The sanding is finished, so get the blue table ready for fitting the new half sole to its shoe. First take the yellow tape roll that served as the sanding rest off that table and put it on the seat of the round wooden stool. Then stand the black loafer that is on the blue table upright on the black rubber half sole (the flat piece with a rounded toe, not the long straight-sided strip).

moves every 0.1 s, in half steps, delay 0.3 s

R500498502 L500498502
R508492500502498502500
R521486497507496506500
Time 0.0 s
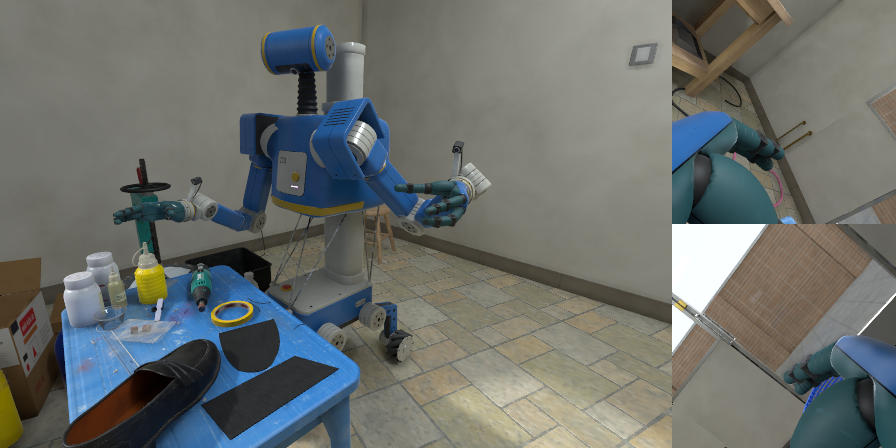C516 R382551442526492404403502474096t515488623i521606624m504606625e412588568 L534531394404499472473479594096t515512623i521394624m504394625e564567503

R538478494512494509500 L500496502
R551474491518492512500
R560476489523490515500
R565480486527488518500
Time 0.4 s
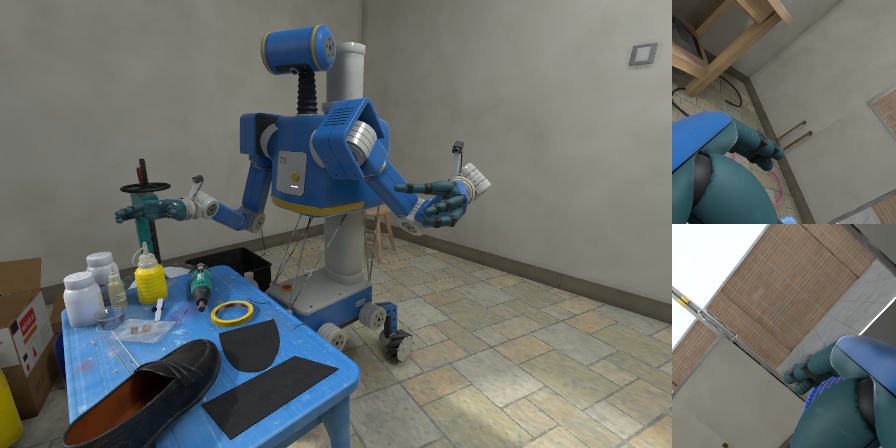C516 R384550442527495404404500473096t515488623i521606624m504606625e411588568 L534531394404499472473479594096t515512623i521394624m504394625e563567503

R567486486530486521500e440476468
R567492484532484522500
R563498483532484522500
R561506483530484521500
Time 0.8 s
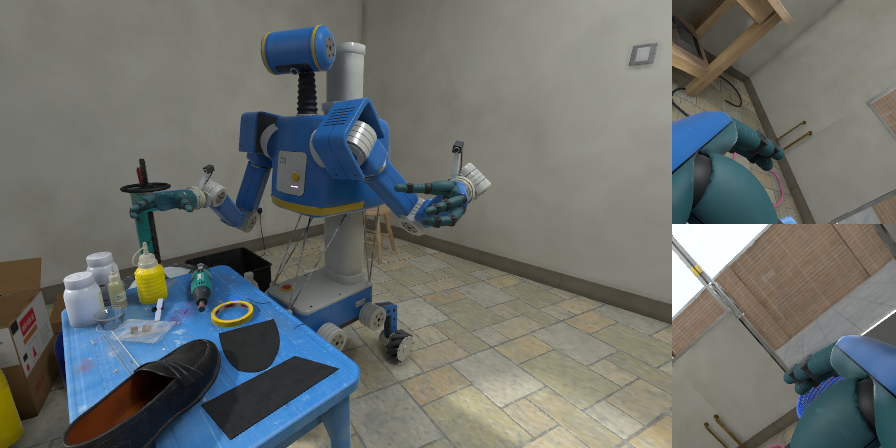C516 R398546439534516407407494465096t515488623i521606624m504606625e402585563 L534530394404499472473479594096t515512623i521394624m504394625e564567503

R557512484530486523500
R555516484532486524500
R551518483532484522500e465468439
R549522482532484522500e467466437
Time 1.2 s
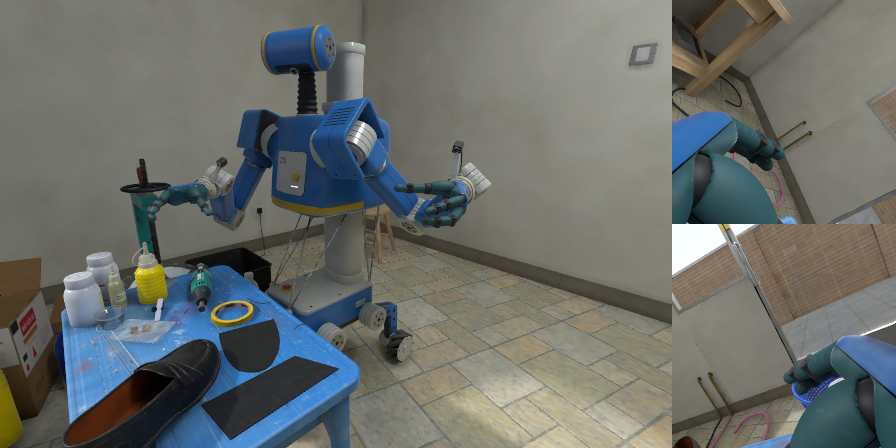C516 R410549436539539417412489454096t515488623i521606624m504606625e394580554 L534531394404499472473479594096t515512623i521394624m504394625e564567503

R547526484530484521500e475468439
R549530484530486521500e485470437
R547532484532486522500
R545534483532486522500
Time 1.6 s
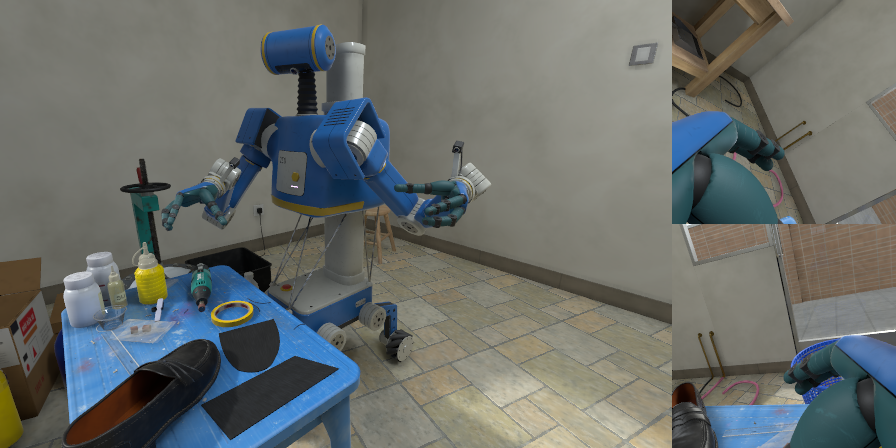C516 R420554433539561431419487443096t515488623i521606624m504606625e388575542 L534531394404499472473479594096t515512623i521394624m504394625e564567503

R545538483532484522500
R545542483530484521500
R545544481530486521500
R543550481530486521500
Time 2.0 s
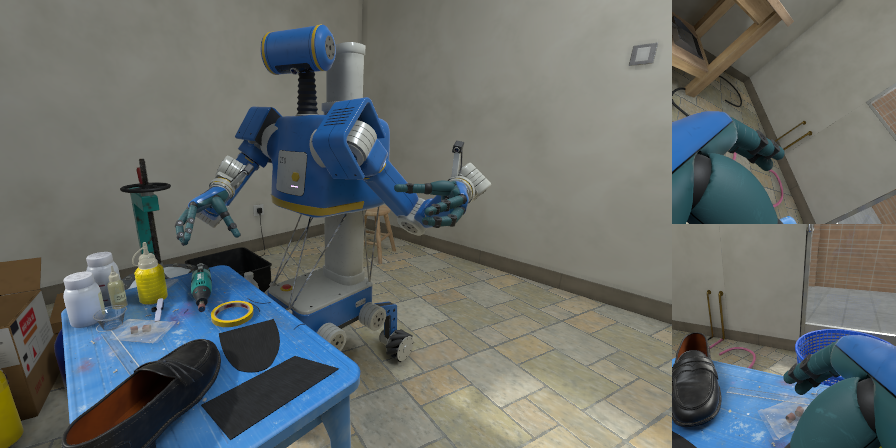C516 R428562430534579449426489433096t515488623i521606624m504606625e387569530 L534531394404499472473479594096t515512623i521394624m504394625e564567503

R543550481528488521500
R538550484525488518500
R536542488519490515500
R527536490514492509500e515488471
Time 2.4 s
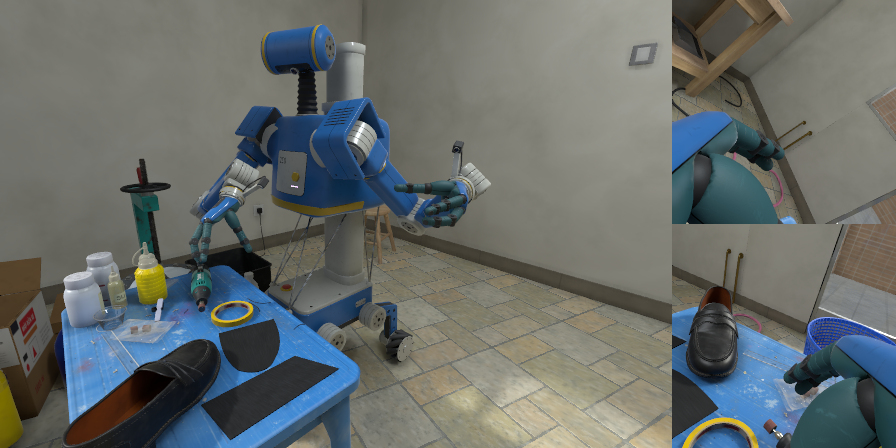C516 R436572427526591469434493425096t515488623i521606624m504606625e390565519 L534531394404499472473479594096t515512623i521394624m504394625e564567503

R520522492509496506500
R509510498
hold
R500498502
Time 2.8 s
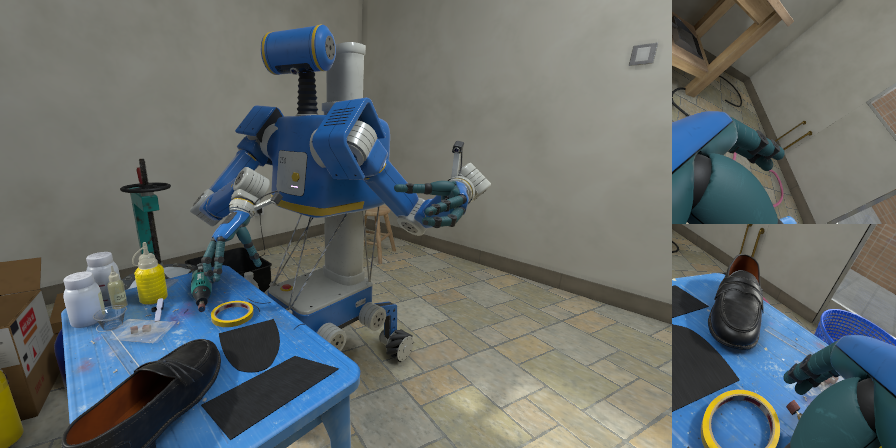C516 R442580425520596480438497421096t515488623i521606624m504606625e394563513 L534531394404499472473479594096t515512623i521394624m504394625e564567503

hold
R500500498
R497506487
R494516474
R490526461500498500500
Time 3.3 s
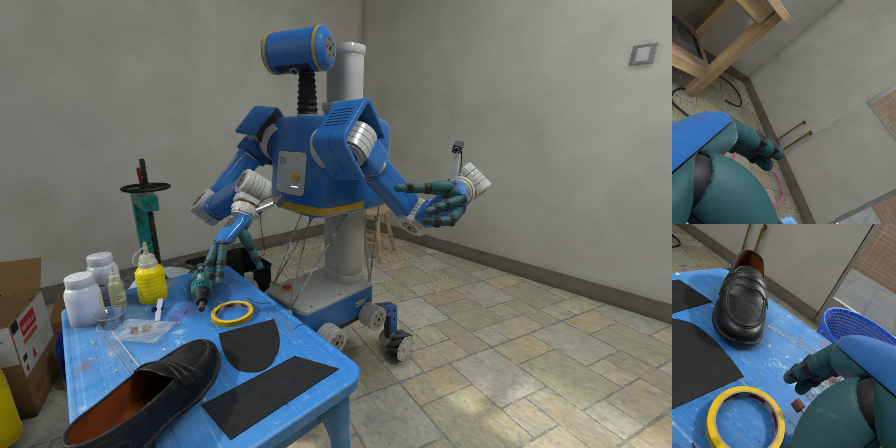C516 R442581425520596481438497421096t515488623i521606624m504606625e394563513 L534531394404499472473479594096t515512623i521394624m504394625e564567503

R492536455
R491548459
R493556468
R496556483
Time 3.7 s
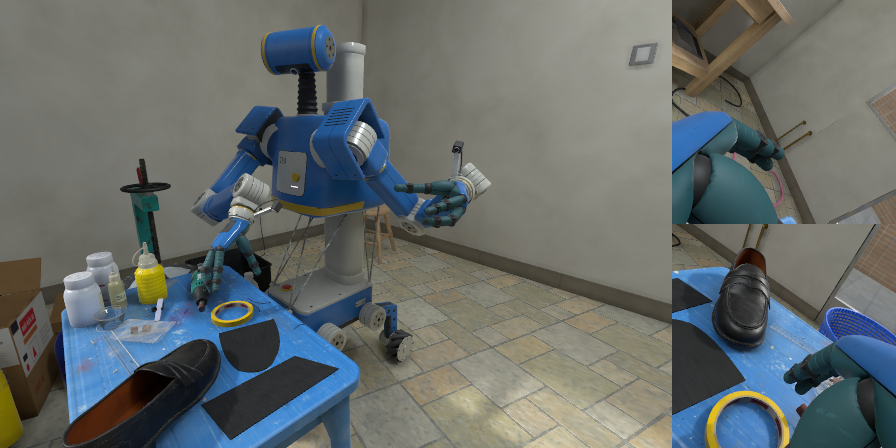C516 R441585419520596481439497421096t515488623i521606624m504606625e396562511 L534531394404499472473479594096t515512623i521394624m504394625e564567503

R499548494
R500534500e503506507
R500524502
hold
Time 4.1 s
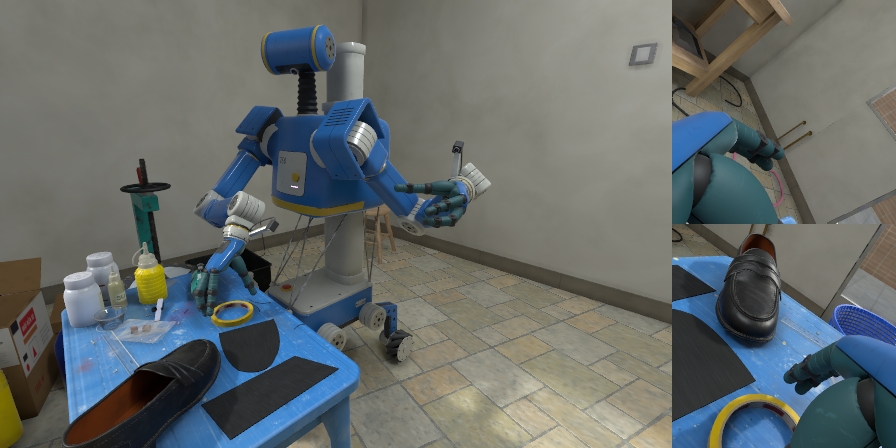C516 R440595413520596481439497421096t515488623i521606624m504606625e398564511 L534531394404499472473479594096t515512623i521394624m504394625e564567503

hold
hold
Rt500507501i500494501m499492500
R500502502t500512501i500488501m500487500
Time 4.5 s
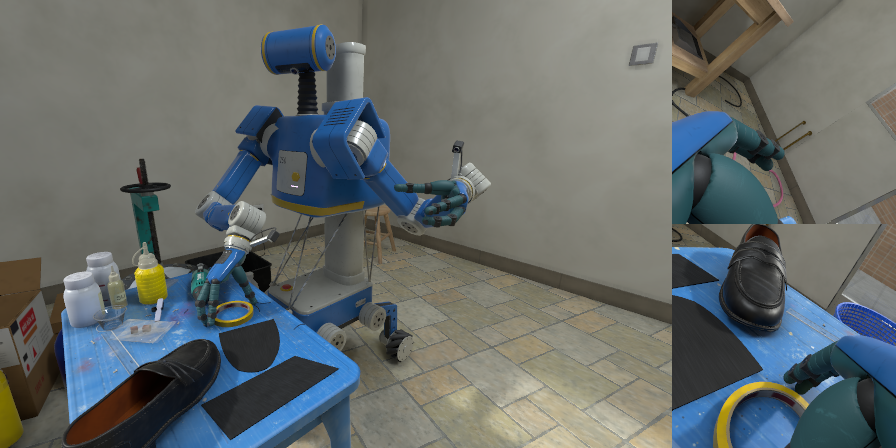C516 R440599413520596480439496421096t515488623i521606624m505606625e398564512 L534530394404499472473479594096t515512623i521394624m504394625e563567503

Rt500508501i500493500
Rt499507501i500495500m500493501
Ri500498501m499498501
Rt500507501i500496501m499498501
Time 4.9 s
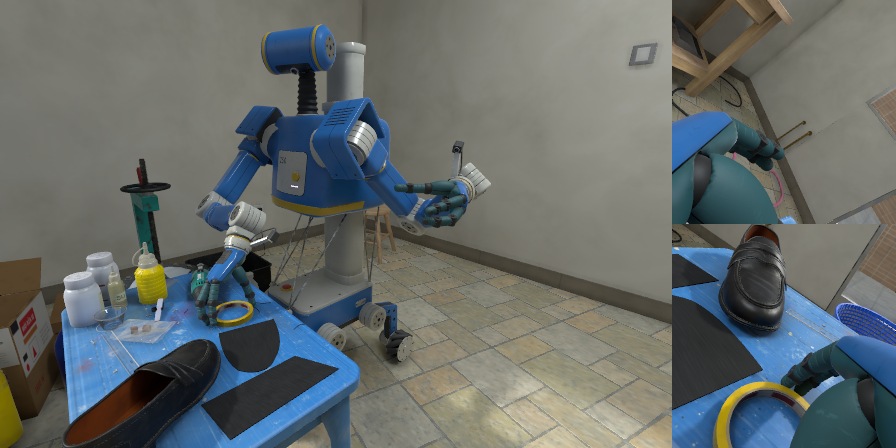C516 R440599413519596480439496421089t516494624i521597625m505598624e398564512 L534530394404499472473479594096t515512623i521394624m504394625e564567503

hold
Rt500506501
hold
R498502502
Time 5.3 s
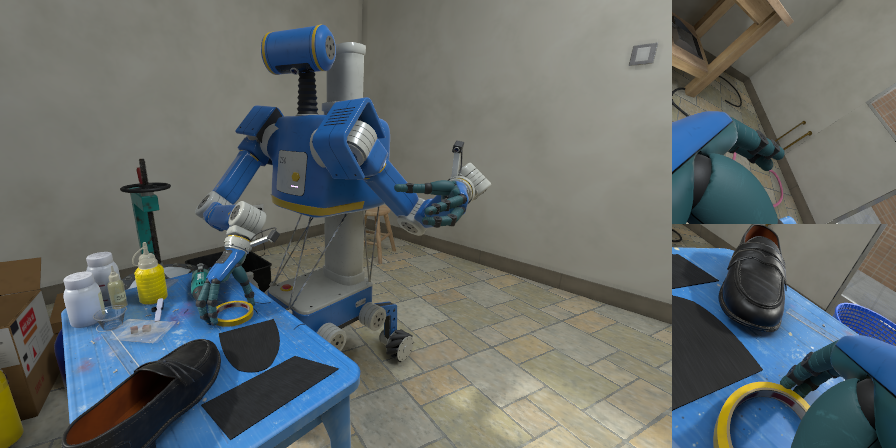C516 R440599413520596480439496421087t515496624i521597625m505598625e398564512 L534530394404499472473479594096t515512623i521394624m504394625e564567503

R500492502
R499478504
R500456502
R498436502
R495420505
R489408512500502500500e482470482
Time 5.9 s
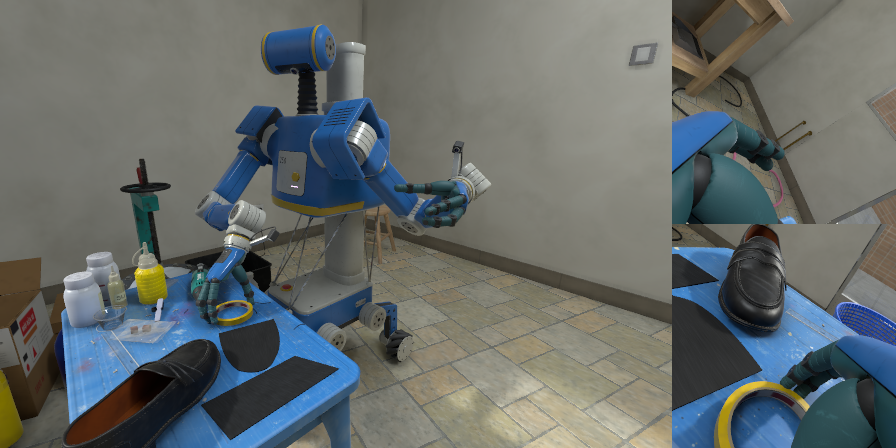C516 R440597414520596481439497421086t515497624i521597625m504597625e398564511 L534531394404499472473479594096t515512623i521394624m504394625e564567503

R478402524502508500500
R465402535500512500500e461460489
R452414549500516500500e436444500
R439428560500518500500e413426511
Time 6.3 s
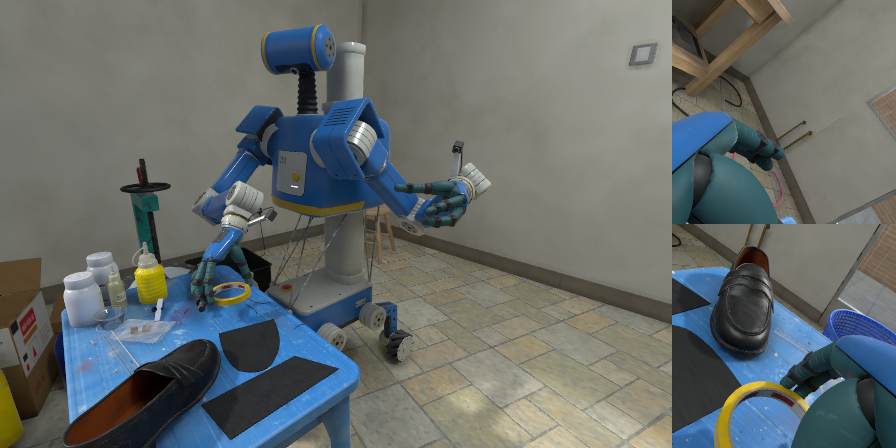C516 R438582415520596481438497421085t515497624i521597625m504597625e395559508 L534531394404499472473479594096t515512623i521394624m504394625e564567503

R431446571502520500500e414434528
R426460575502520500500e431464544
R423474579500520500500e446492558
R423482579500520500500e454504566
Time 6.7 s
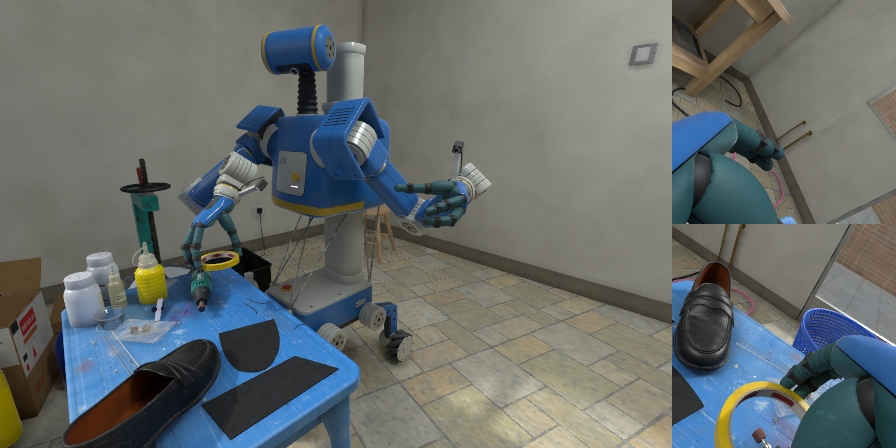C516 R429567424518596479430497428085t515497624i521597625m504597625e381548511 L534530394404499472473479594096t515512623i521394624m504394625e564567503

R423486579502520500500e458504568
R424486575502518500500e461502571
R429488570502516500500e466502570
R439488562500512500500e471500565
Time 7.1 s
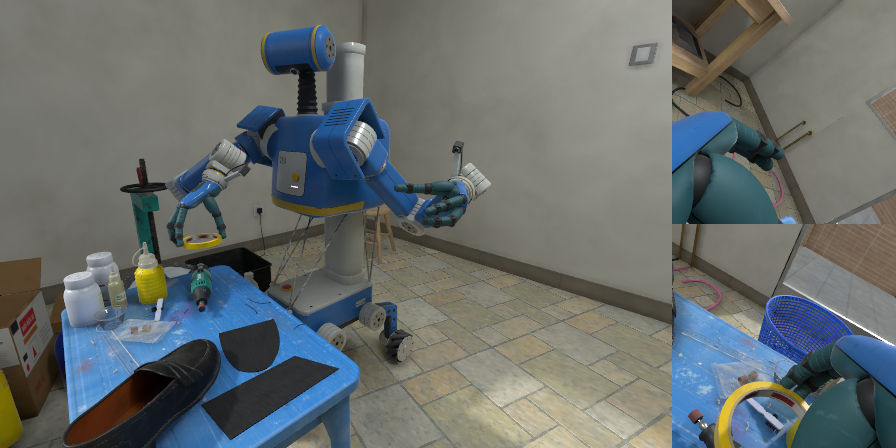C516 R414562438515596476422497438085t515497624i521597625m504597625e371547523 L534530394404499472473479594096t515512623i521394624m504394625e564567503

R452490549500510500500
R463490537
R479494522502504500500
hold
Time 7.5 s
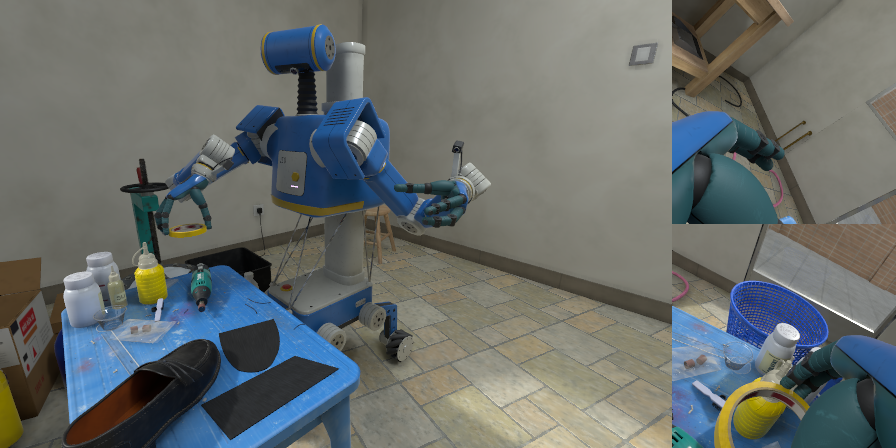C516 R401560451512596475416497446085t515497624i521597625m504597625e365547535 L534531394404499472473479594096t515512623i521394624m504394625e564567503

hold
hold
hold
hold
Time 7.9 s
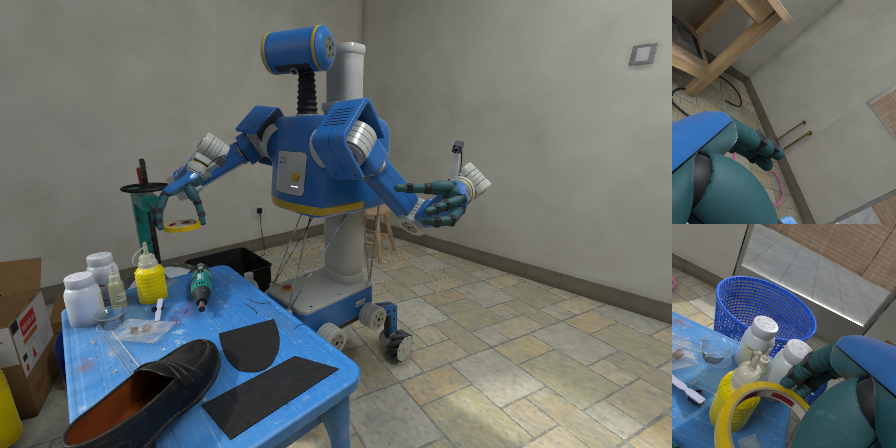C516 R398559454512596476415497448085t515497624i521597625m504597625e364547538 L534530394404499472473479594096t515512623i521394624m504394625e564567503

hold
R499496504
hold
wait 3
B496503498
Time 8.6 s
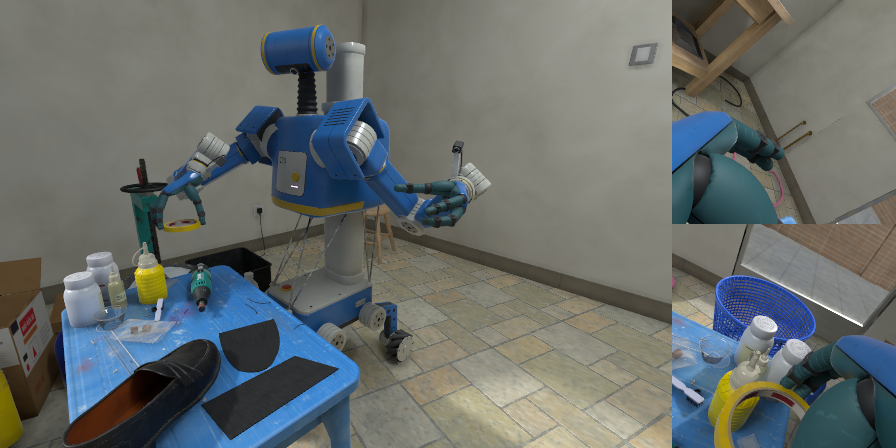C516 R397559455512596476415497448085t515497624i521597625m504597625e364547538 L534531394404499472473479594096t515512623i521394624m504394625e564567503

B488508495
B478515492
B469521489
R506494499 B462526486
B455531484
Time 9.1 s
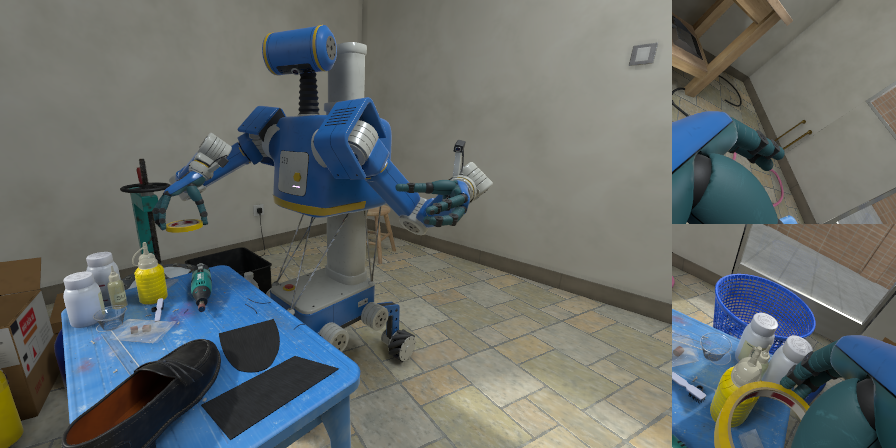C516 R401559457512596476414498449085t515497624i521597625m504597625e370547541 L537530395404499473474479594096t515512623i521394624m504394625e569567503

B450535482
B446538480
B444539479
B441540478
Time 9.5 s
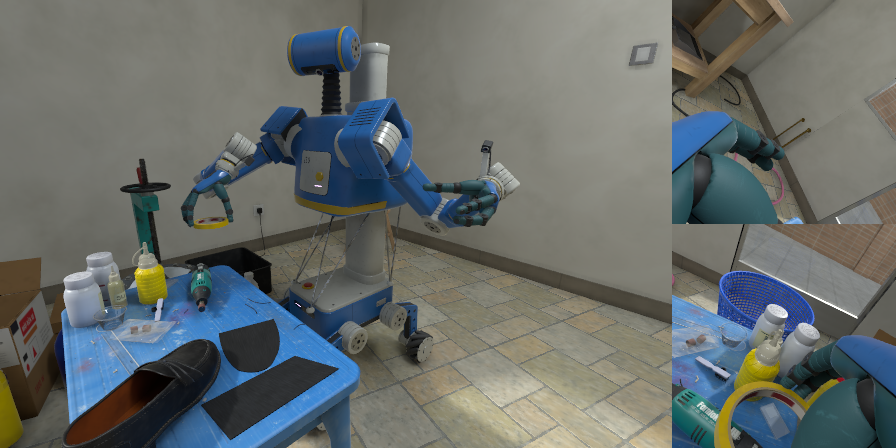C516 R420559463511596475412497453085t515497624i521597625m504597625e392547548 L553530395403499478478479595096t515512623i521394624m504394625e589567502

B442540478
B444539479
B447537481
B453532483
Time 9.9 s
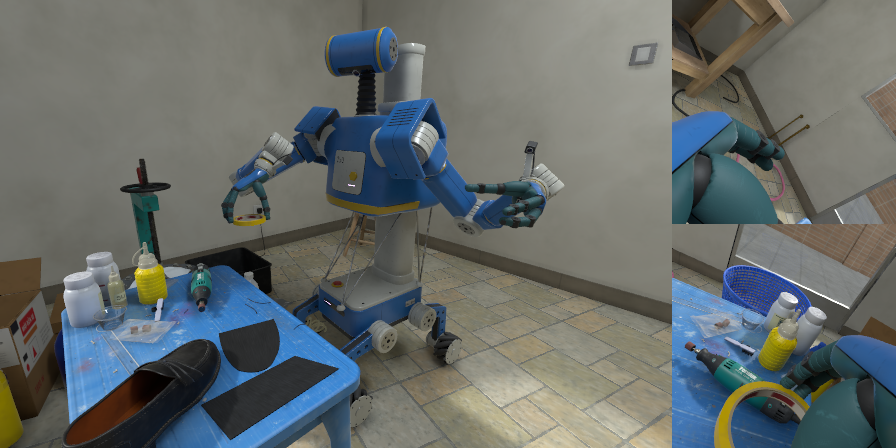C516 R445559470509596474409497458085t515497624i521597625m504597625e421547557 L573530394401499484484479596096t515512623i521394624m504394625e615567499

B458529484
B465523487
B473518490
B483512494
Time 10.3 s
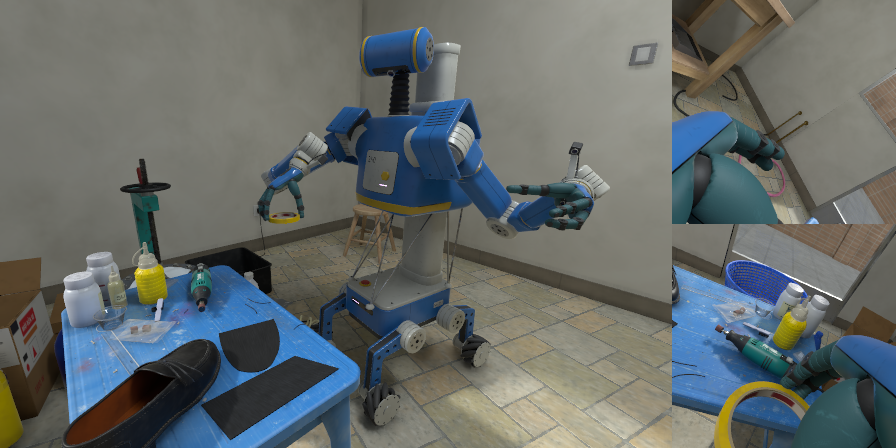C516 R466558475507596474407497463085t515497624i521597625m504597625e447547563 L591531392401499489489479597096t515512623i521394624m504394625e638567495

B492506497
B497499496
B496492490
B493484482
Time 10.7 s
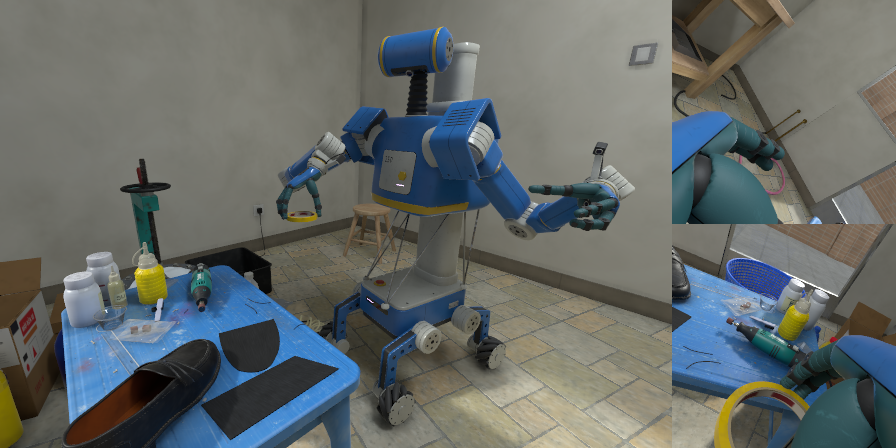C516 R475558477506596474406497465085t515497624i521597625m504597625e457547566 L597531391400499491491479597096t515512623i521394624m504394625e647567493

B489477473
B486470464
B482465456
B479459449
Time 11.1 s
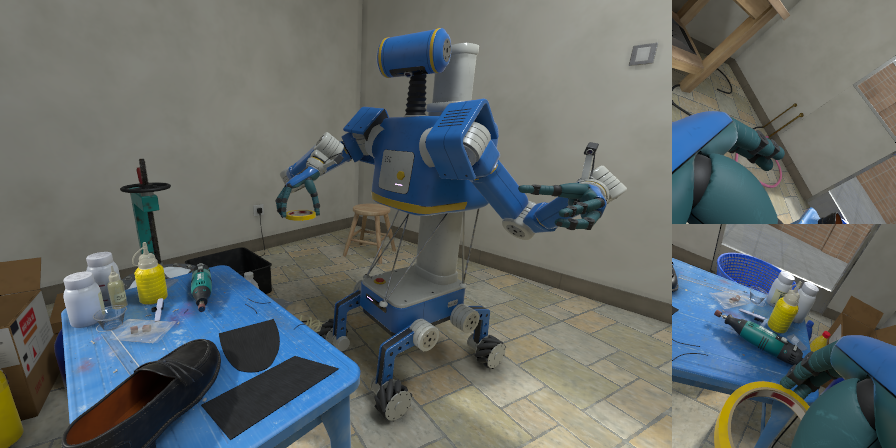C516 R471559488505596474405497470085t515497624i521597625m504597625e458547578 L589531397400499496496479598096t515512623i521394624m504394625e644567496

B475453442
B472448436
B469444430
B468442426
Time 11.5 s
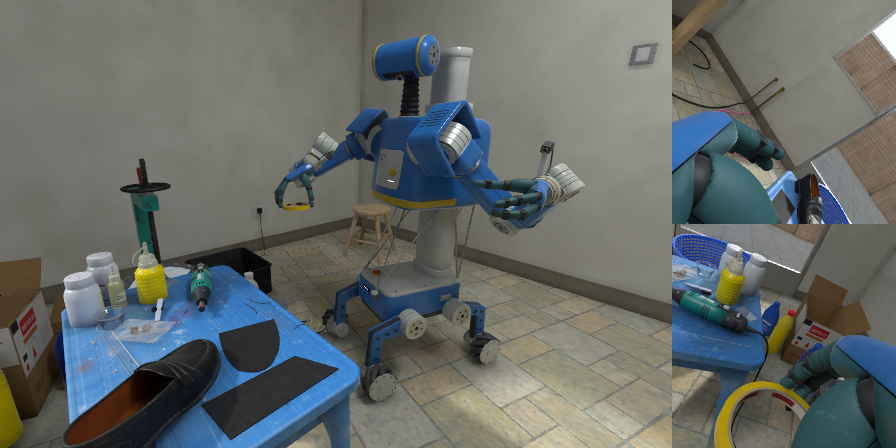C516 R464559521502596473401497484085t515497624i521597625m504597625e465547612 L569531414401499510510479597096t515512623i521394624m504394625e637567505

B466439423
B464437420
B463435419
B463434417
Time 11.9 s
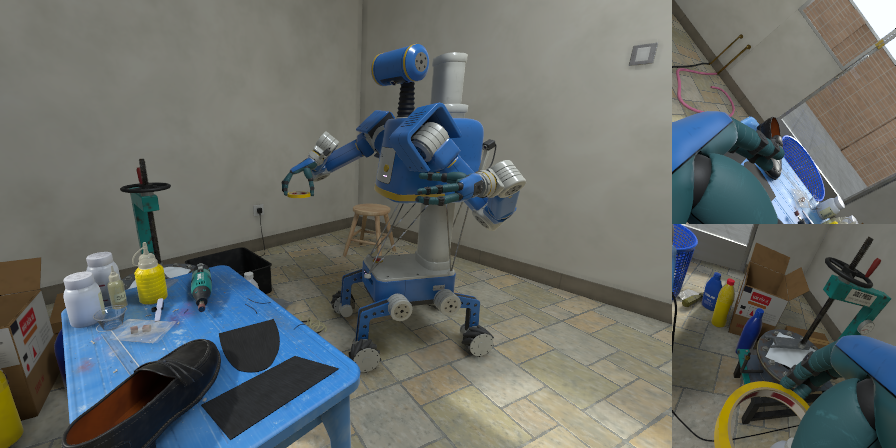C516 R464559573496596473400497505085t515497624i521597625m504597625e483547661 L543531446405499531530479593096t515512623i521394624m504394625e629567520

B463434417
B464435418
B465436420
B467439424
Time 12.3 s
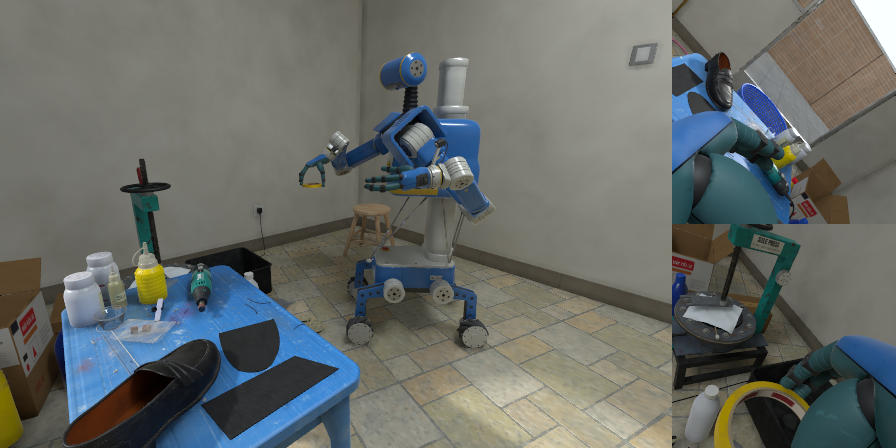C516 R476559629490596475404497528085t515497624i521597625m504597625e515547710 L524530487415499552551479583096t515512623i521394624m504394625e624567539

B468442427
B470446432
B472450437
B476455443
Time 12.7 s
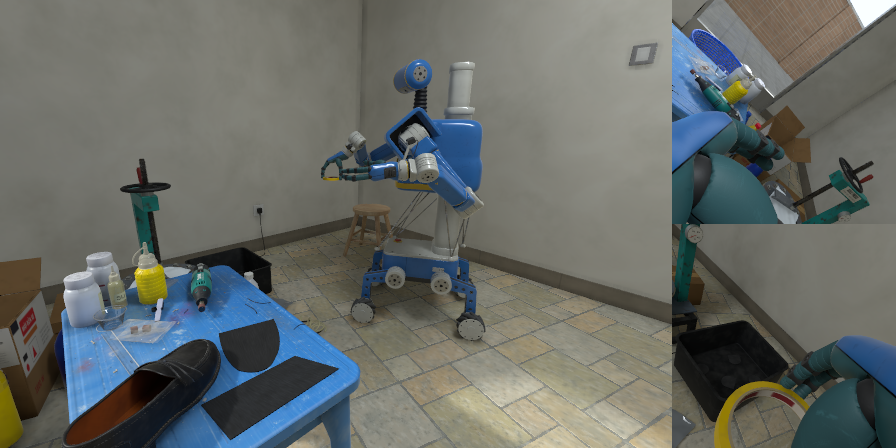C516 R499559678485596478413497548085t515497624i521597625m504597625e555547748 L514530529428499570568479570096t515512623i521394624m504394625e623567557

B479461451
B482466458
B486473466
B490479475
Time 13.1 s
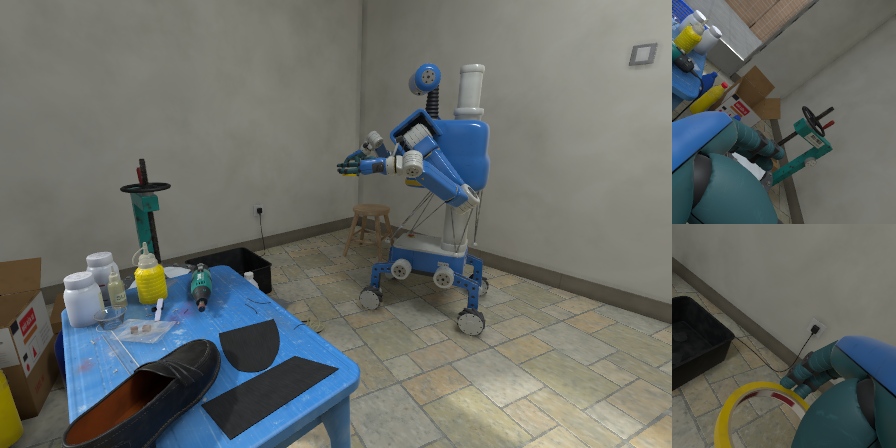C516 R524559710481596480422497562085t515497624i521597625m504597625e590547770 L514530561441499581579479558096t515512623i521394624m504394625e626567570

B494487483
B497493492
hold
hold
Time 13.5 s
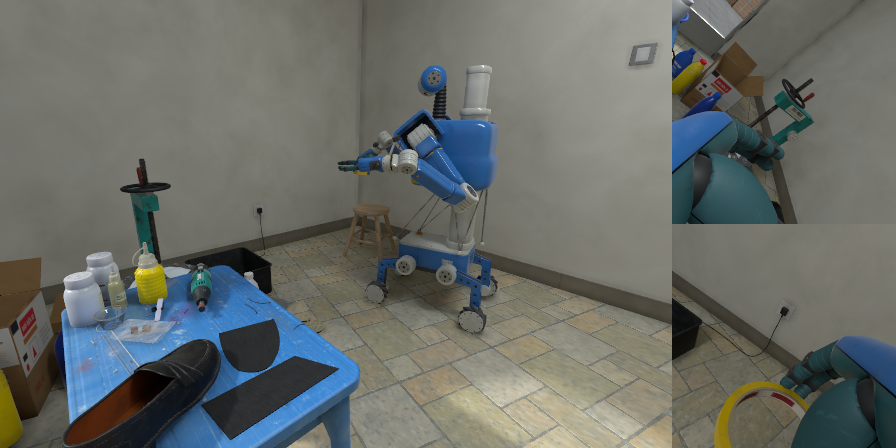C516 R537559724479596482427497568085t515497624i521597625m504597625e608547778 L515530576447499585583479551096t515512623i521394624m504394625e628567577

hold
hold
hold
R507502516500502500500
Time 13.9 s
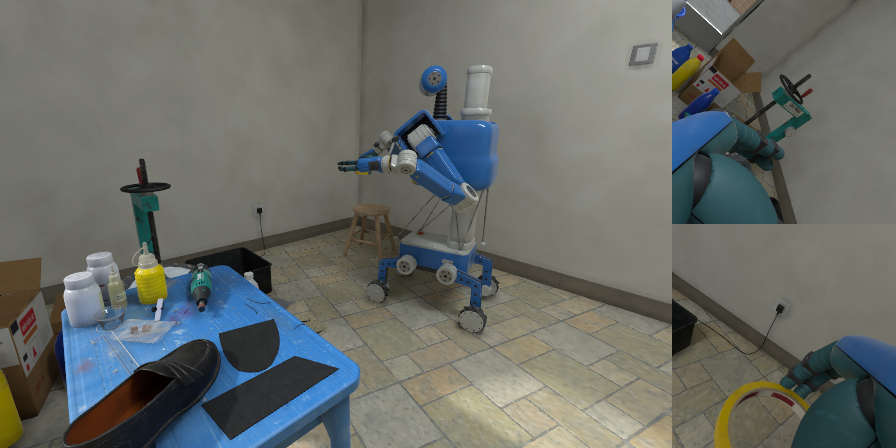C516 R537559724480596482427497569085t515497624i521597625m504597625e609547778 L515531576448499585583479551096t515512623i521394624m504394625e628567577

R511508535500504500500
R516516557500506500500
R521522572500508500500
R525526590500512500500
R529530601500516502500e594496536
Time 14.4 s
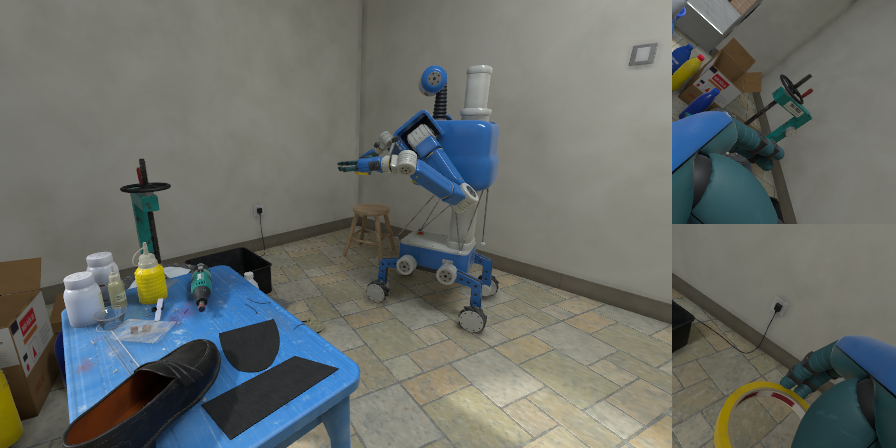C516 R538560728480596483428497570085t515497624i521597625m504597625e614548781 L515531576448499585583479551096t515512623i521394624m504394625e628567577

R529532609500518502500
R531532609500518500500
R531532609500520500500
R531534609502520500500
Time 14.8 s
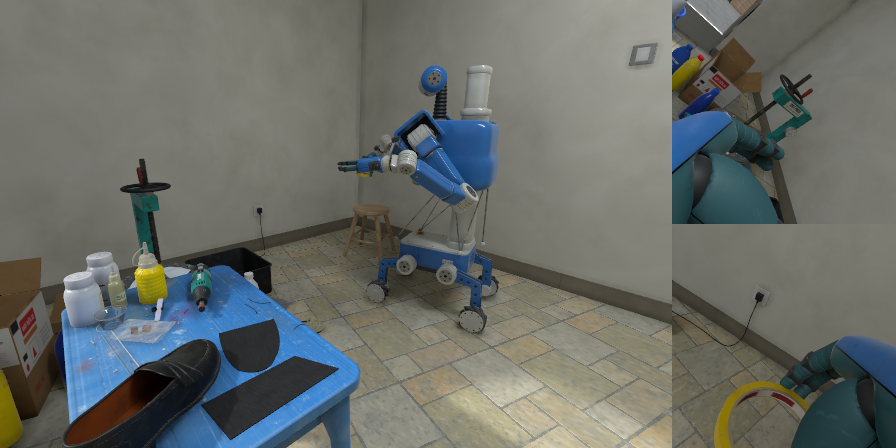C516 R543566746478596484435497576085t515497624i521597625m504597625e631547788 L515531576448499585583479551096t515512623i521394624m504394625e628567577

R528534611502522500500
R528534611502522500500e570482510
R529532609500522502500
R531532607500522502500
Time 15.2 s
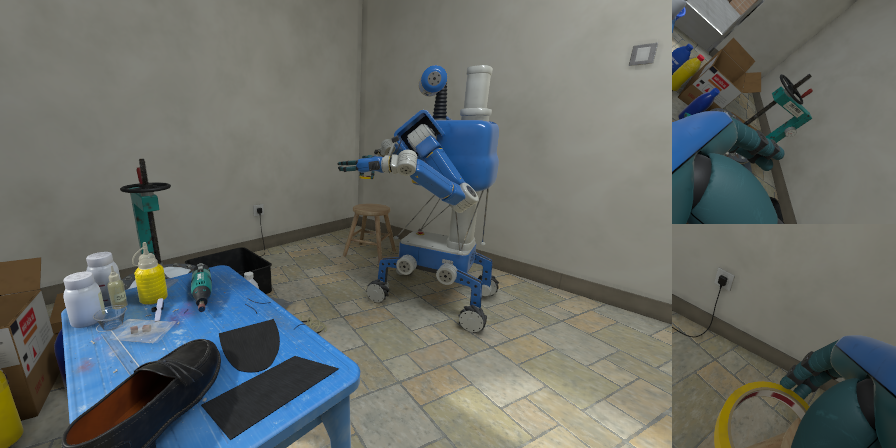C516 R548572767476596487445497583085t515497624i521597625m504597625e647546790 L515530576448499585583479551096t515512623i521394624m504394625e628567577

R529532607500522500500
R529534609502522500500
R527538607502520500500e531490499
R529544607502520500500e527494498
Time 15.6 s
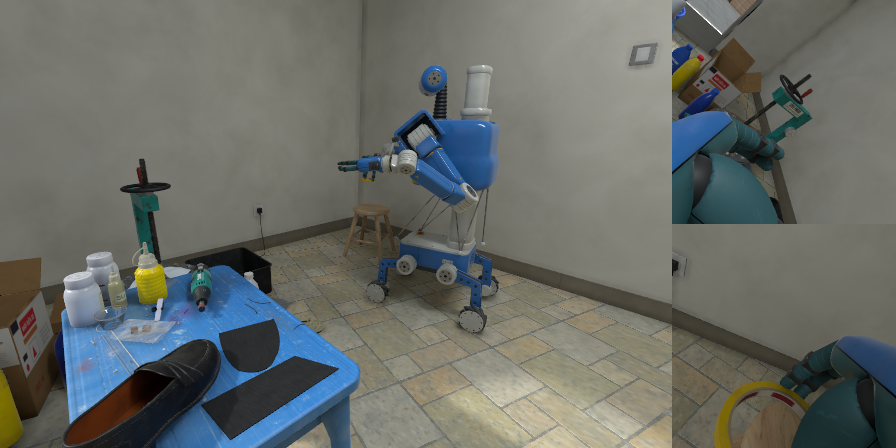C516 R553579788474596491457497590085t515497624i521597625m504597625e658543791 L515530576448499585583479551096t515512623i521394624m504394625e628567577

R527552600500520500500e517502496
R526564594500520500500e510514492
R521576581500518500500
R519588570502516500500
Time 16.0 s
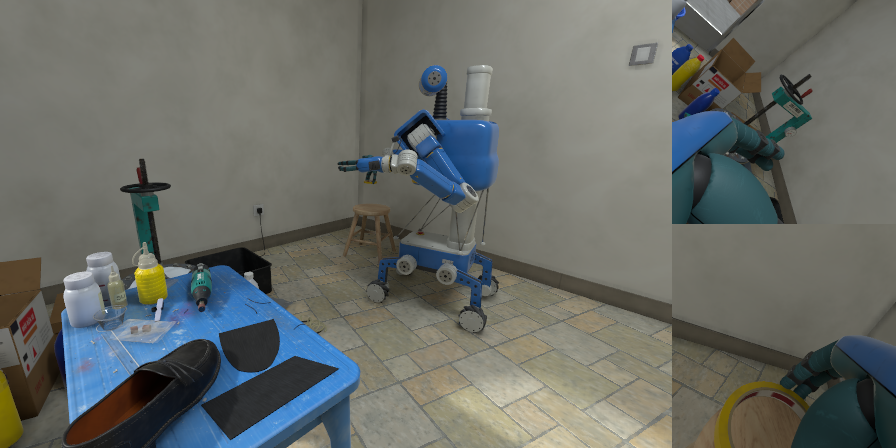C516 R558587808473596495470497595085t515497624i521597625m504597625e663542791 L515530576448499585583479551096t515512623i521394624m504394625e628567577

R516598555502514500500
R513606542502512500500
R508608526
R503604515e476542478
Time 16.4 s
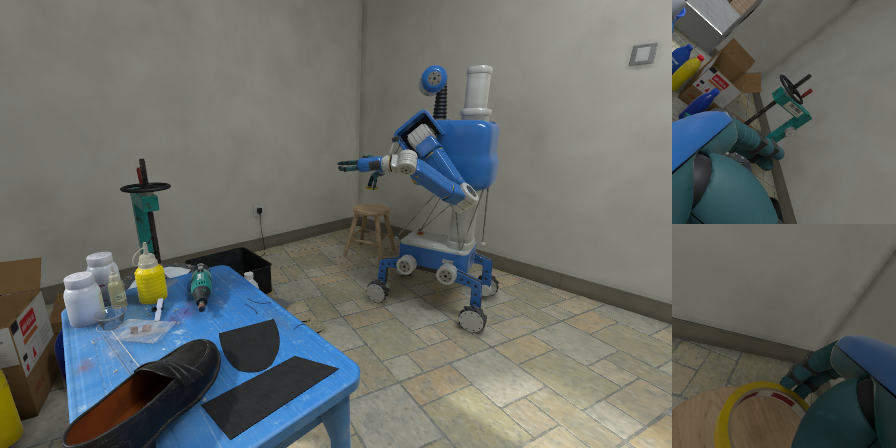C516 R562600822473596497480498598085t515497624i521597625m504597625e663546789 L515530576448499585583479551096t515512623i521394624m504394625e628567577

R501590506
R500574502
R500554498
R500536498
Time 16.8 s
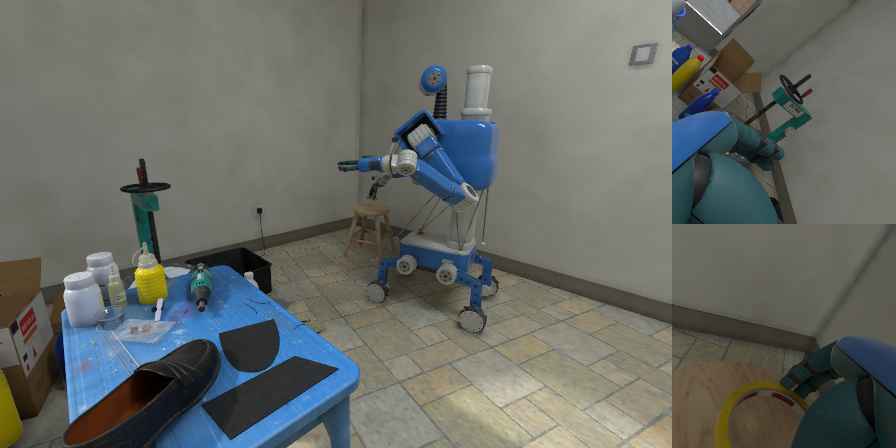C516 R564623829473596499485497599085t515497624i521597625m504597625e658556784 L515530577448499585583479551096t515512623i521394624m504394625e628567577

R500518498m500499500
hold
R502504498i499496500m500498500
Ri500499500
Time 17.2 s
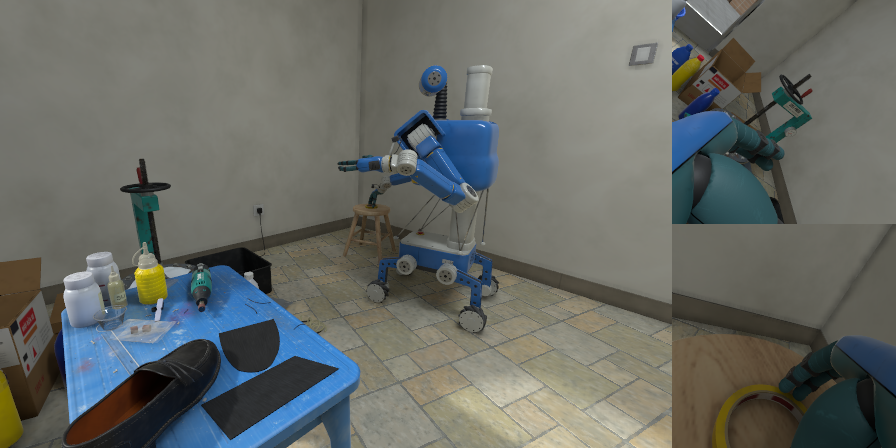C516 R563633830473596499485496599084t516498625i522595626m504598625e656560781 L515530576448499585583479551096t515512623i521394624m504394625e628567577

Rm500498500
Rt500501500i500502500
R502498500t500497500i500505500m500502500
R502494500t500492499i500509499m500505500
R500492500t500491499i500505500m500507500
R500484500i500504500m500506500
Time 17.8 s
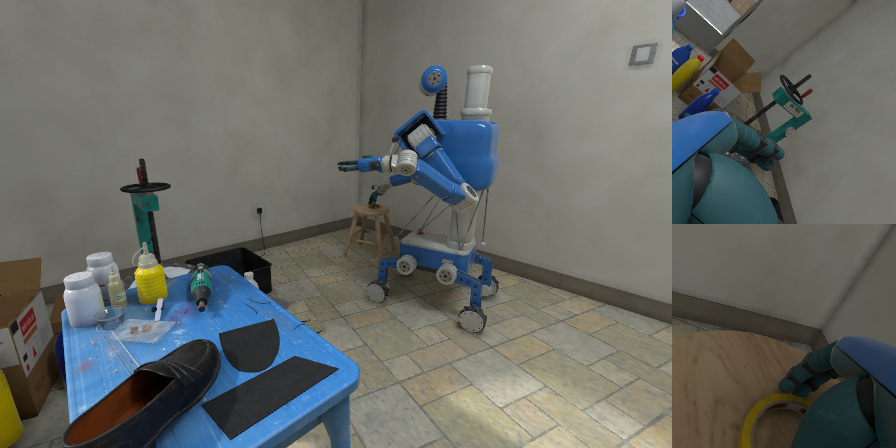C516 R564634829473596499485496599083t516499625i521595626m504598625e656560781 L515530576448499585583479551096t515512623i521394624m504394625e628567577

R500474500i500503499
R500456500m500501500
R500440498500496500500
R498420498502488500500e527458525
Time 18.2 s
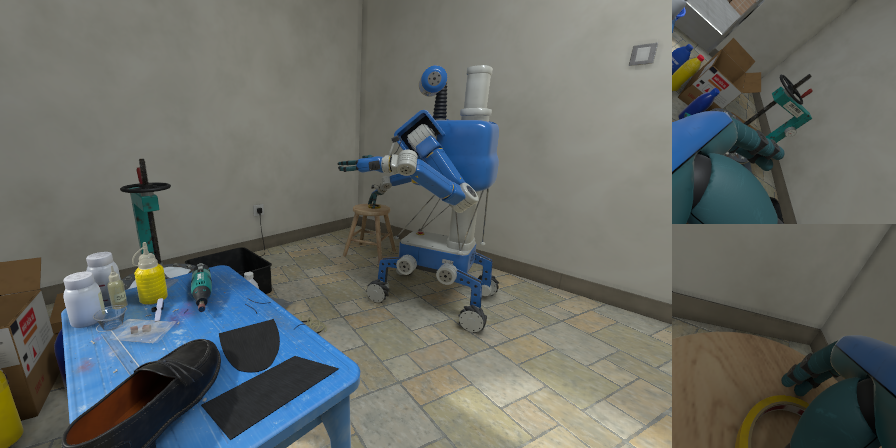C516 R564632829473596499485497599096t516490624i521603625m504605625e657559782 L515530577448499585583479551096t515512623i521394624m504394625e628567577

R499402494506478501500e536442531
R498392489510468502500e540432534
R498394483512462501500
R497400479512460501500
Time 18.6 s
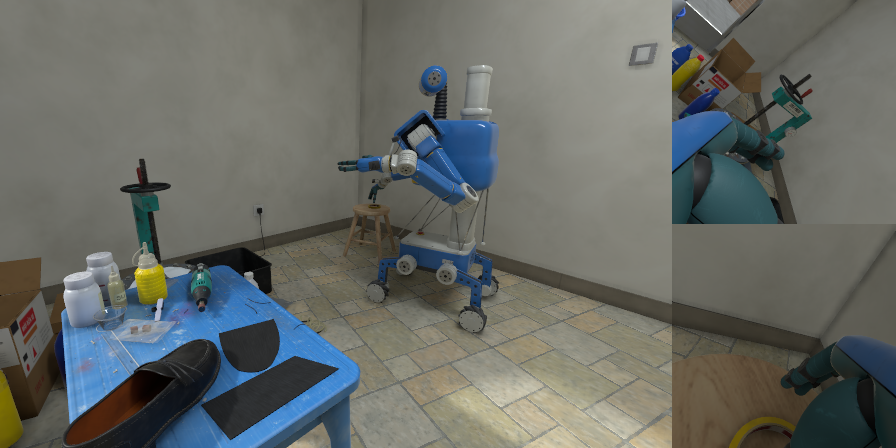C516 R563618829473596499478495597096t516490624i521600626m504605625e661552786 L515530577448499585583479551096t515512623i521394624m504394625e628567577

R495406476512460501500
R496412474510460500500
R496416472510462500500
R495418468512460501500
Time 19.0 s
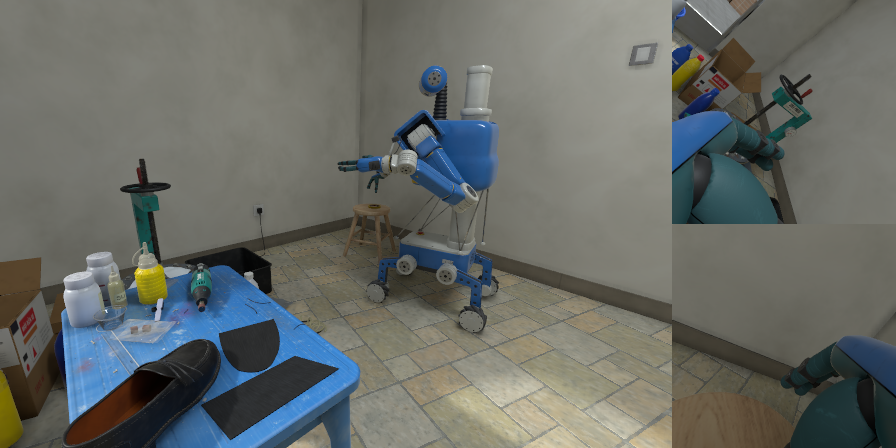C516 R563599825472596500454487588096t516490624i521600626m504605625e669540790 L515530577448499585583479551096t515512623i521394624m504394625e628567577

R494422464512460501500
R492426461512460501500
R493428459510462500500
R492430455510462500500e513428505
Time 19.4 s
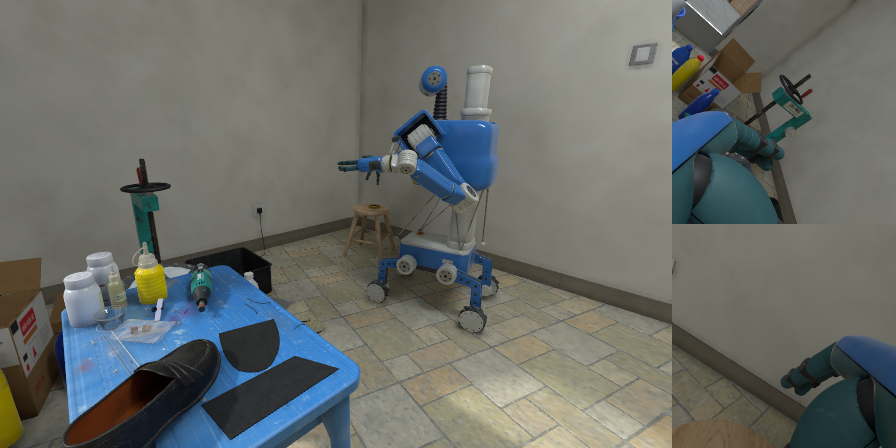C516 R562584820472596500433480572096t516490624i521600626m504605625e674527793 L515530577448499585583479551096t515512623i521394624m504394625e628567577

R493430451512460501500
R491432449512460501500
R490432444510460500500
R487430438510460500500
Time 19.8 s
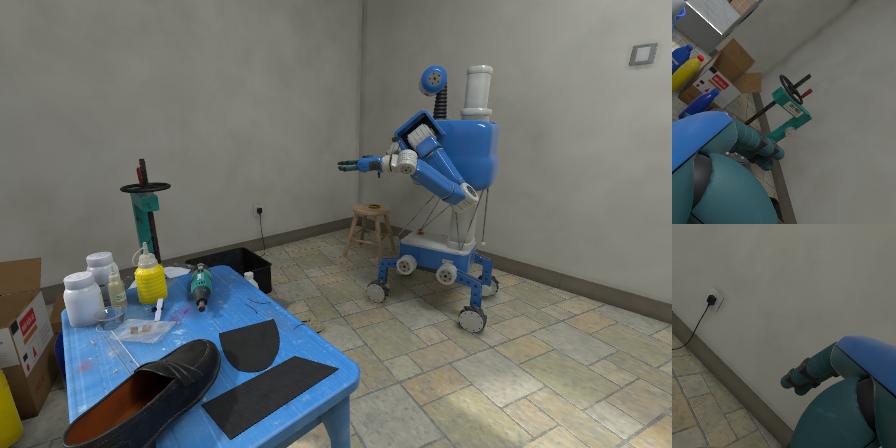C516 R560571811472596501417475551096t516490624i521600626m504605625e676514794 L515530577448499585583479551096t515512623i521394624m504394625e628567577

R488430434510460500500
R487430431512462501500
R488432434510466502500
R489440440508472502500
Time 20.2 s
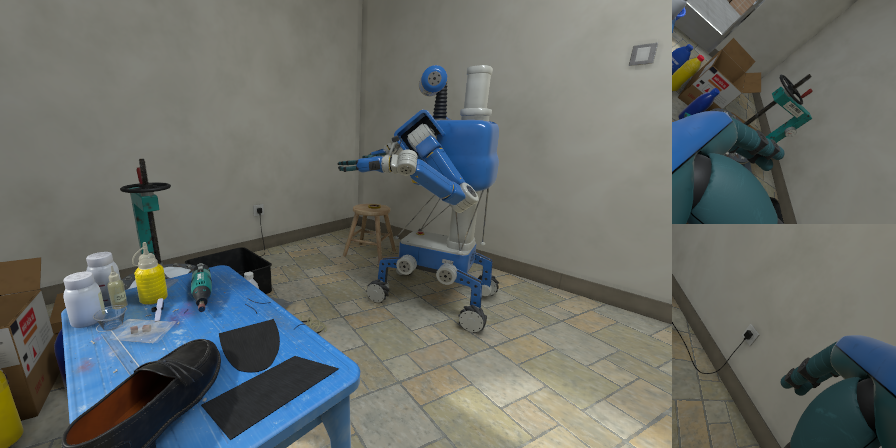C516 R558558800471596501407472525096t516490624i521600626m504605625e676505794 L515530577448499585583479551096t515512623i521394624m504394625e628567577

R491452451506478501500
R494466464504486499500
R498482481
hold
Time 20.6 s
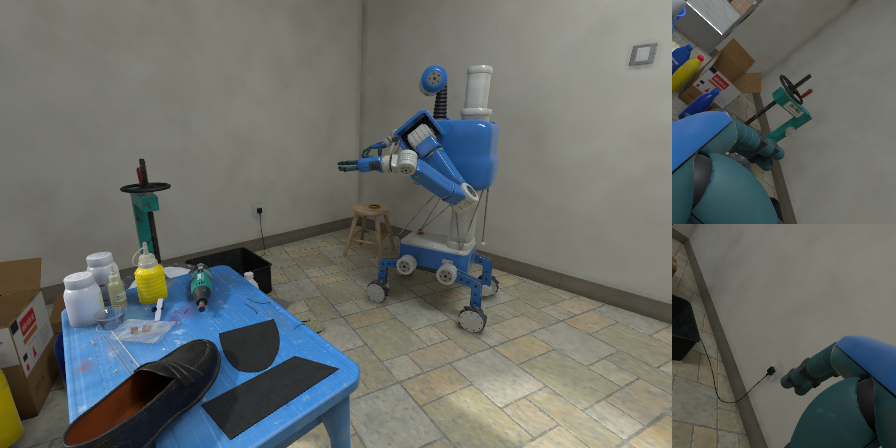C516 R556547789470596501405470505096t516490624i521600626m504605625e675500794 L515530576448499585583479551096t515512623i521394624m504394625e628567577

hold
hold
R500498500 B501501502
B502506508
B505512517
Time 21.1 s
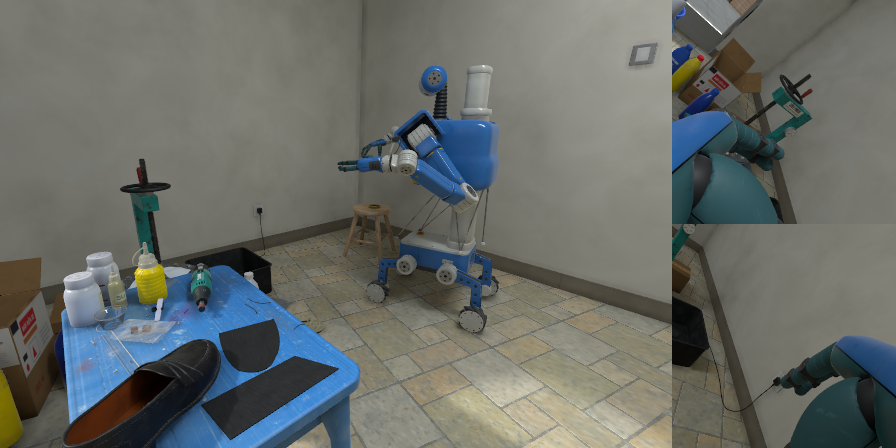C516 R555545786471596501404471502096t516490624i521600626m504605625e675500794 L515530577448499585583479551096t515512623i521394624m504394625e628567577

B508519526
B511526535
B513532544
B516537553
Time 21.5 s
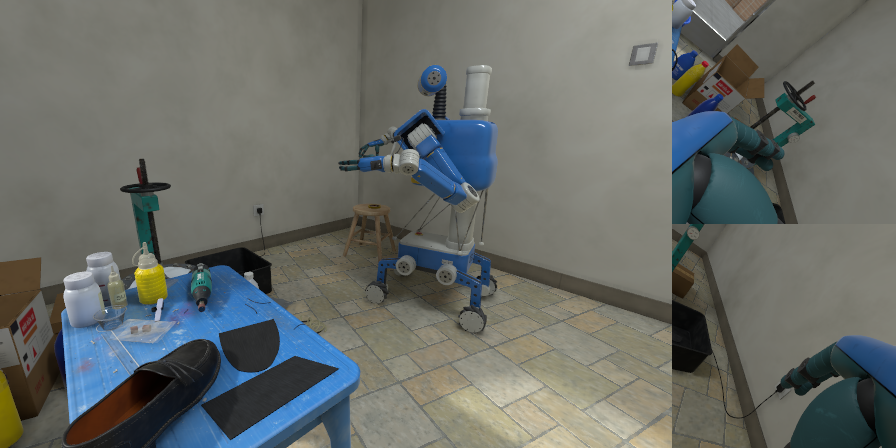C516 R546545780471596499404471498096t516490624i521600626m504605625e665500793 L516530569444499583581479555096t515512623i521394624m504394625e628567574

B518543560
B519548566
B520552572
B521555578
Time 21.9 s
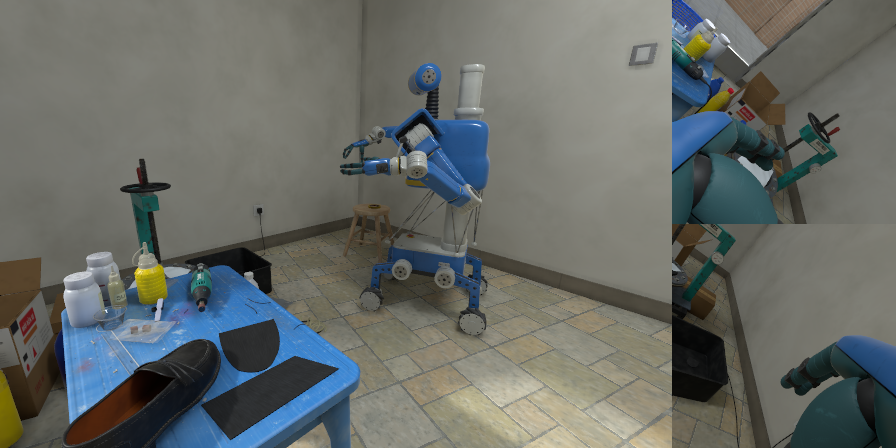C516 R516545757471596495406471484096t516490624i521600626m504605625e632500786 L517530543433499574572479566096t515512623i521394624m504394625e627567564

B522558581
B522560583
B523561585
B523562587
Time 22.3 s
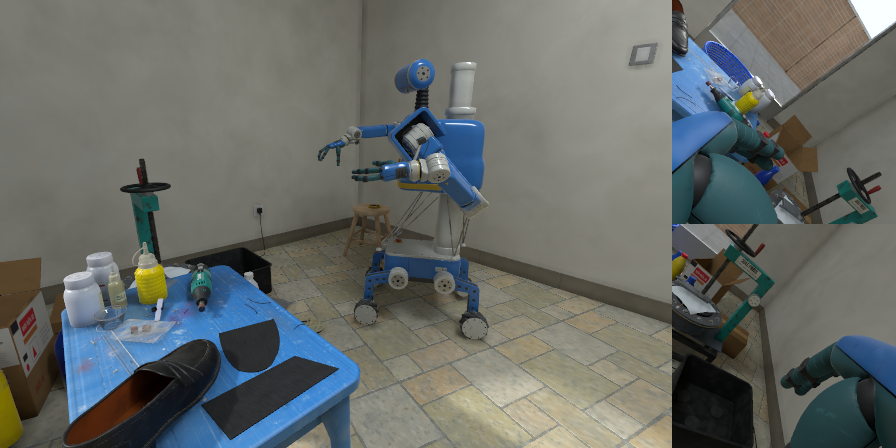C516 R479545713473596489411471464096t516490624i521600626m504605625e586500767 L526530505418499557556479580096t515512623i521394624m504394625e629567550

B523561585
B523560583
B522557580
B521555578
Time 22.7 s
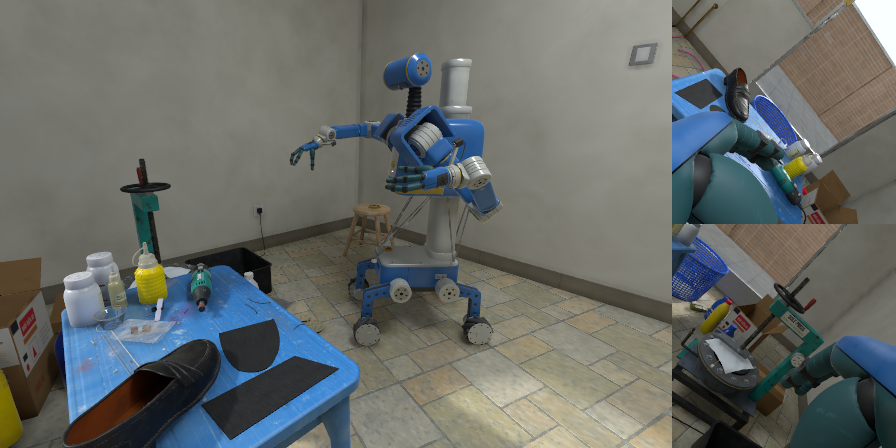C516 R450545656477596483423471443096t516490624i521600626m504605625e540500735 L547530465407499536535479591096t515512623i521394624m504394625e636567534

B520552573
B519549568
B517544561
B515539554
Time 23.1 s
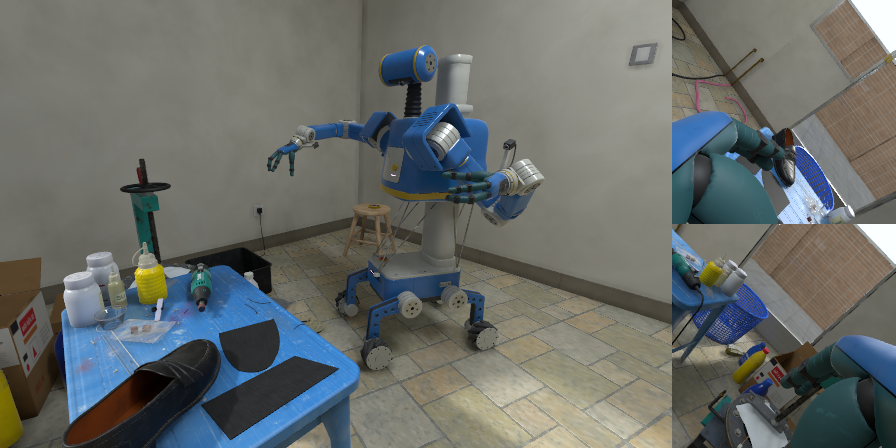C516 R436545599481596478437471428096t516490624i521600626m504605625e506500696 L573530435401499514514479597096t515512623i521394624m504394625e644567523

B514533546
B511526537
B509519529
B506513519
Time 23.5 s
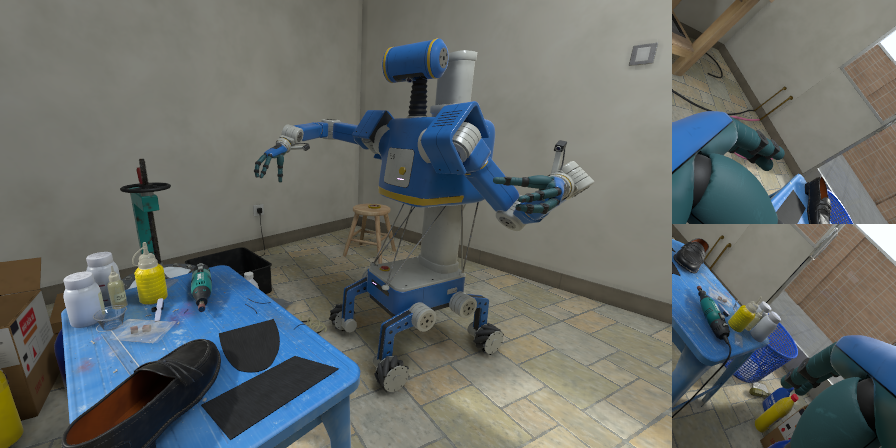C516 R435545557485596476450471418096t516490624i521600626m504605625e488500665 L596531417400499498498479598096t515512623i521394624m504394625e652567515

B503506510
B504501507
B511498513
B523497525
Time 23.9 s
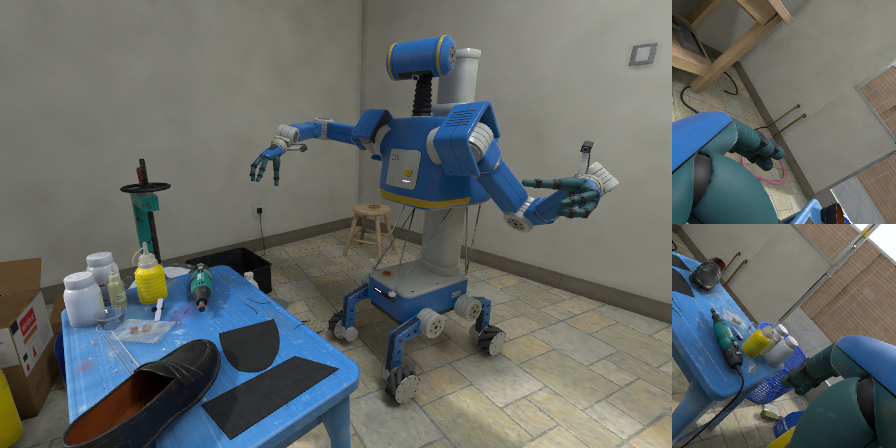C516 R436545541486596475455471415096t516490624i521600626m504605625e483500652 L605531411400499492492479597096t515512623i521394624m504394625e656567513

B534497539
B544496551
B553496561
B561495569
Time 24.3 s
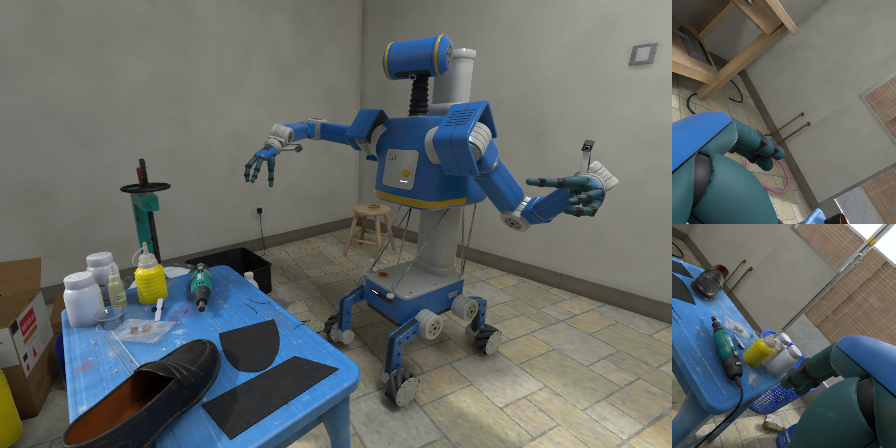C516 R430545529488596473461471413096t516490624i521600626m504605625e469500641 L608530410401499485485479597096t515512623i521394624m504394625e651567514

B565496575
B568496578
R502496498 B569496580
B569496580
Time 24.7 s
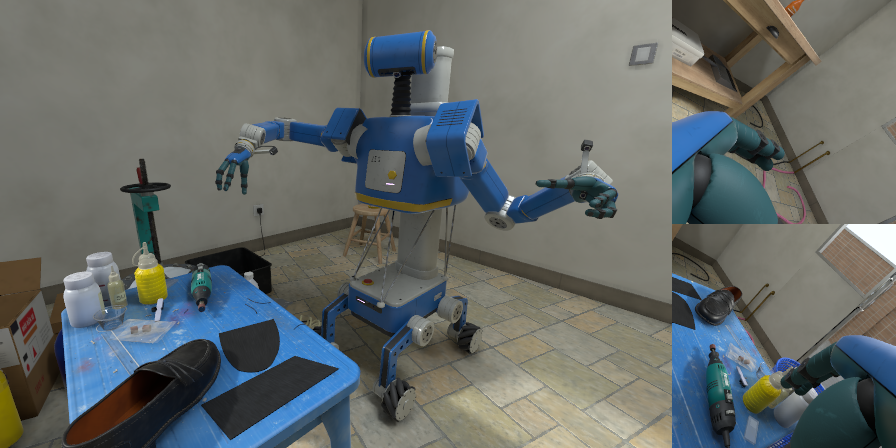C516 R416545488493596472478471407096t516490624i521600626m504605625e433500606 L614530406406499466467479592096t515512623i521394624m504394625e636567516

B567496577
B562496571
B554496563
B547496555
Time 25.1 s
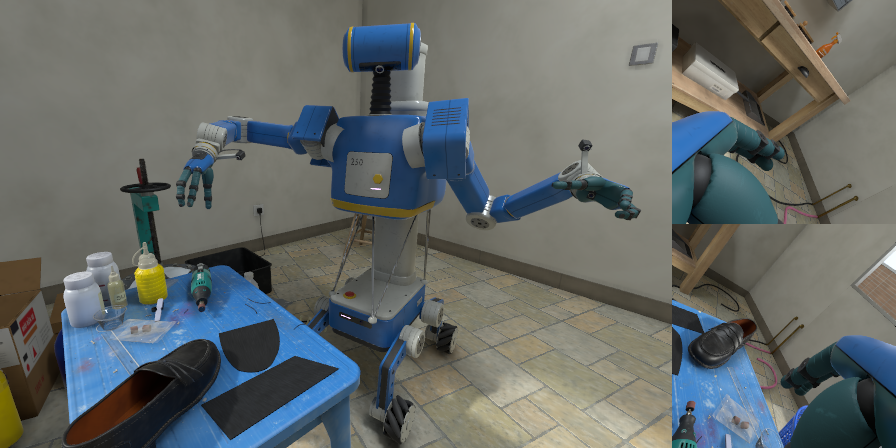C516 R412545438500596471500471404096t516490624i521600626m504605625e401500557 L622530403416499446447479582096t515512623i521394624m504394625e620567515

B537496544
B526497531
R503494505498500500500 B515498518
hold
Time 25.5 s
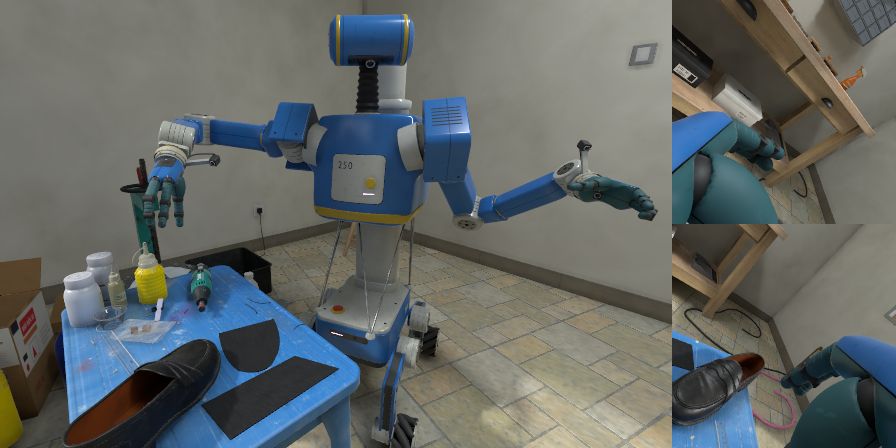C516 R415545402505596472515471405096t516490624i521600626m504605625e386500518 L629530401426499433435479573096t515512623i521394624m504394625e608567512

hold
hold
hold
hold
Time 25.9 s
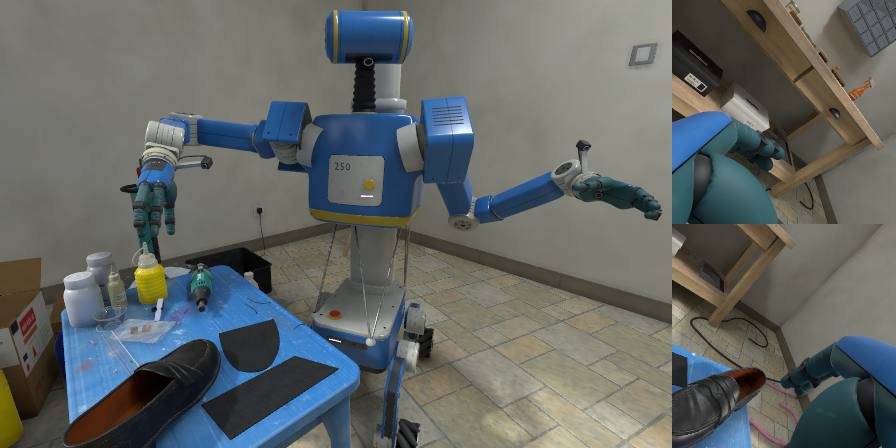C516 R417545396506596471518471406096t516490624i521600626m504605625e384500511 L630530402428499431432479571096t515512623i521394624m504394625e606567512

hold
hold
R505502489500494502500t500498499i500506498m500501500
R508506475499488506500
R511512461500482508500
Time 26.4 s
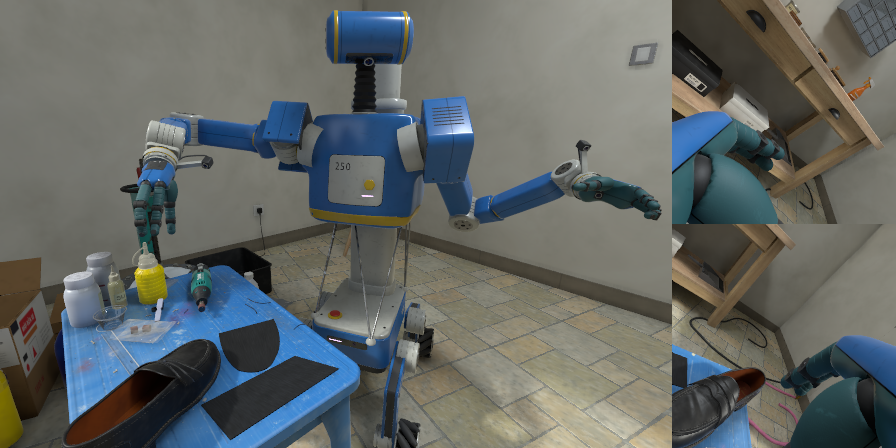C516 R417545396506596471518471406096t516490624i521600626m504605625e384500511 L630530402428499431432479571096t515512623i521394624m504394625e606567512

R512516456500476510500
R513518450499470512500
R514520448499466514500
R516520448498466516500
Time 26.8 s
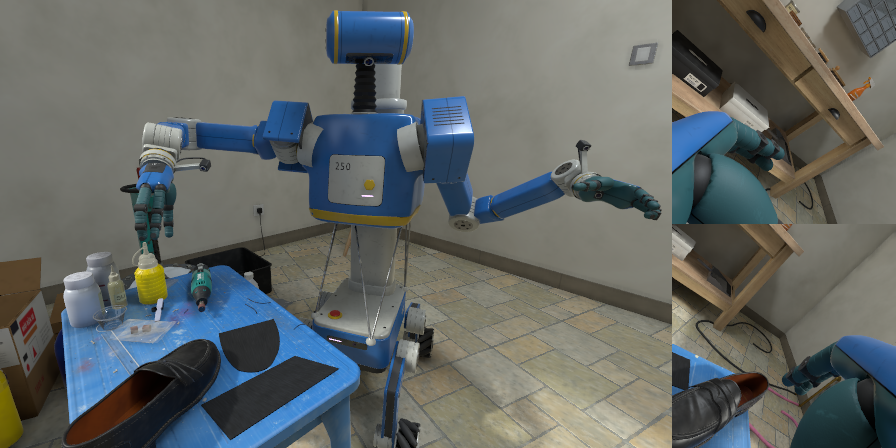C516 R418547391505596472527471408096t516488623i521603625m504605625e383507503 L630530402428499431432479571096t515512623i521394624m504394625e606567512

R515520450498464516500
R514520454498464516500
R512522456496462516500
R512522458496462516500
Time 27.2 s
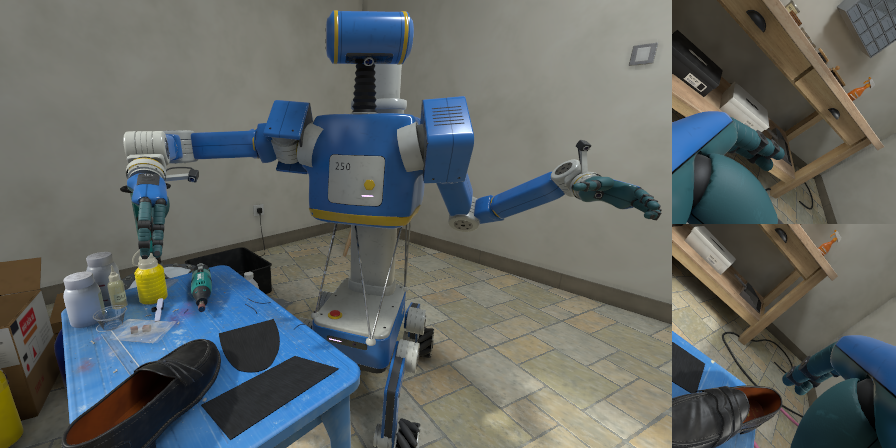C516 R421551381502596472549474417096t516488623i521603625m504606625e384515491 L630530402428499431432479571096t515512623i521394624m504394625e606567512

R512524458498462516500
R514524458498464516500
R514526458498464516500
R511528459498464518500
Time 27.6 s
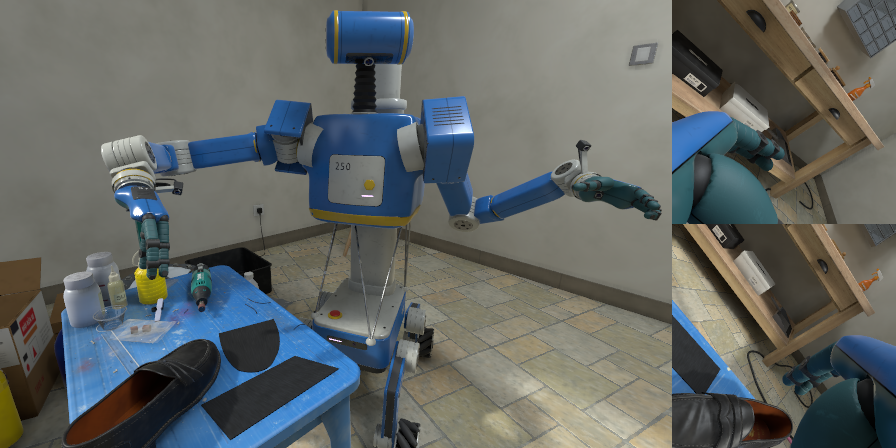C516 R423556372500596471571480432096t516488623i521603625m504606625e387522478 L630530402428499431432479571096t515512623i521394624m504394625e606567512

R511530459498464518500
R512532458498464516500
R514534458497464514500
R513536462497468514500
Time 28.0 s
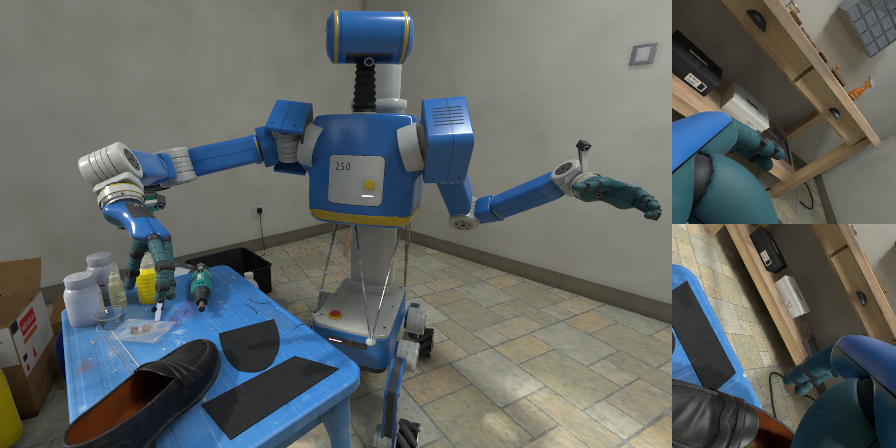C516 R425561364496595470587488452096t516488623i521604625m504606625e392526466 L630530402428499431432479571096t515512623i521394624m504394625e606567512

R511536468497472512500
R508530473500480510500
R505524479500484508500
R503514486
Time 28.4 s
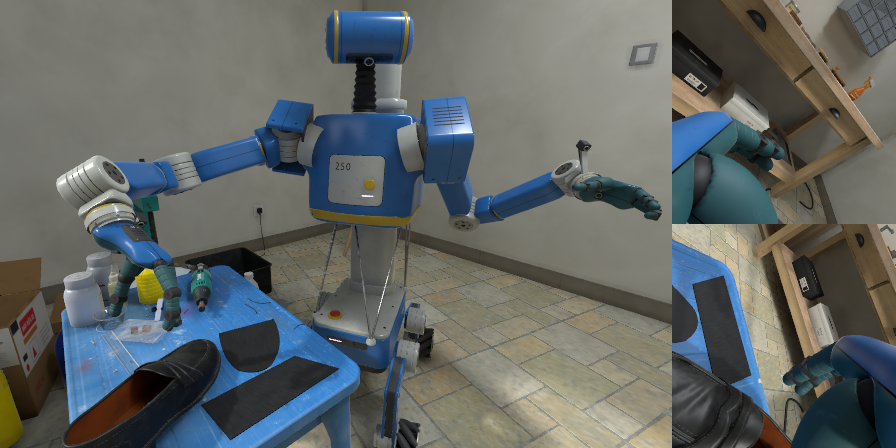C516 R427569356495594467596496473096t516488623i521604625m504606625e400528455 L630530401428499431432479571096t515512623i521394624m504394625e606567512

hold
hold
hold
hold
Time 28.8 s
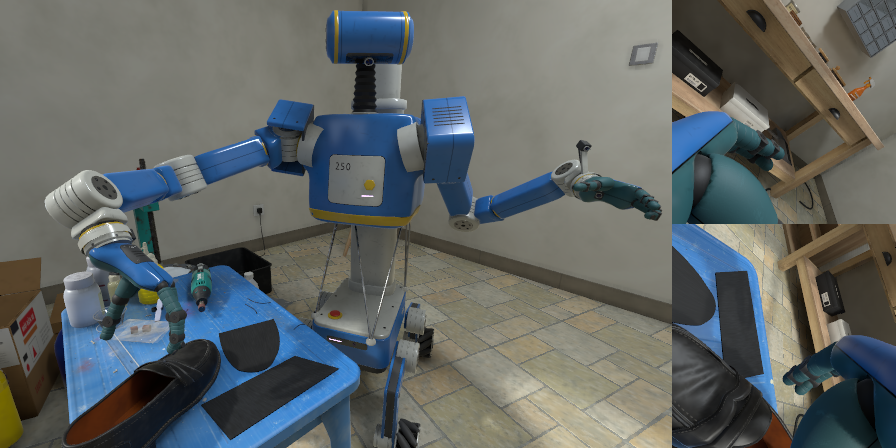C516 R428573352494594467598500482096t516488623i521604625m504606625e404529450 L630531401428499431432479571096t515512623i521394624m504394625e606567512

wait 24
R507510495
R514526491
R520548486e520516486
R516558483498500502500
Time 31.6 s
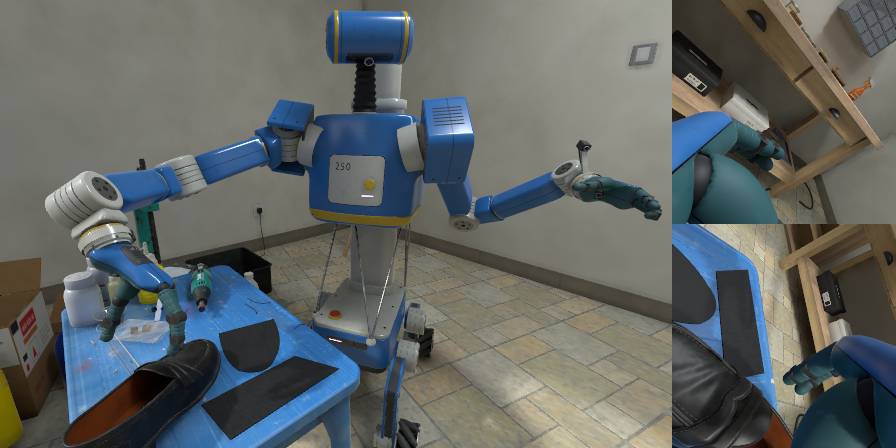C516 R428573352494594467598500482096t516488623i521604625m504606625e404529450 L630530402428499431433479571096t515512623i521394624m504394625e606567512

R509562486
R503558488
R498546491
R497532493
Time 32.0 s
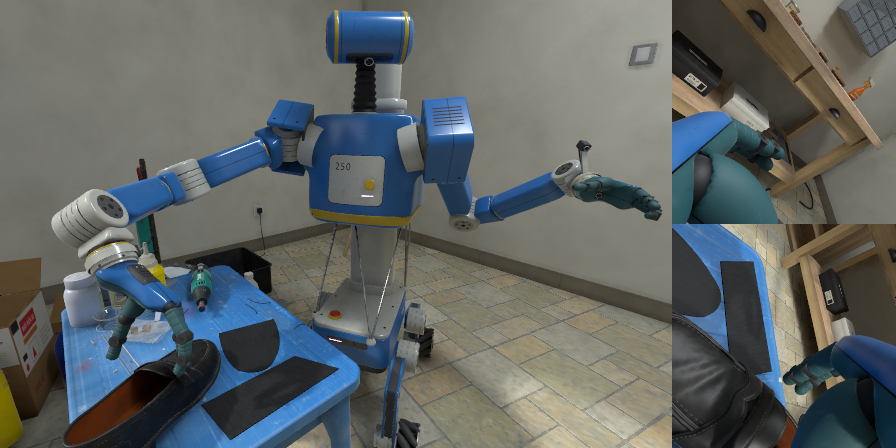C516 R431583349494594466598500482096t516488623i521604625m504606625e408533447 L630530402428499431433479571096t515512623i521394624m504394625e606567512

R498516498500500500500
hold
hold
hold
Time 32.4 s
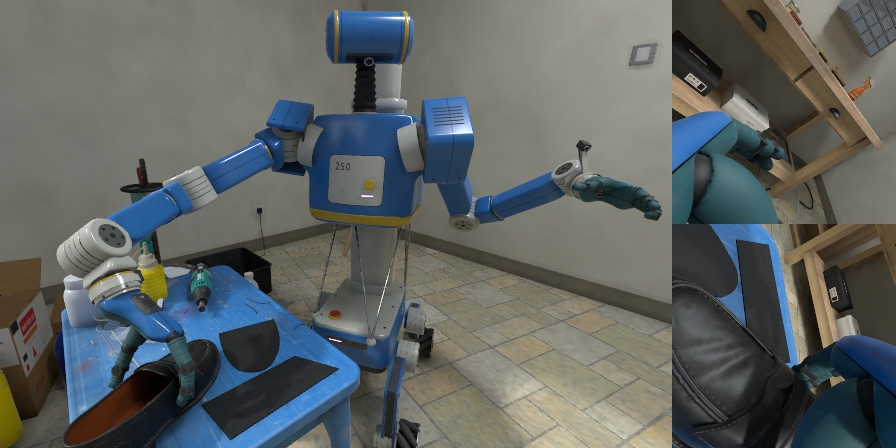C516 R432591347494594466598500482096t516488623i521605624m504606625e412536445 L630530402428499431433479571096t515512623i521394624m504394625e606567512

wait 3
Rt499514501i500499500m500491500
Rt499518501m500488500
Rt500516501m500488500
Rm500488500
Rt500507500m500501500
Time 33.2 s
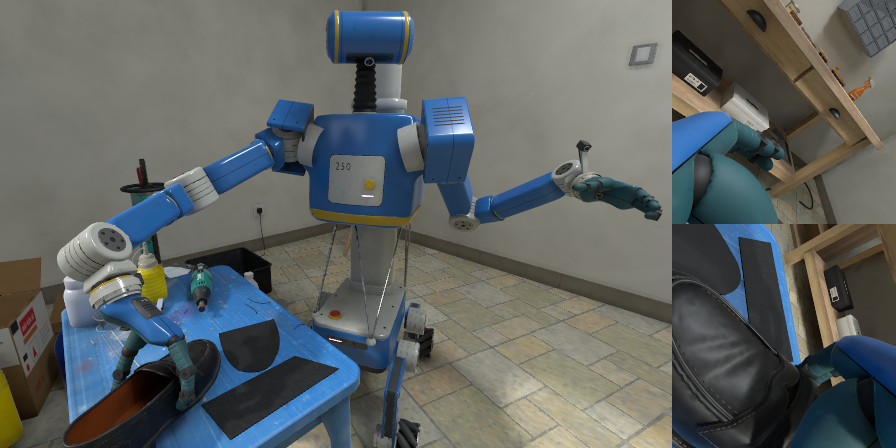C516 R432592347494594466598500482088t515499624i521604625m504598625e412536445 L631531402428499431433479571096t515512623i521394624m504394625e606567512

Rt500509500i500496501m500498500
Rt501519499i500490502m500495500
Rt502528497i500483503m500490499
R498496502m500490500
R496482501t502528497i500486503
R498468502500502500500t502529497i500488502m500493500
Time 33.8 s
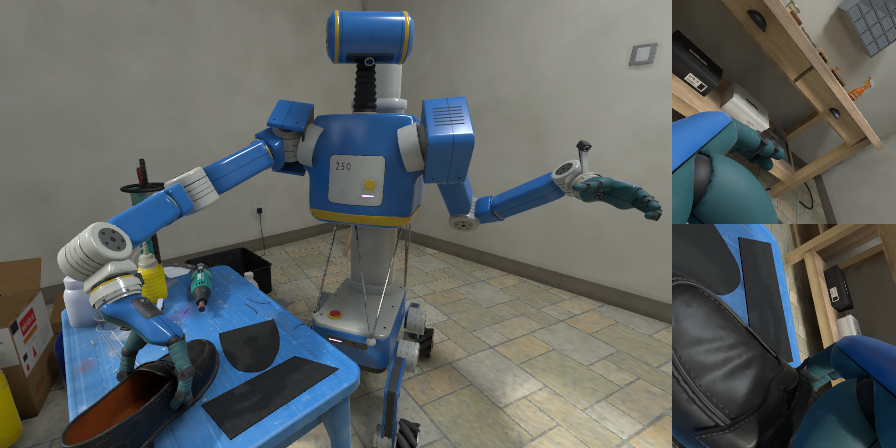C516 R432592347494594466598500482076t515506624i521600626m504593625e412536445 L631531402428499431433479571096t515512623i521394624m504394625e606567512

R502454500498510500500
R505446505498520500500
R506446510498530500500
R509452516500538500500e459478536
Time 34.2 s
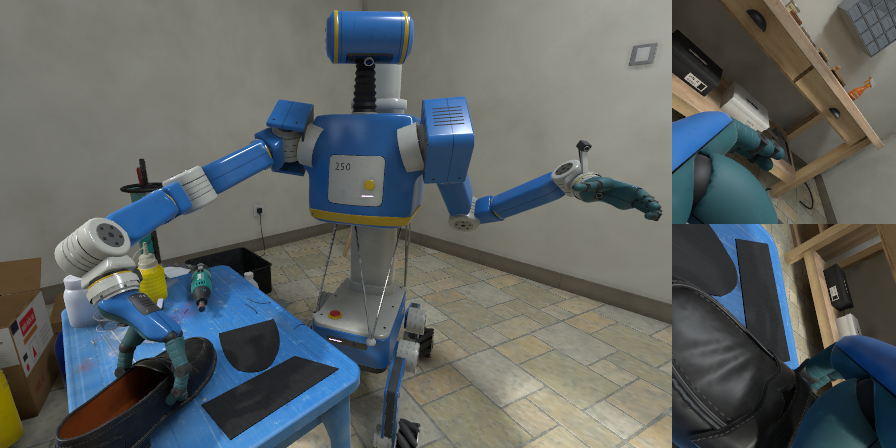C516 R431588347493594467598500479075t515505624i521598627m504592625e410535446 L630530401428499431433479571096t515512623i521394624m504394625e606567512

R514460522500542500500e459474538
R517466526498542498500e461472536
R518472531498542498500e468478534
R518480531500542498500e475482529
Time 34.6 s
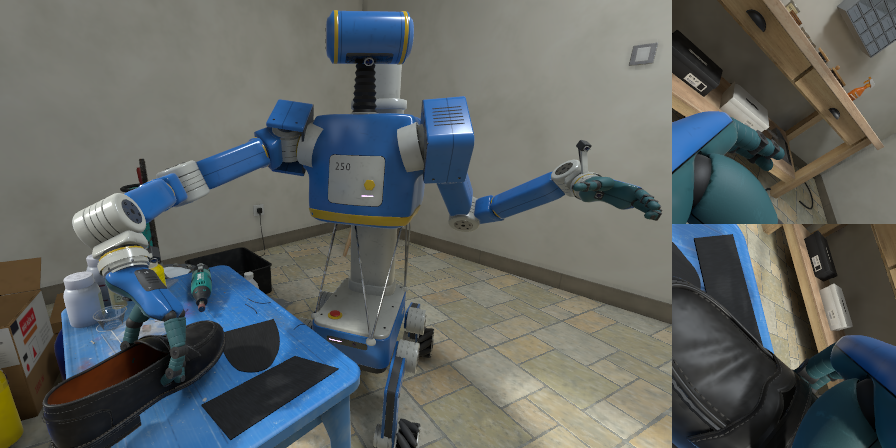C516 R432581349486594469592501461075t515505624i521598627m504592625e405532450 L630530401428499431433479571096t515512623i521394624m504394625e606567512

R517486533500542500500
R518490531500542500500
R518492531500544498500
R518494531500544498500
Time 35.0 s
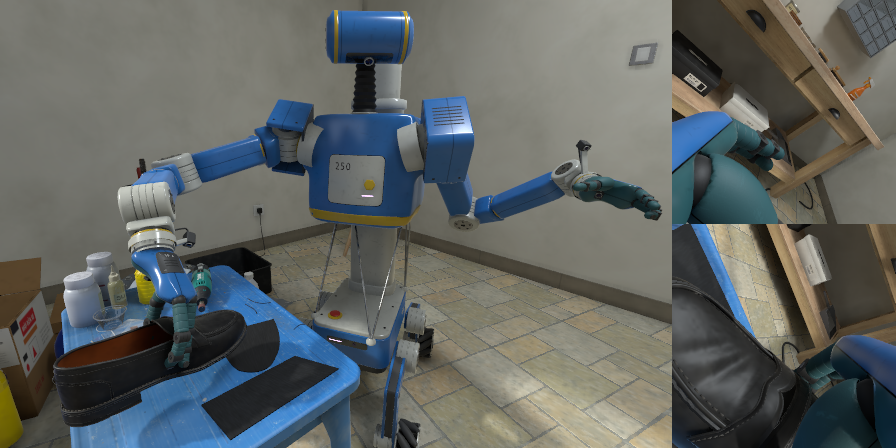C516 R435577355477594474575500434075t515505624i521598627m504592625e397527458 L630530401428499431433479571096t515512623i521394624m504394625e606567512

R516496528500544500500
R516494528500542500500
R516494528500542500500
R516494528500542500500
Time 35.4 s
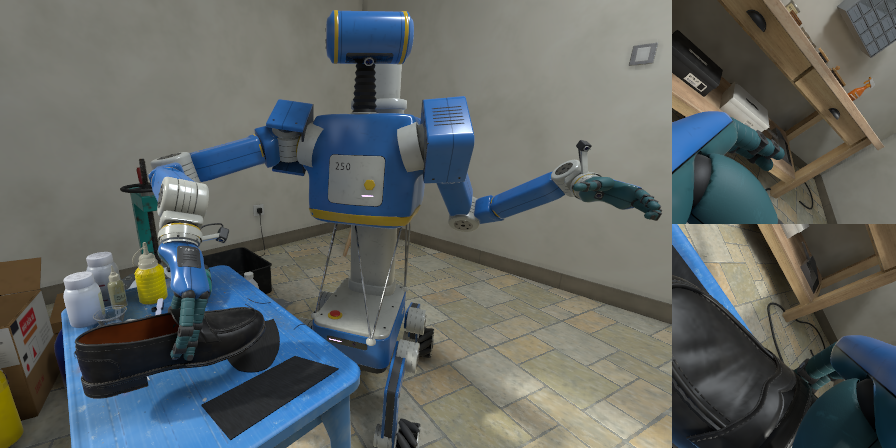C516 R438576361471594482554500416075t515505624i521598627m504592625e396528460 L630530401428499431433479571096t515512623i521394624m504394625e606567512

R517494526500544500500
R515494526500544500500
R515494526500544500500
R514494528500542500500
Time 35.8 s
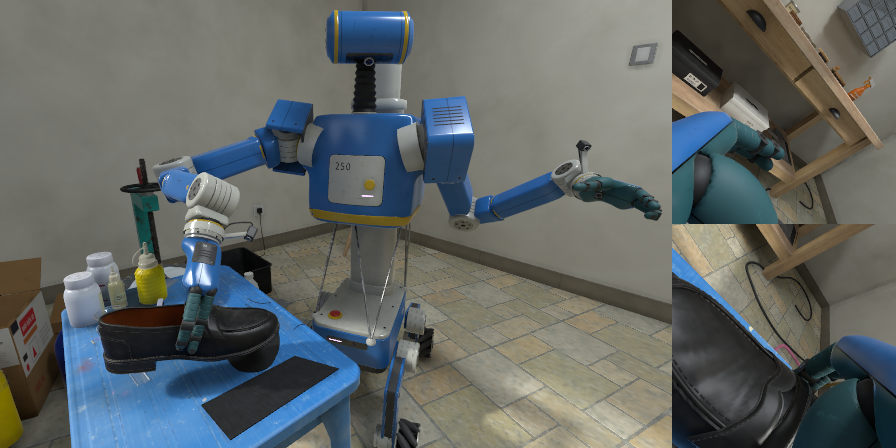C516 R441576366467594491528500404075t515505624i521598627m504592625e398531459 L630530401428499431433479571096t515512623i521394624m504394625e606567512

R516494528500542500500
R514496528500542502500i499490502
R514496528500544502500
R514494528500542500500
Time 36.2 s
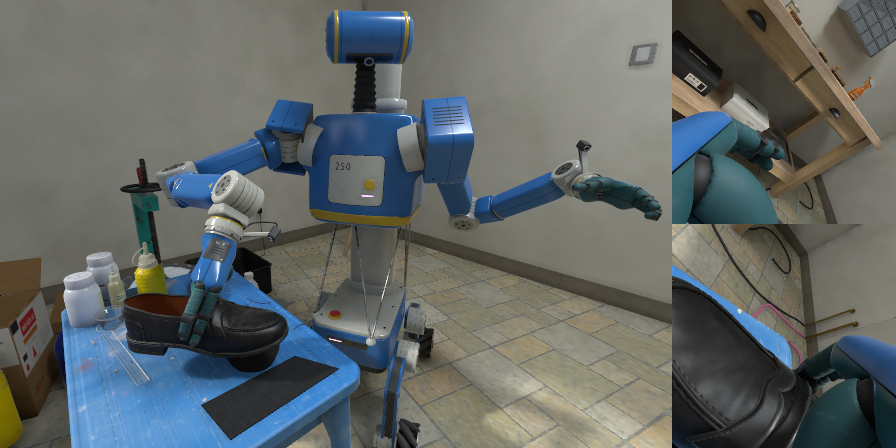C516 R444576371466594500500500400075t515505624i521598627m504592625e401534456 L630530401428499431433479571096t515512623i521394624m504394625e606567512

R514494528500542500500
R514494528500542500500
R514496528500544500500e530512474
R514494530500544500500e528506474
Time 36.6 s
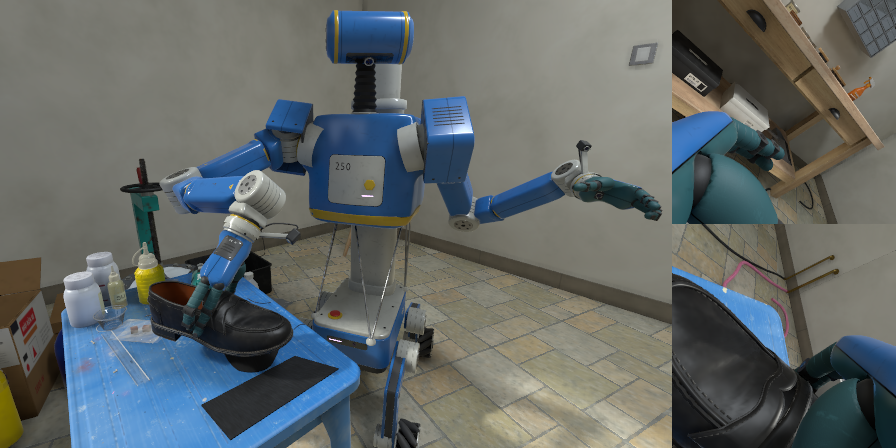C516 R446576377467594510471500404074t516506625i520598627m504593625e406538451 L630530401428499431433479571096t515512623i521394624m504394625e606567512

R515494532502542500500e521486470
R517496533502542500500e511442459
R515498532500542500500e506410454
R513502532500542502500e508404457
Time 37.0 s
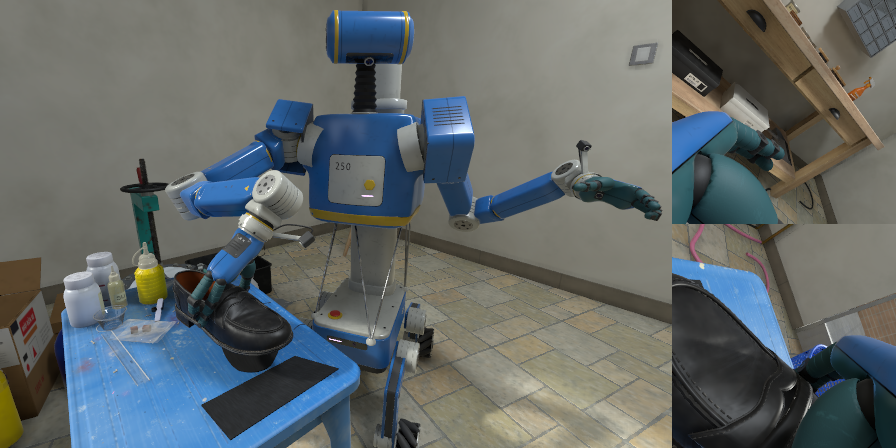C516 R449576382471594517448500415074t516506625i520598627m504593625e410539448 L630531401428499431432479571096t515512623i521394624m504394625e606567512

R513508534500542500500e515420462
R511514531500542500500e519444469
R509520525500538500500e519470478
R506524518500530500500e518488484
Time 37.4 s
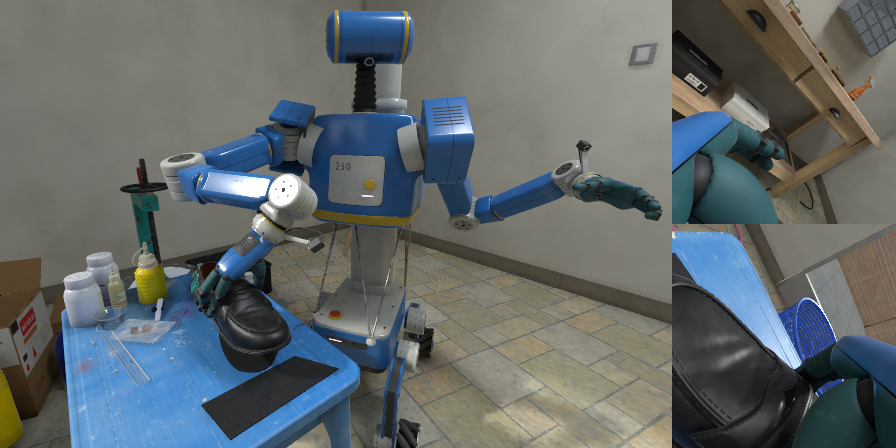C516 R452578389477594526425500434074t516506625i520598627m504593625e413523439 L630531401428499431432479571096t515512623i521394624m504394625e606567512

R506526512500520498500e515500489
R503522507500510498500e510498492
R499512504500504500500
R500502502
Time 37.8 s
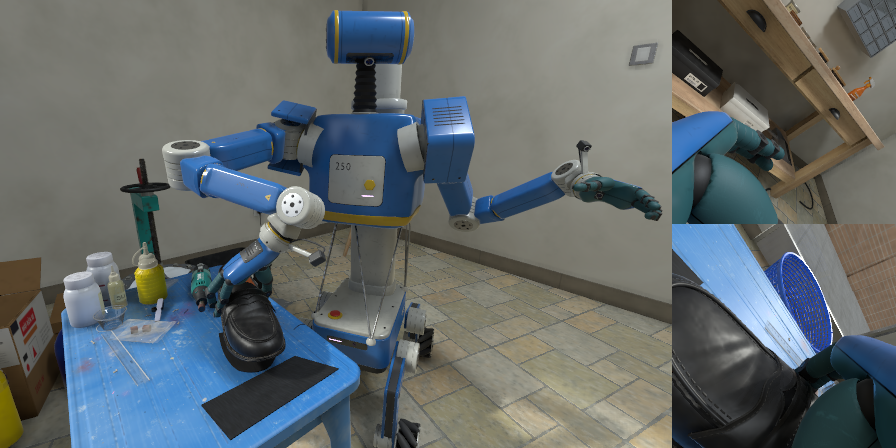C516 R454583393483594530413500451074t516506625i520598627m504593625e416519435 L630531401428499431433479571096t515512623i521394624m504394625e606567512

hold
hold
R500508500e505492495
R502524502e508492494
R502530502e510492492
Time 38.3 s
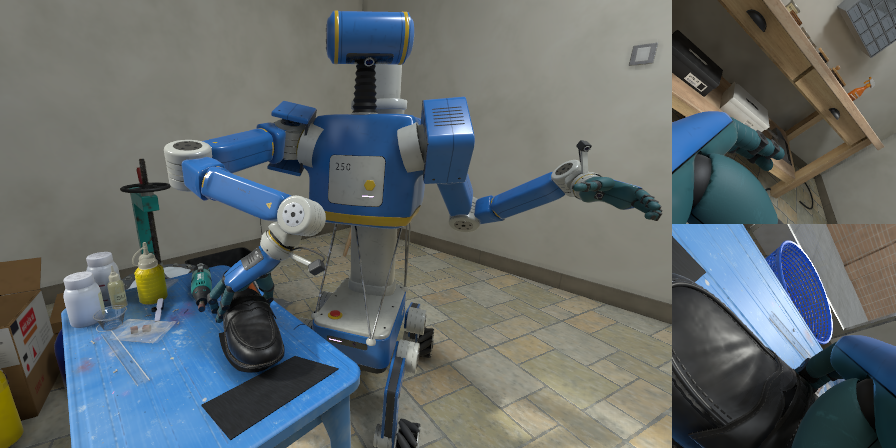C516 R454585393484594530412500453074t516506625i520598627m504593625e417519435 L630531401428499431433479571096t515512623i521394624m504394625e606567512

R502524502e508494494
R500512500t500529497i500491502m500492500e505494495
Re503494497
R500498502
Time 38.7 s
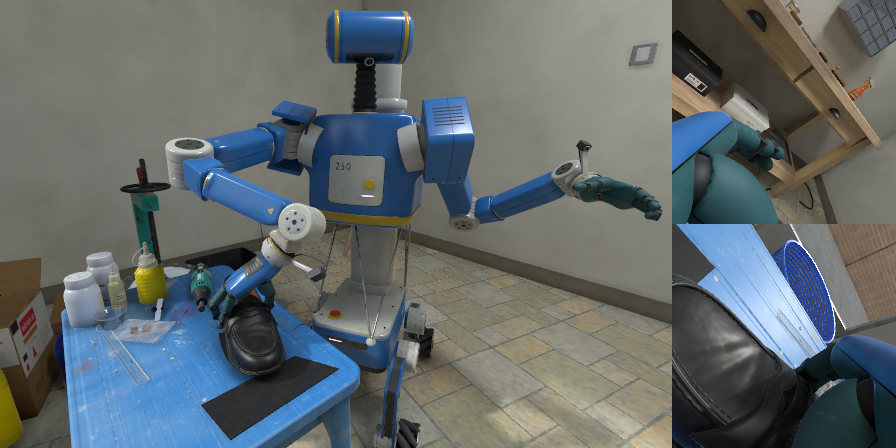C516 R454590393484594530412500453074t516506625i520598627m504593625e418518433 L630531401428499431432479571096t515512623i521394624m504394625e606567512

hold
hold
Rt501514499i500495501m500495500
Rt500499500i499500500m500499500e503488497
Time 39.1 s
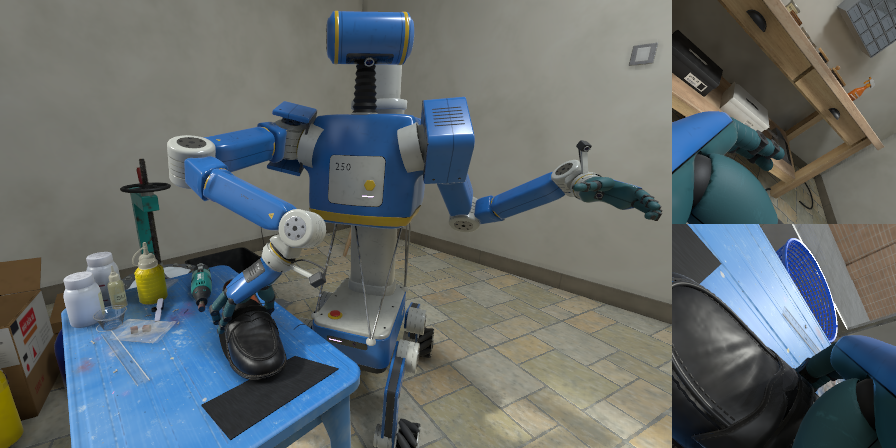C516 R454591393484594530412500453074t514507625i521599626m504593626e419517433 L630531401428499431433479571096t515512623i521394624m504394625e606567512

Rt500498500i500501500m500502500
Rt500497500i500501500m500505500
Rt500487500i500502500m500511500
R500494502t501484499i501504499m500509500
R500484502497498497500t501489498i501505498m500505499e493478503
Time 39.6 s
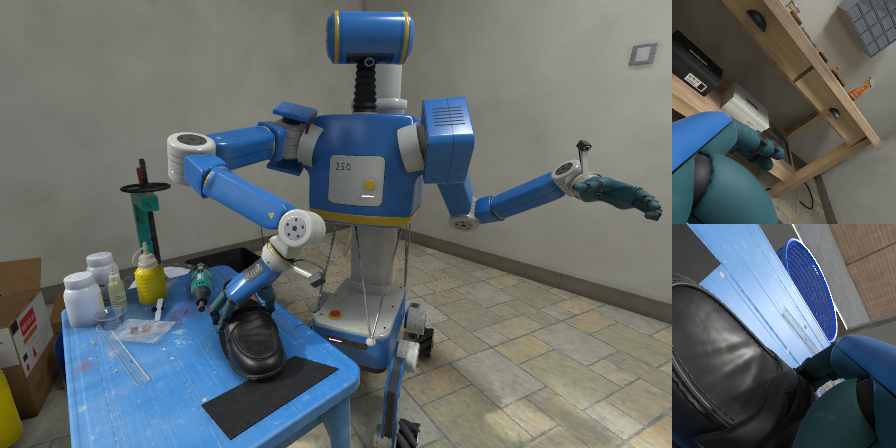C516 R454591393484594530412500453080t514504625i521600626m504596626e419516433 L630531401428499431433479571096t515512623i521394624m504394625e606567512

R498470502493494494500t501497499i501506498e487454505
R497454503488488489500i500503499e477434511
R499446506485484486500e466436523
R497436505479480483500
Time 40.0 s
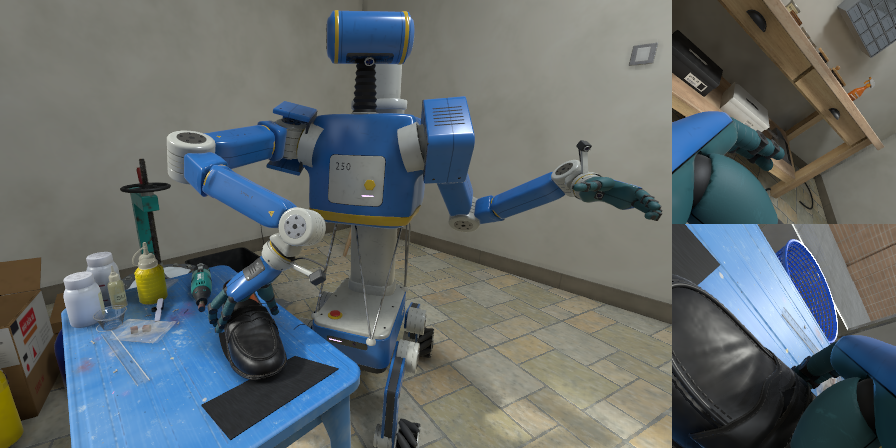C516 R454589393485595528412500452096t515490623i521603625m504604625e418512433 L631530401428499431433479571096t515512623i521394624m504394625e606567512

R497432505478478481500i500499500
R497434505476476478500i500497501
R499434506476474478500
R500432508474474478500
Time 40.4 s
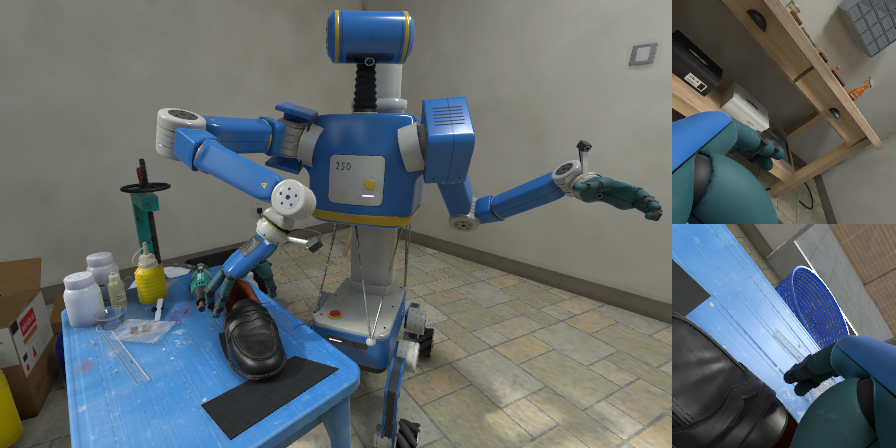C516 R454578393492599515419502441096t515490624i521605624m504604625e410501439 L631531401428499431433479571096t515512623i521394624m504394625e606567512

R502432509476476478500
R504434511478478481500
R504438509481480483500
R506444510483484486500
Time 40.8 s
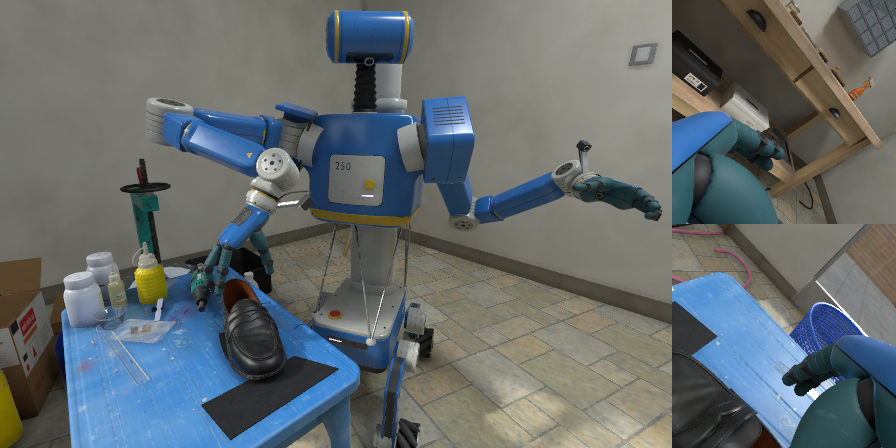C516 R455566394505600498431503428096t515490624i521603625m504604625e399495452 L630531401428499431433479571096t515512623i521394624m504394625e606567512

R506452508486488489500
R505470505494492492500
hold
hold
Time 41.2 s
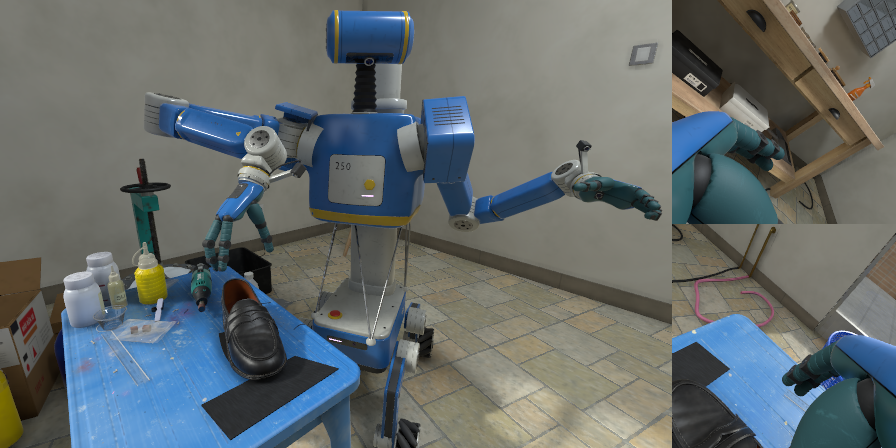C516 R456555395515598488440500420096t515490624i521603625m504604625e393491462 L630530402428499431433479571096t515512623i521394624m504394625e606567512

hold
R500498502
hold
hold
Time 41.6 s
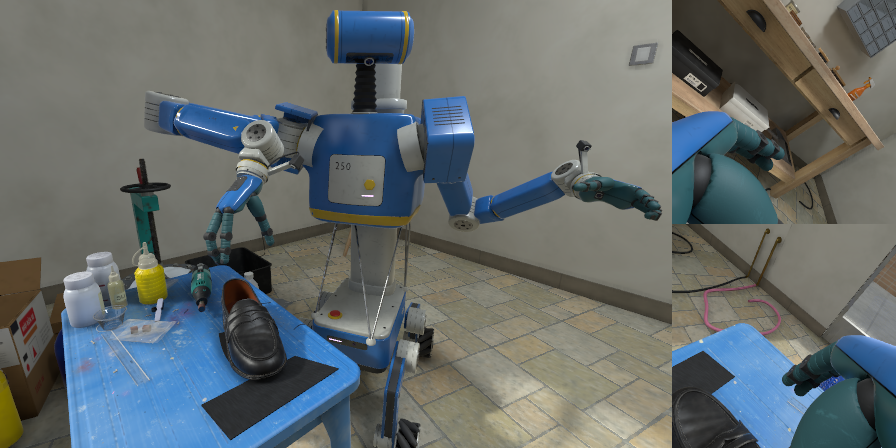C516 R457554395517598488441500419096t515490624i521603625m504604625e393491464 L630530401428499431433479571096t515512623i521394624m504394625e606567512

hold
hold
hold
hold
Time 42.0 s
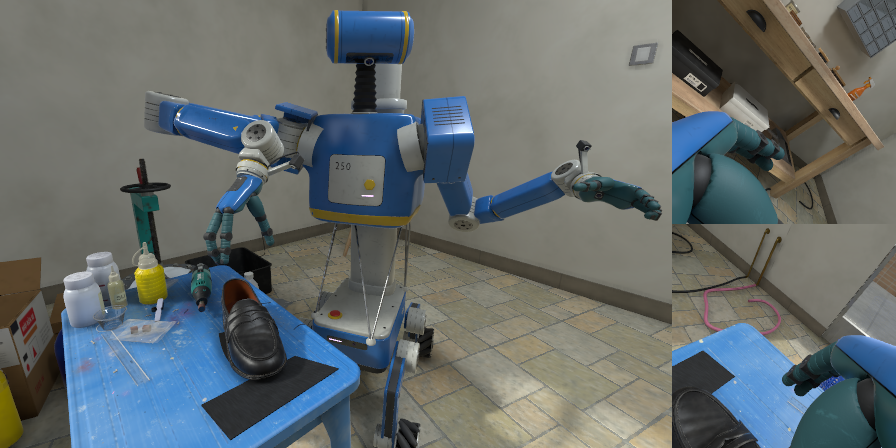C516 R457554395517598488441500419096t515490624i521603625m504604625e393491464 L630530402428499431433479571096t515512623i521394624m504394625e606567512

hold
hold
hold
hold
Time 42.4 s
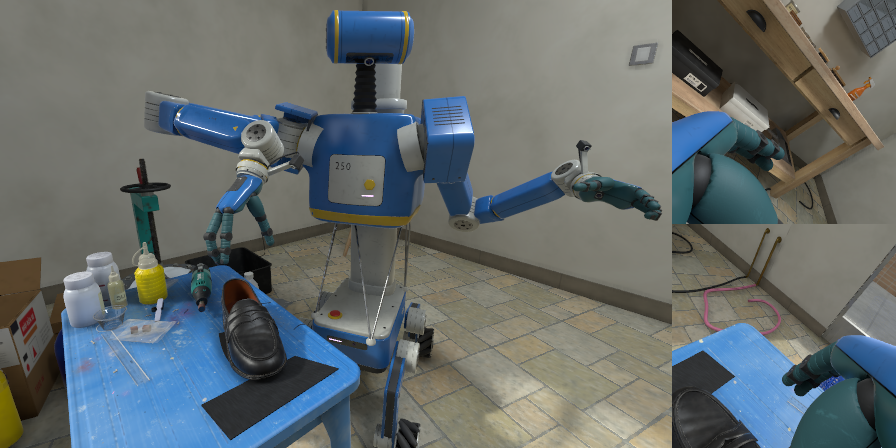C516 R457554395517598488441500419096t515490624i521603625m504604625e393491464 L630530402428499431433479571096t515512623i521394624m504394625e606567512

done
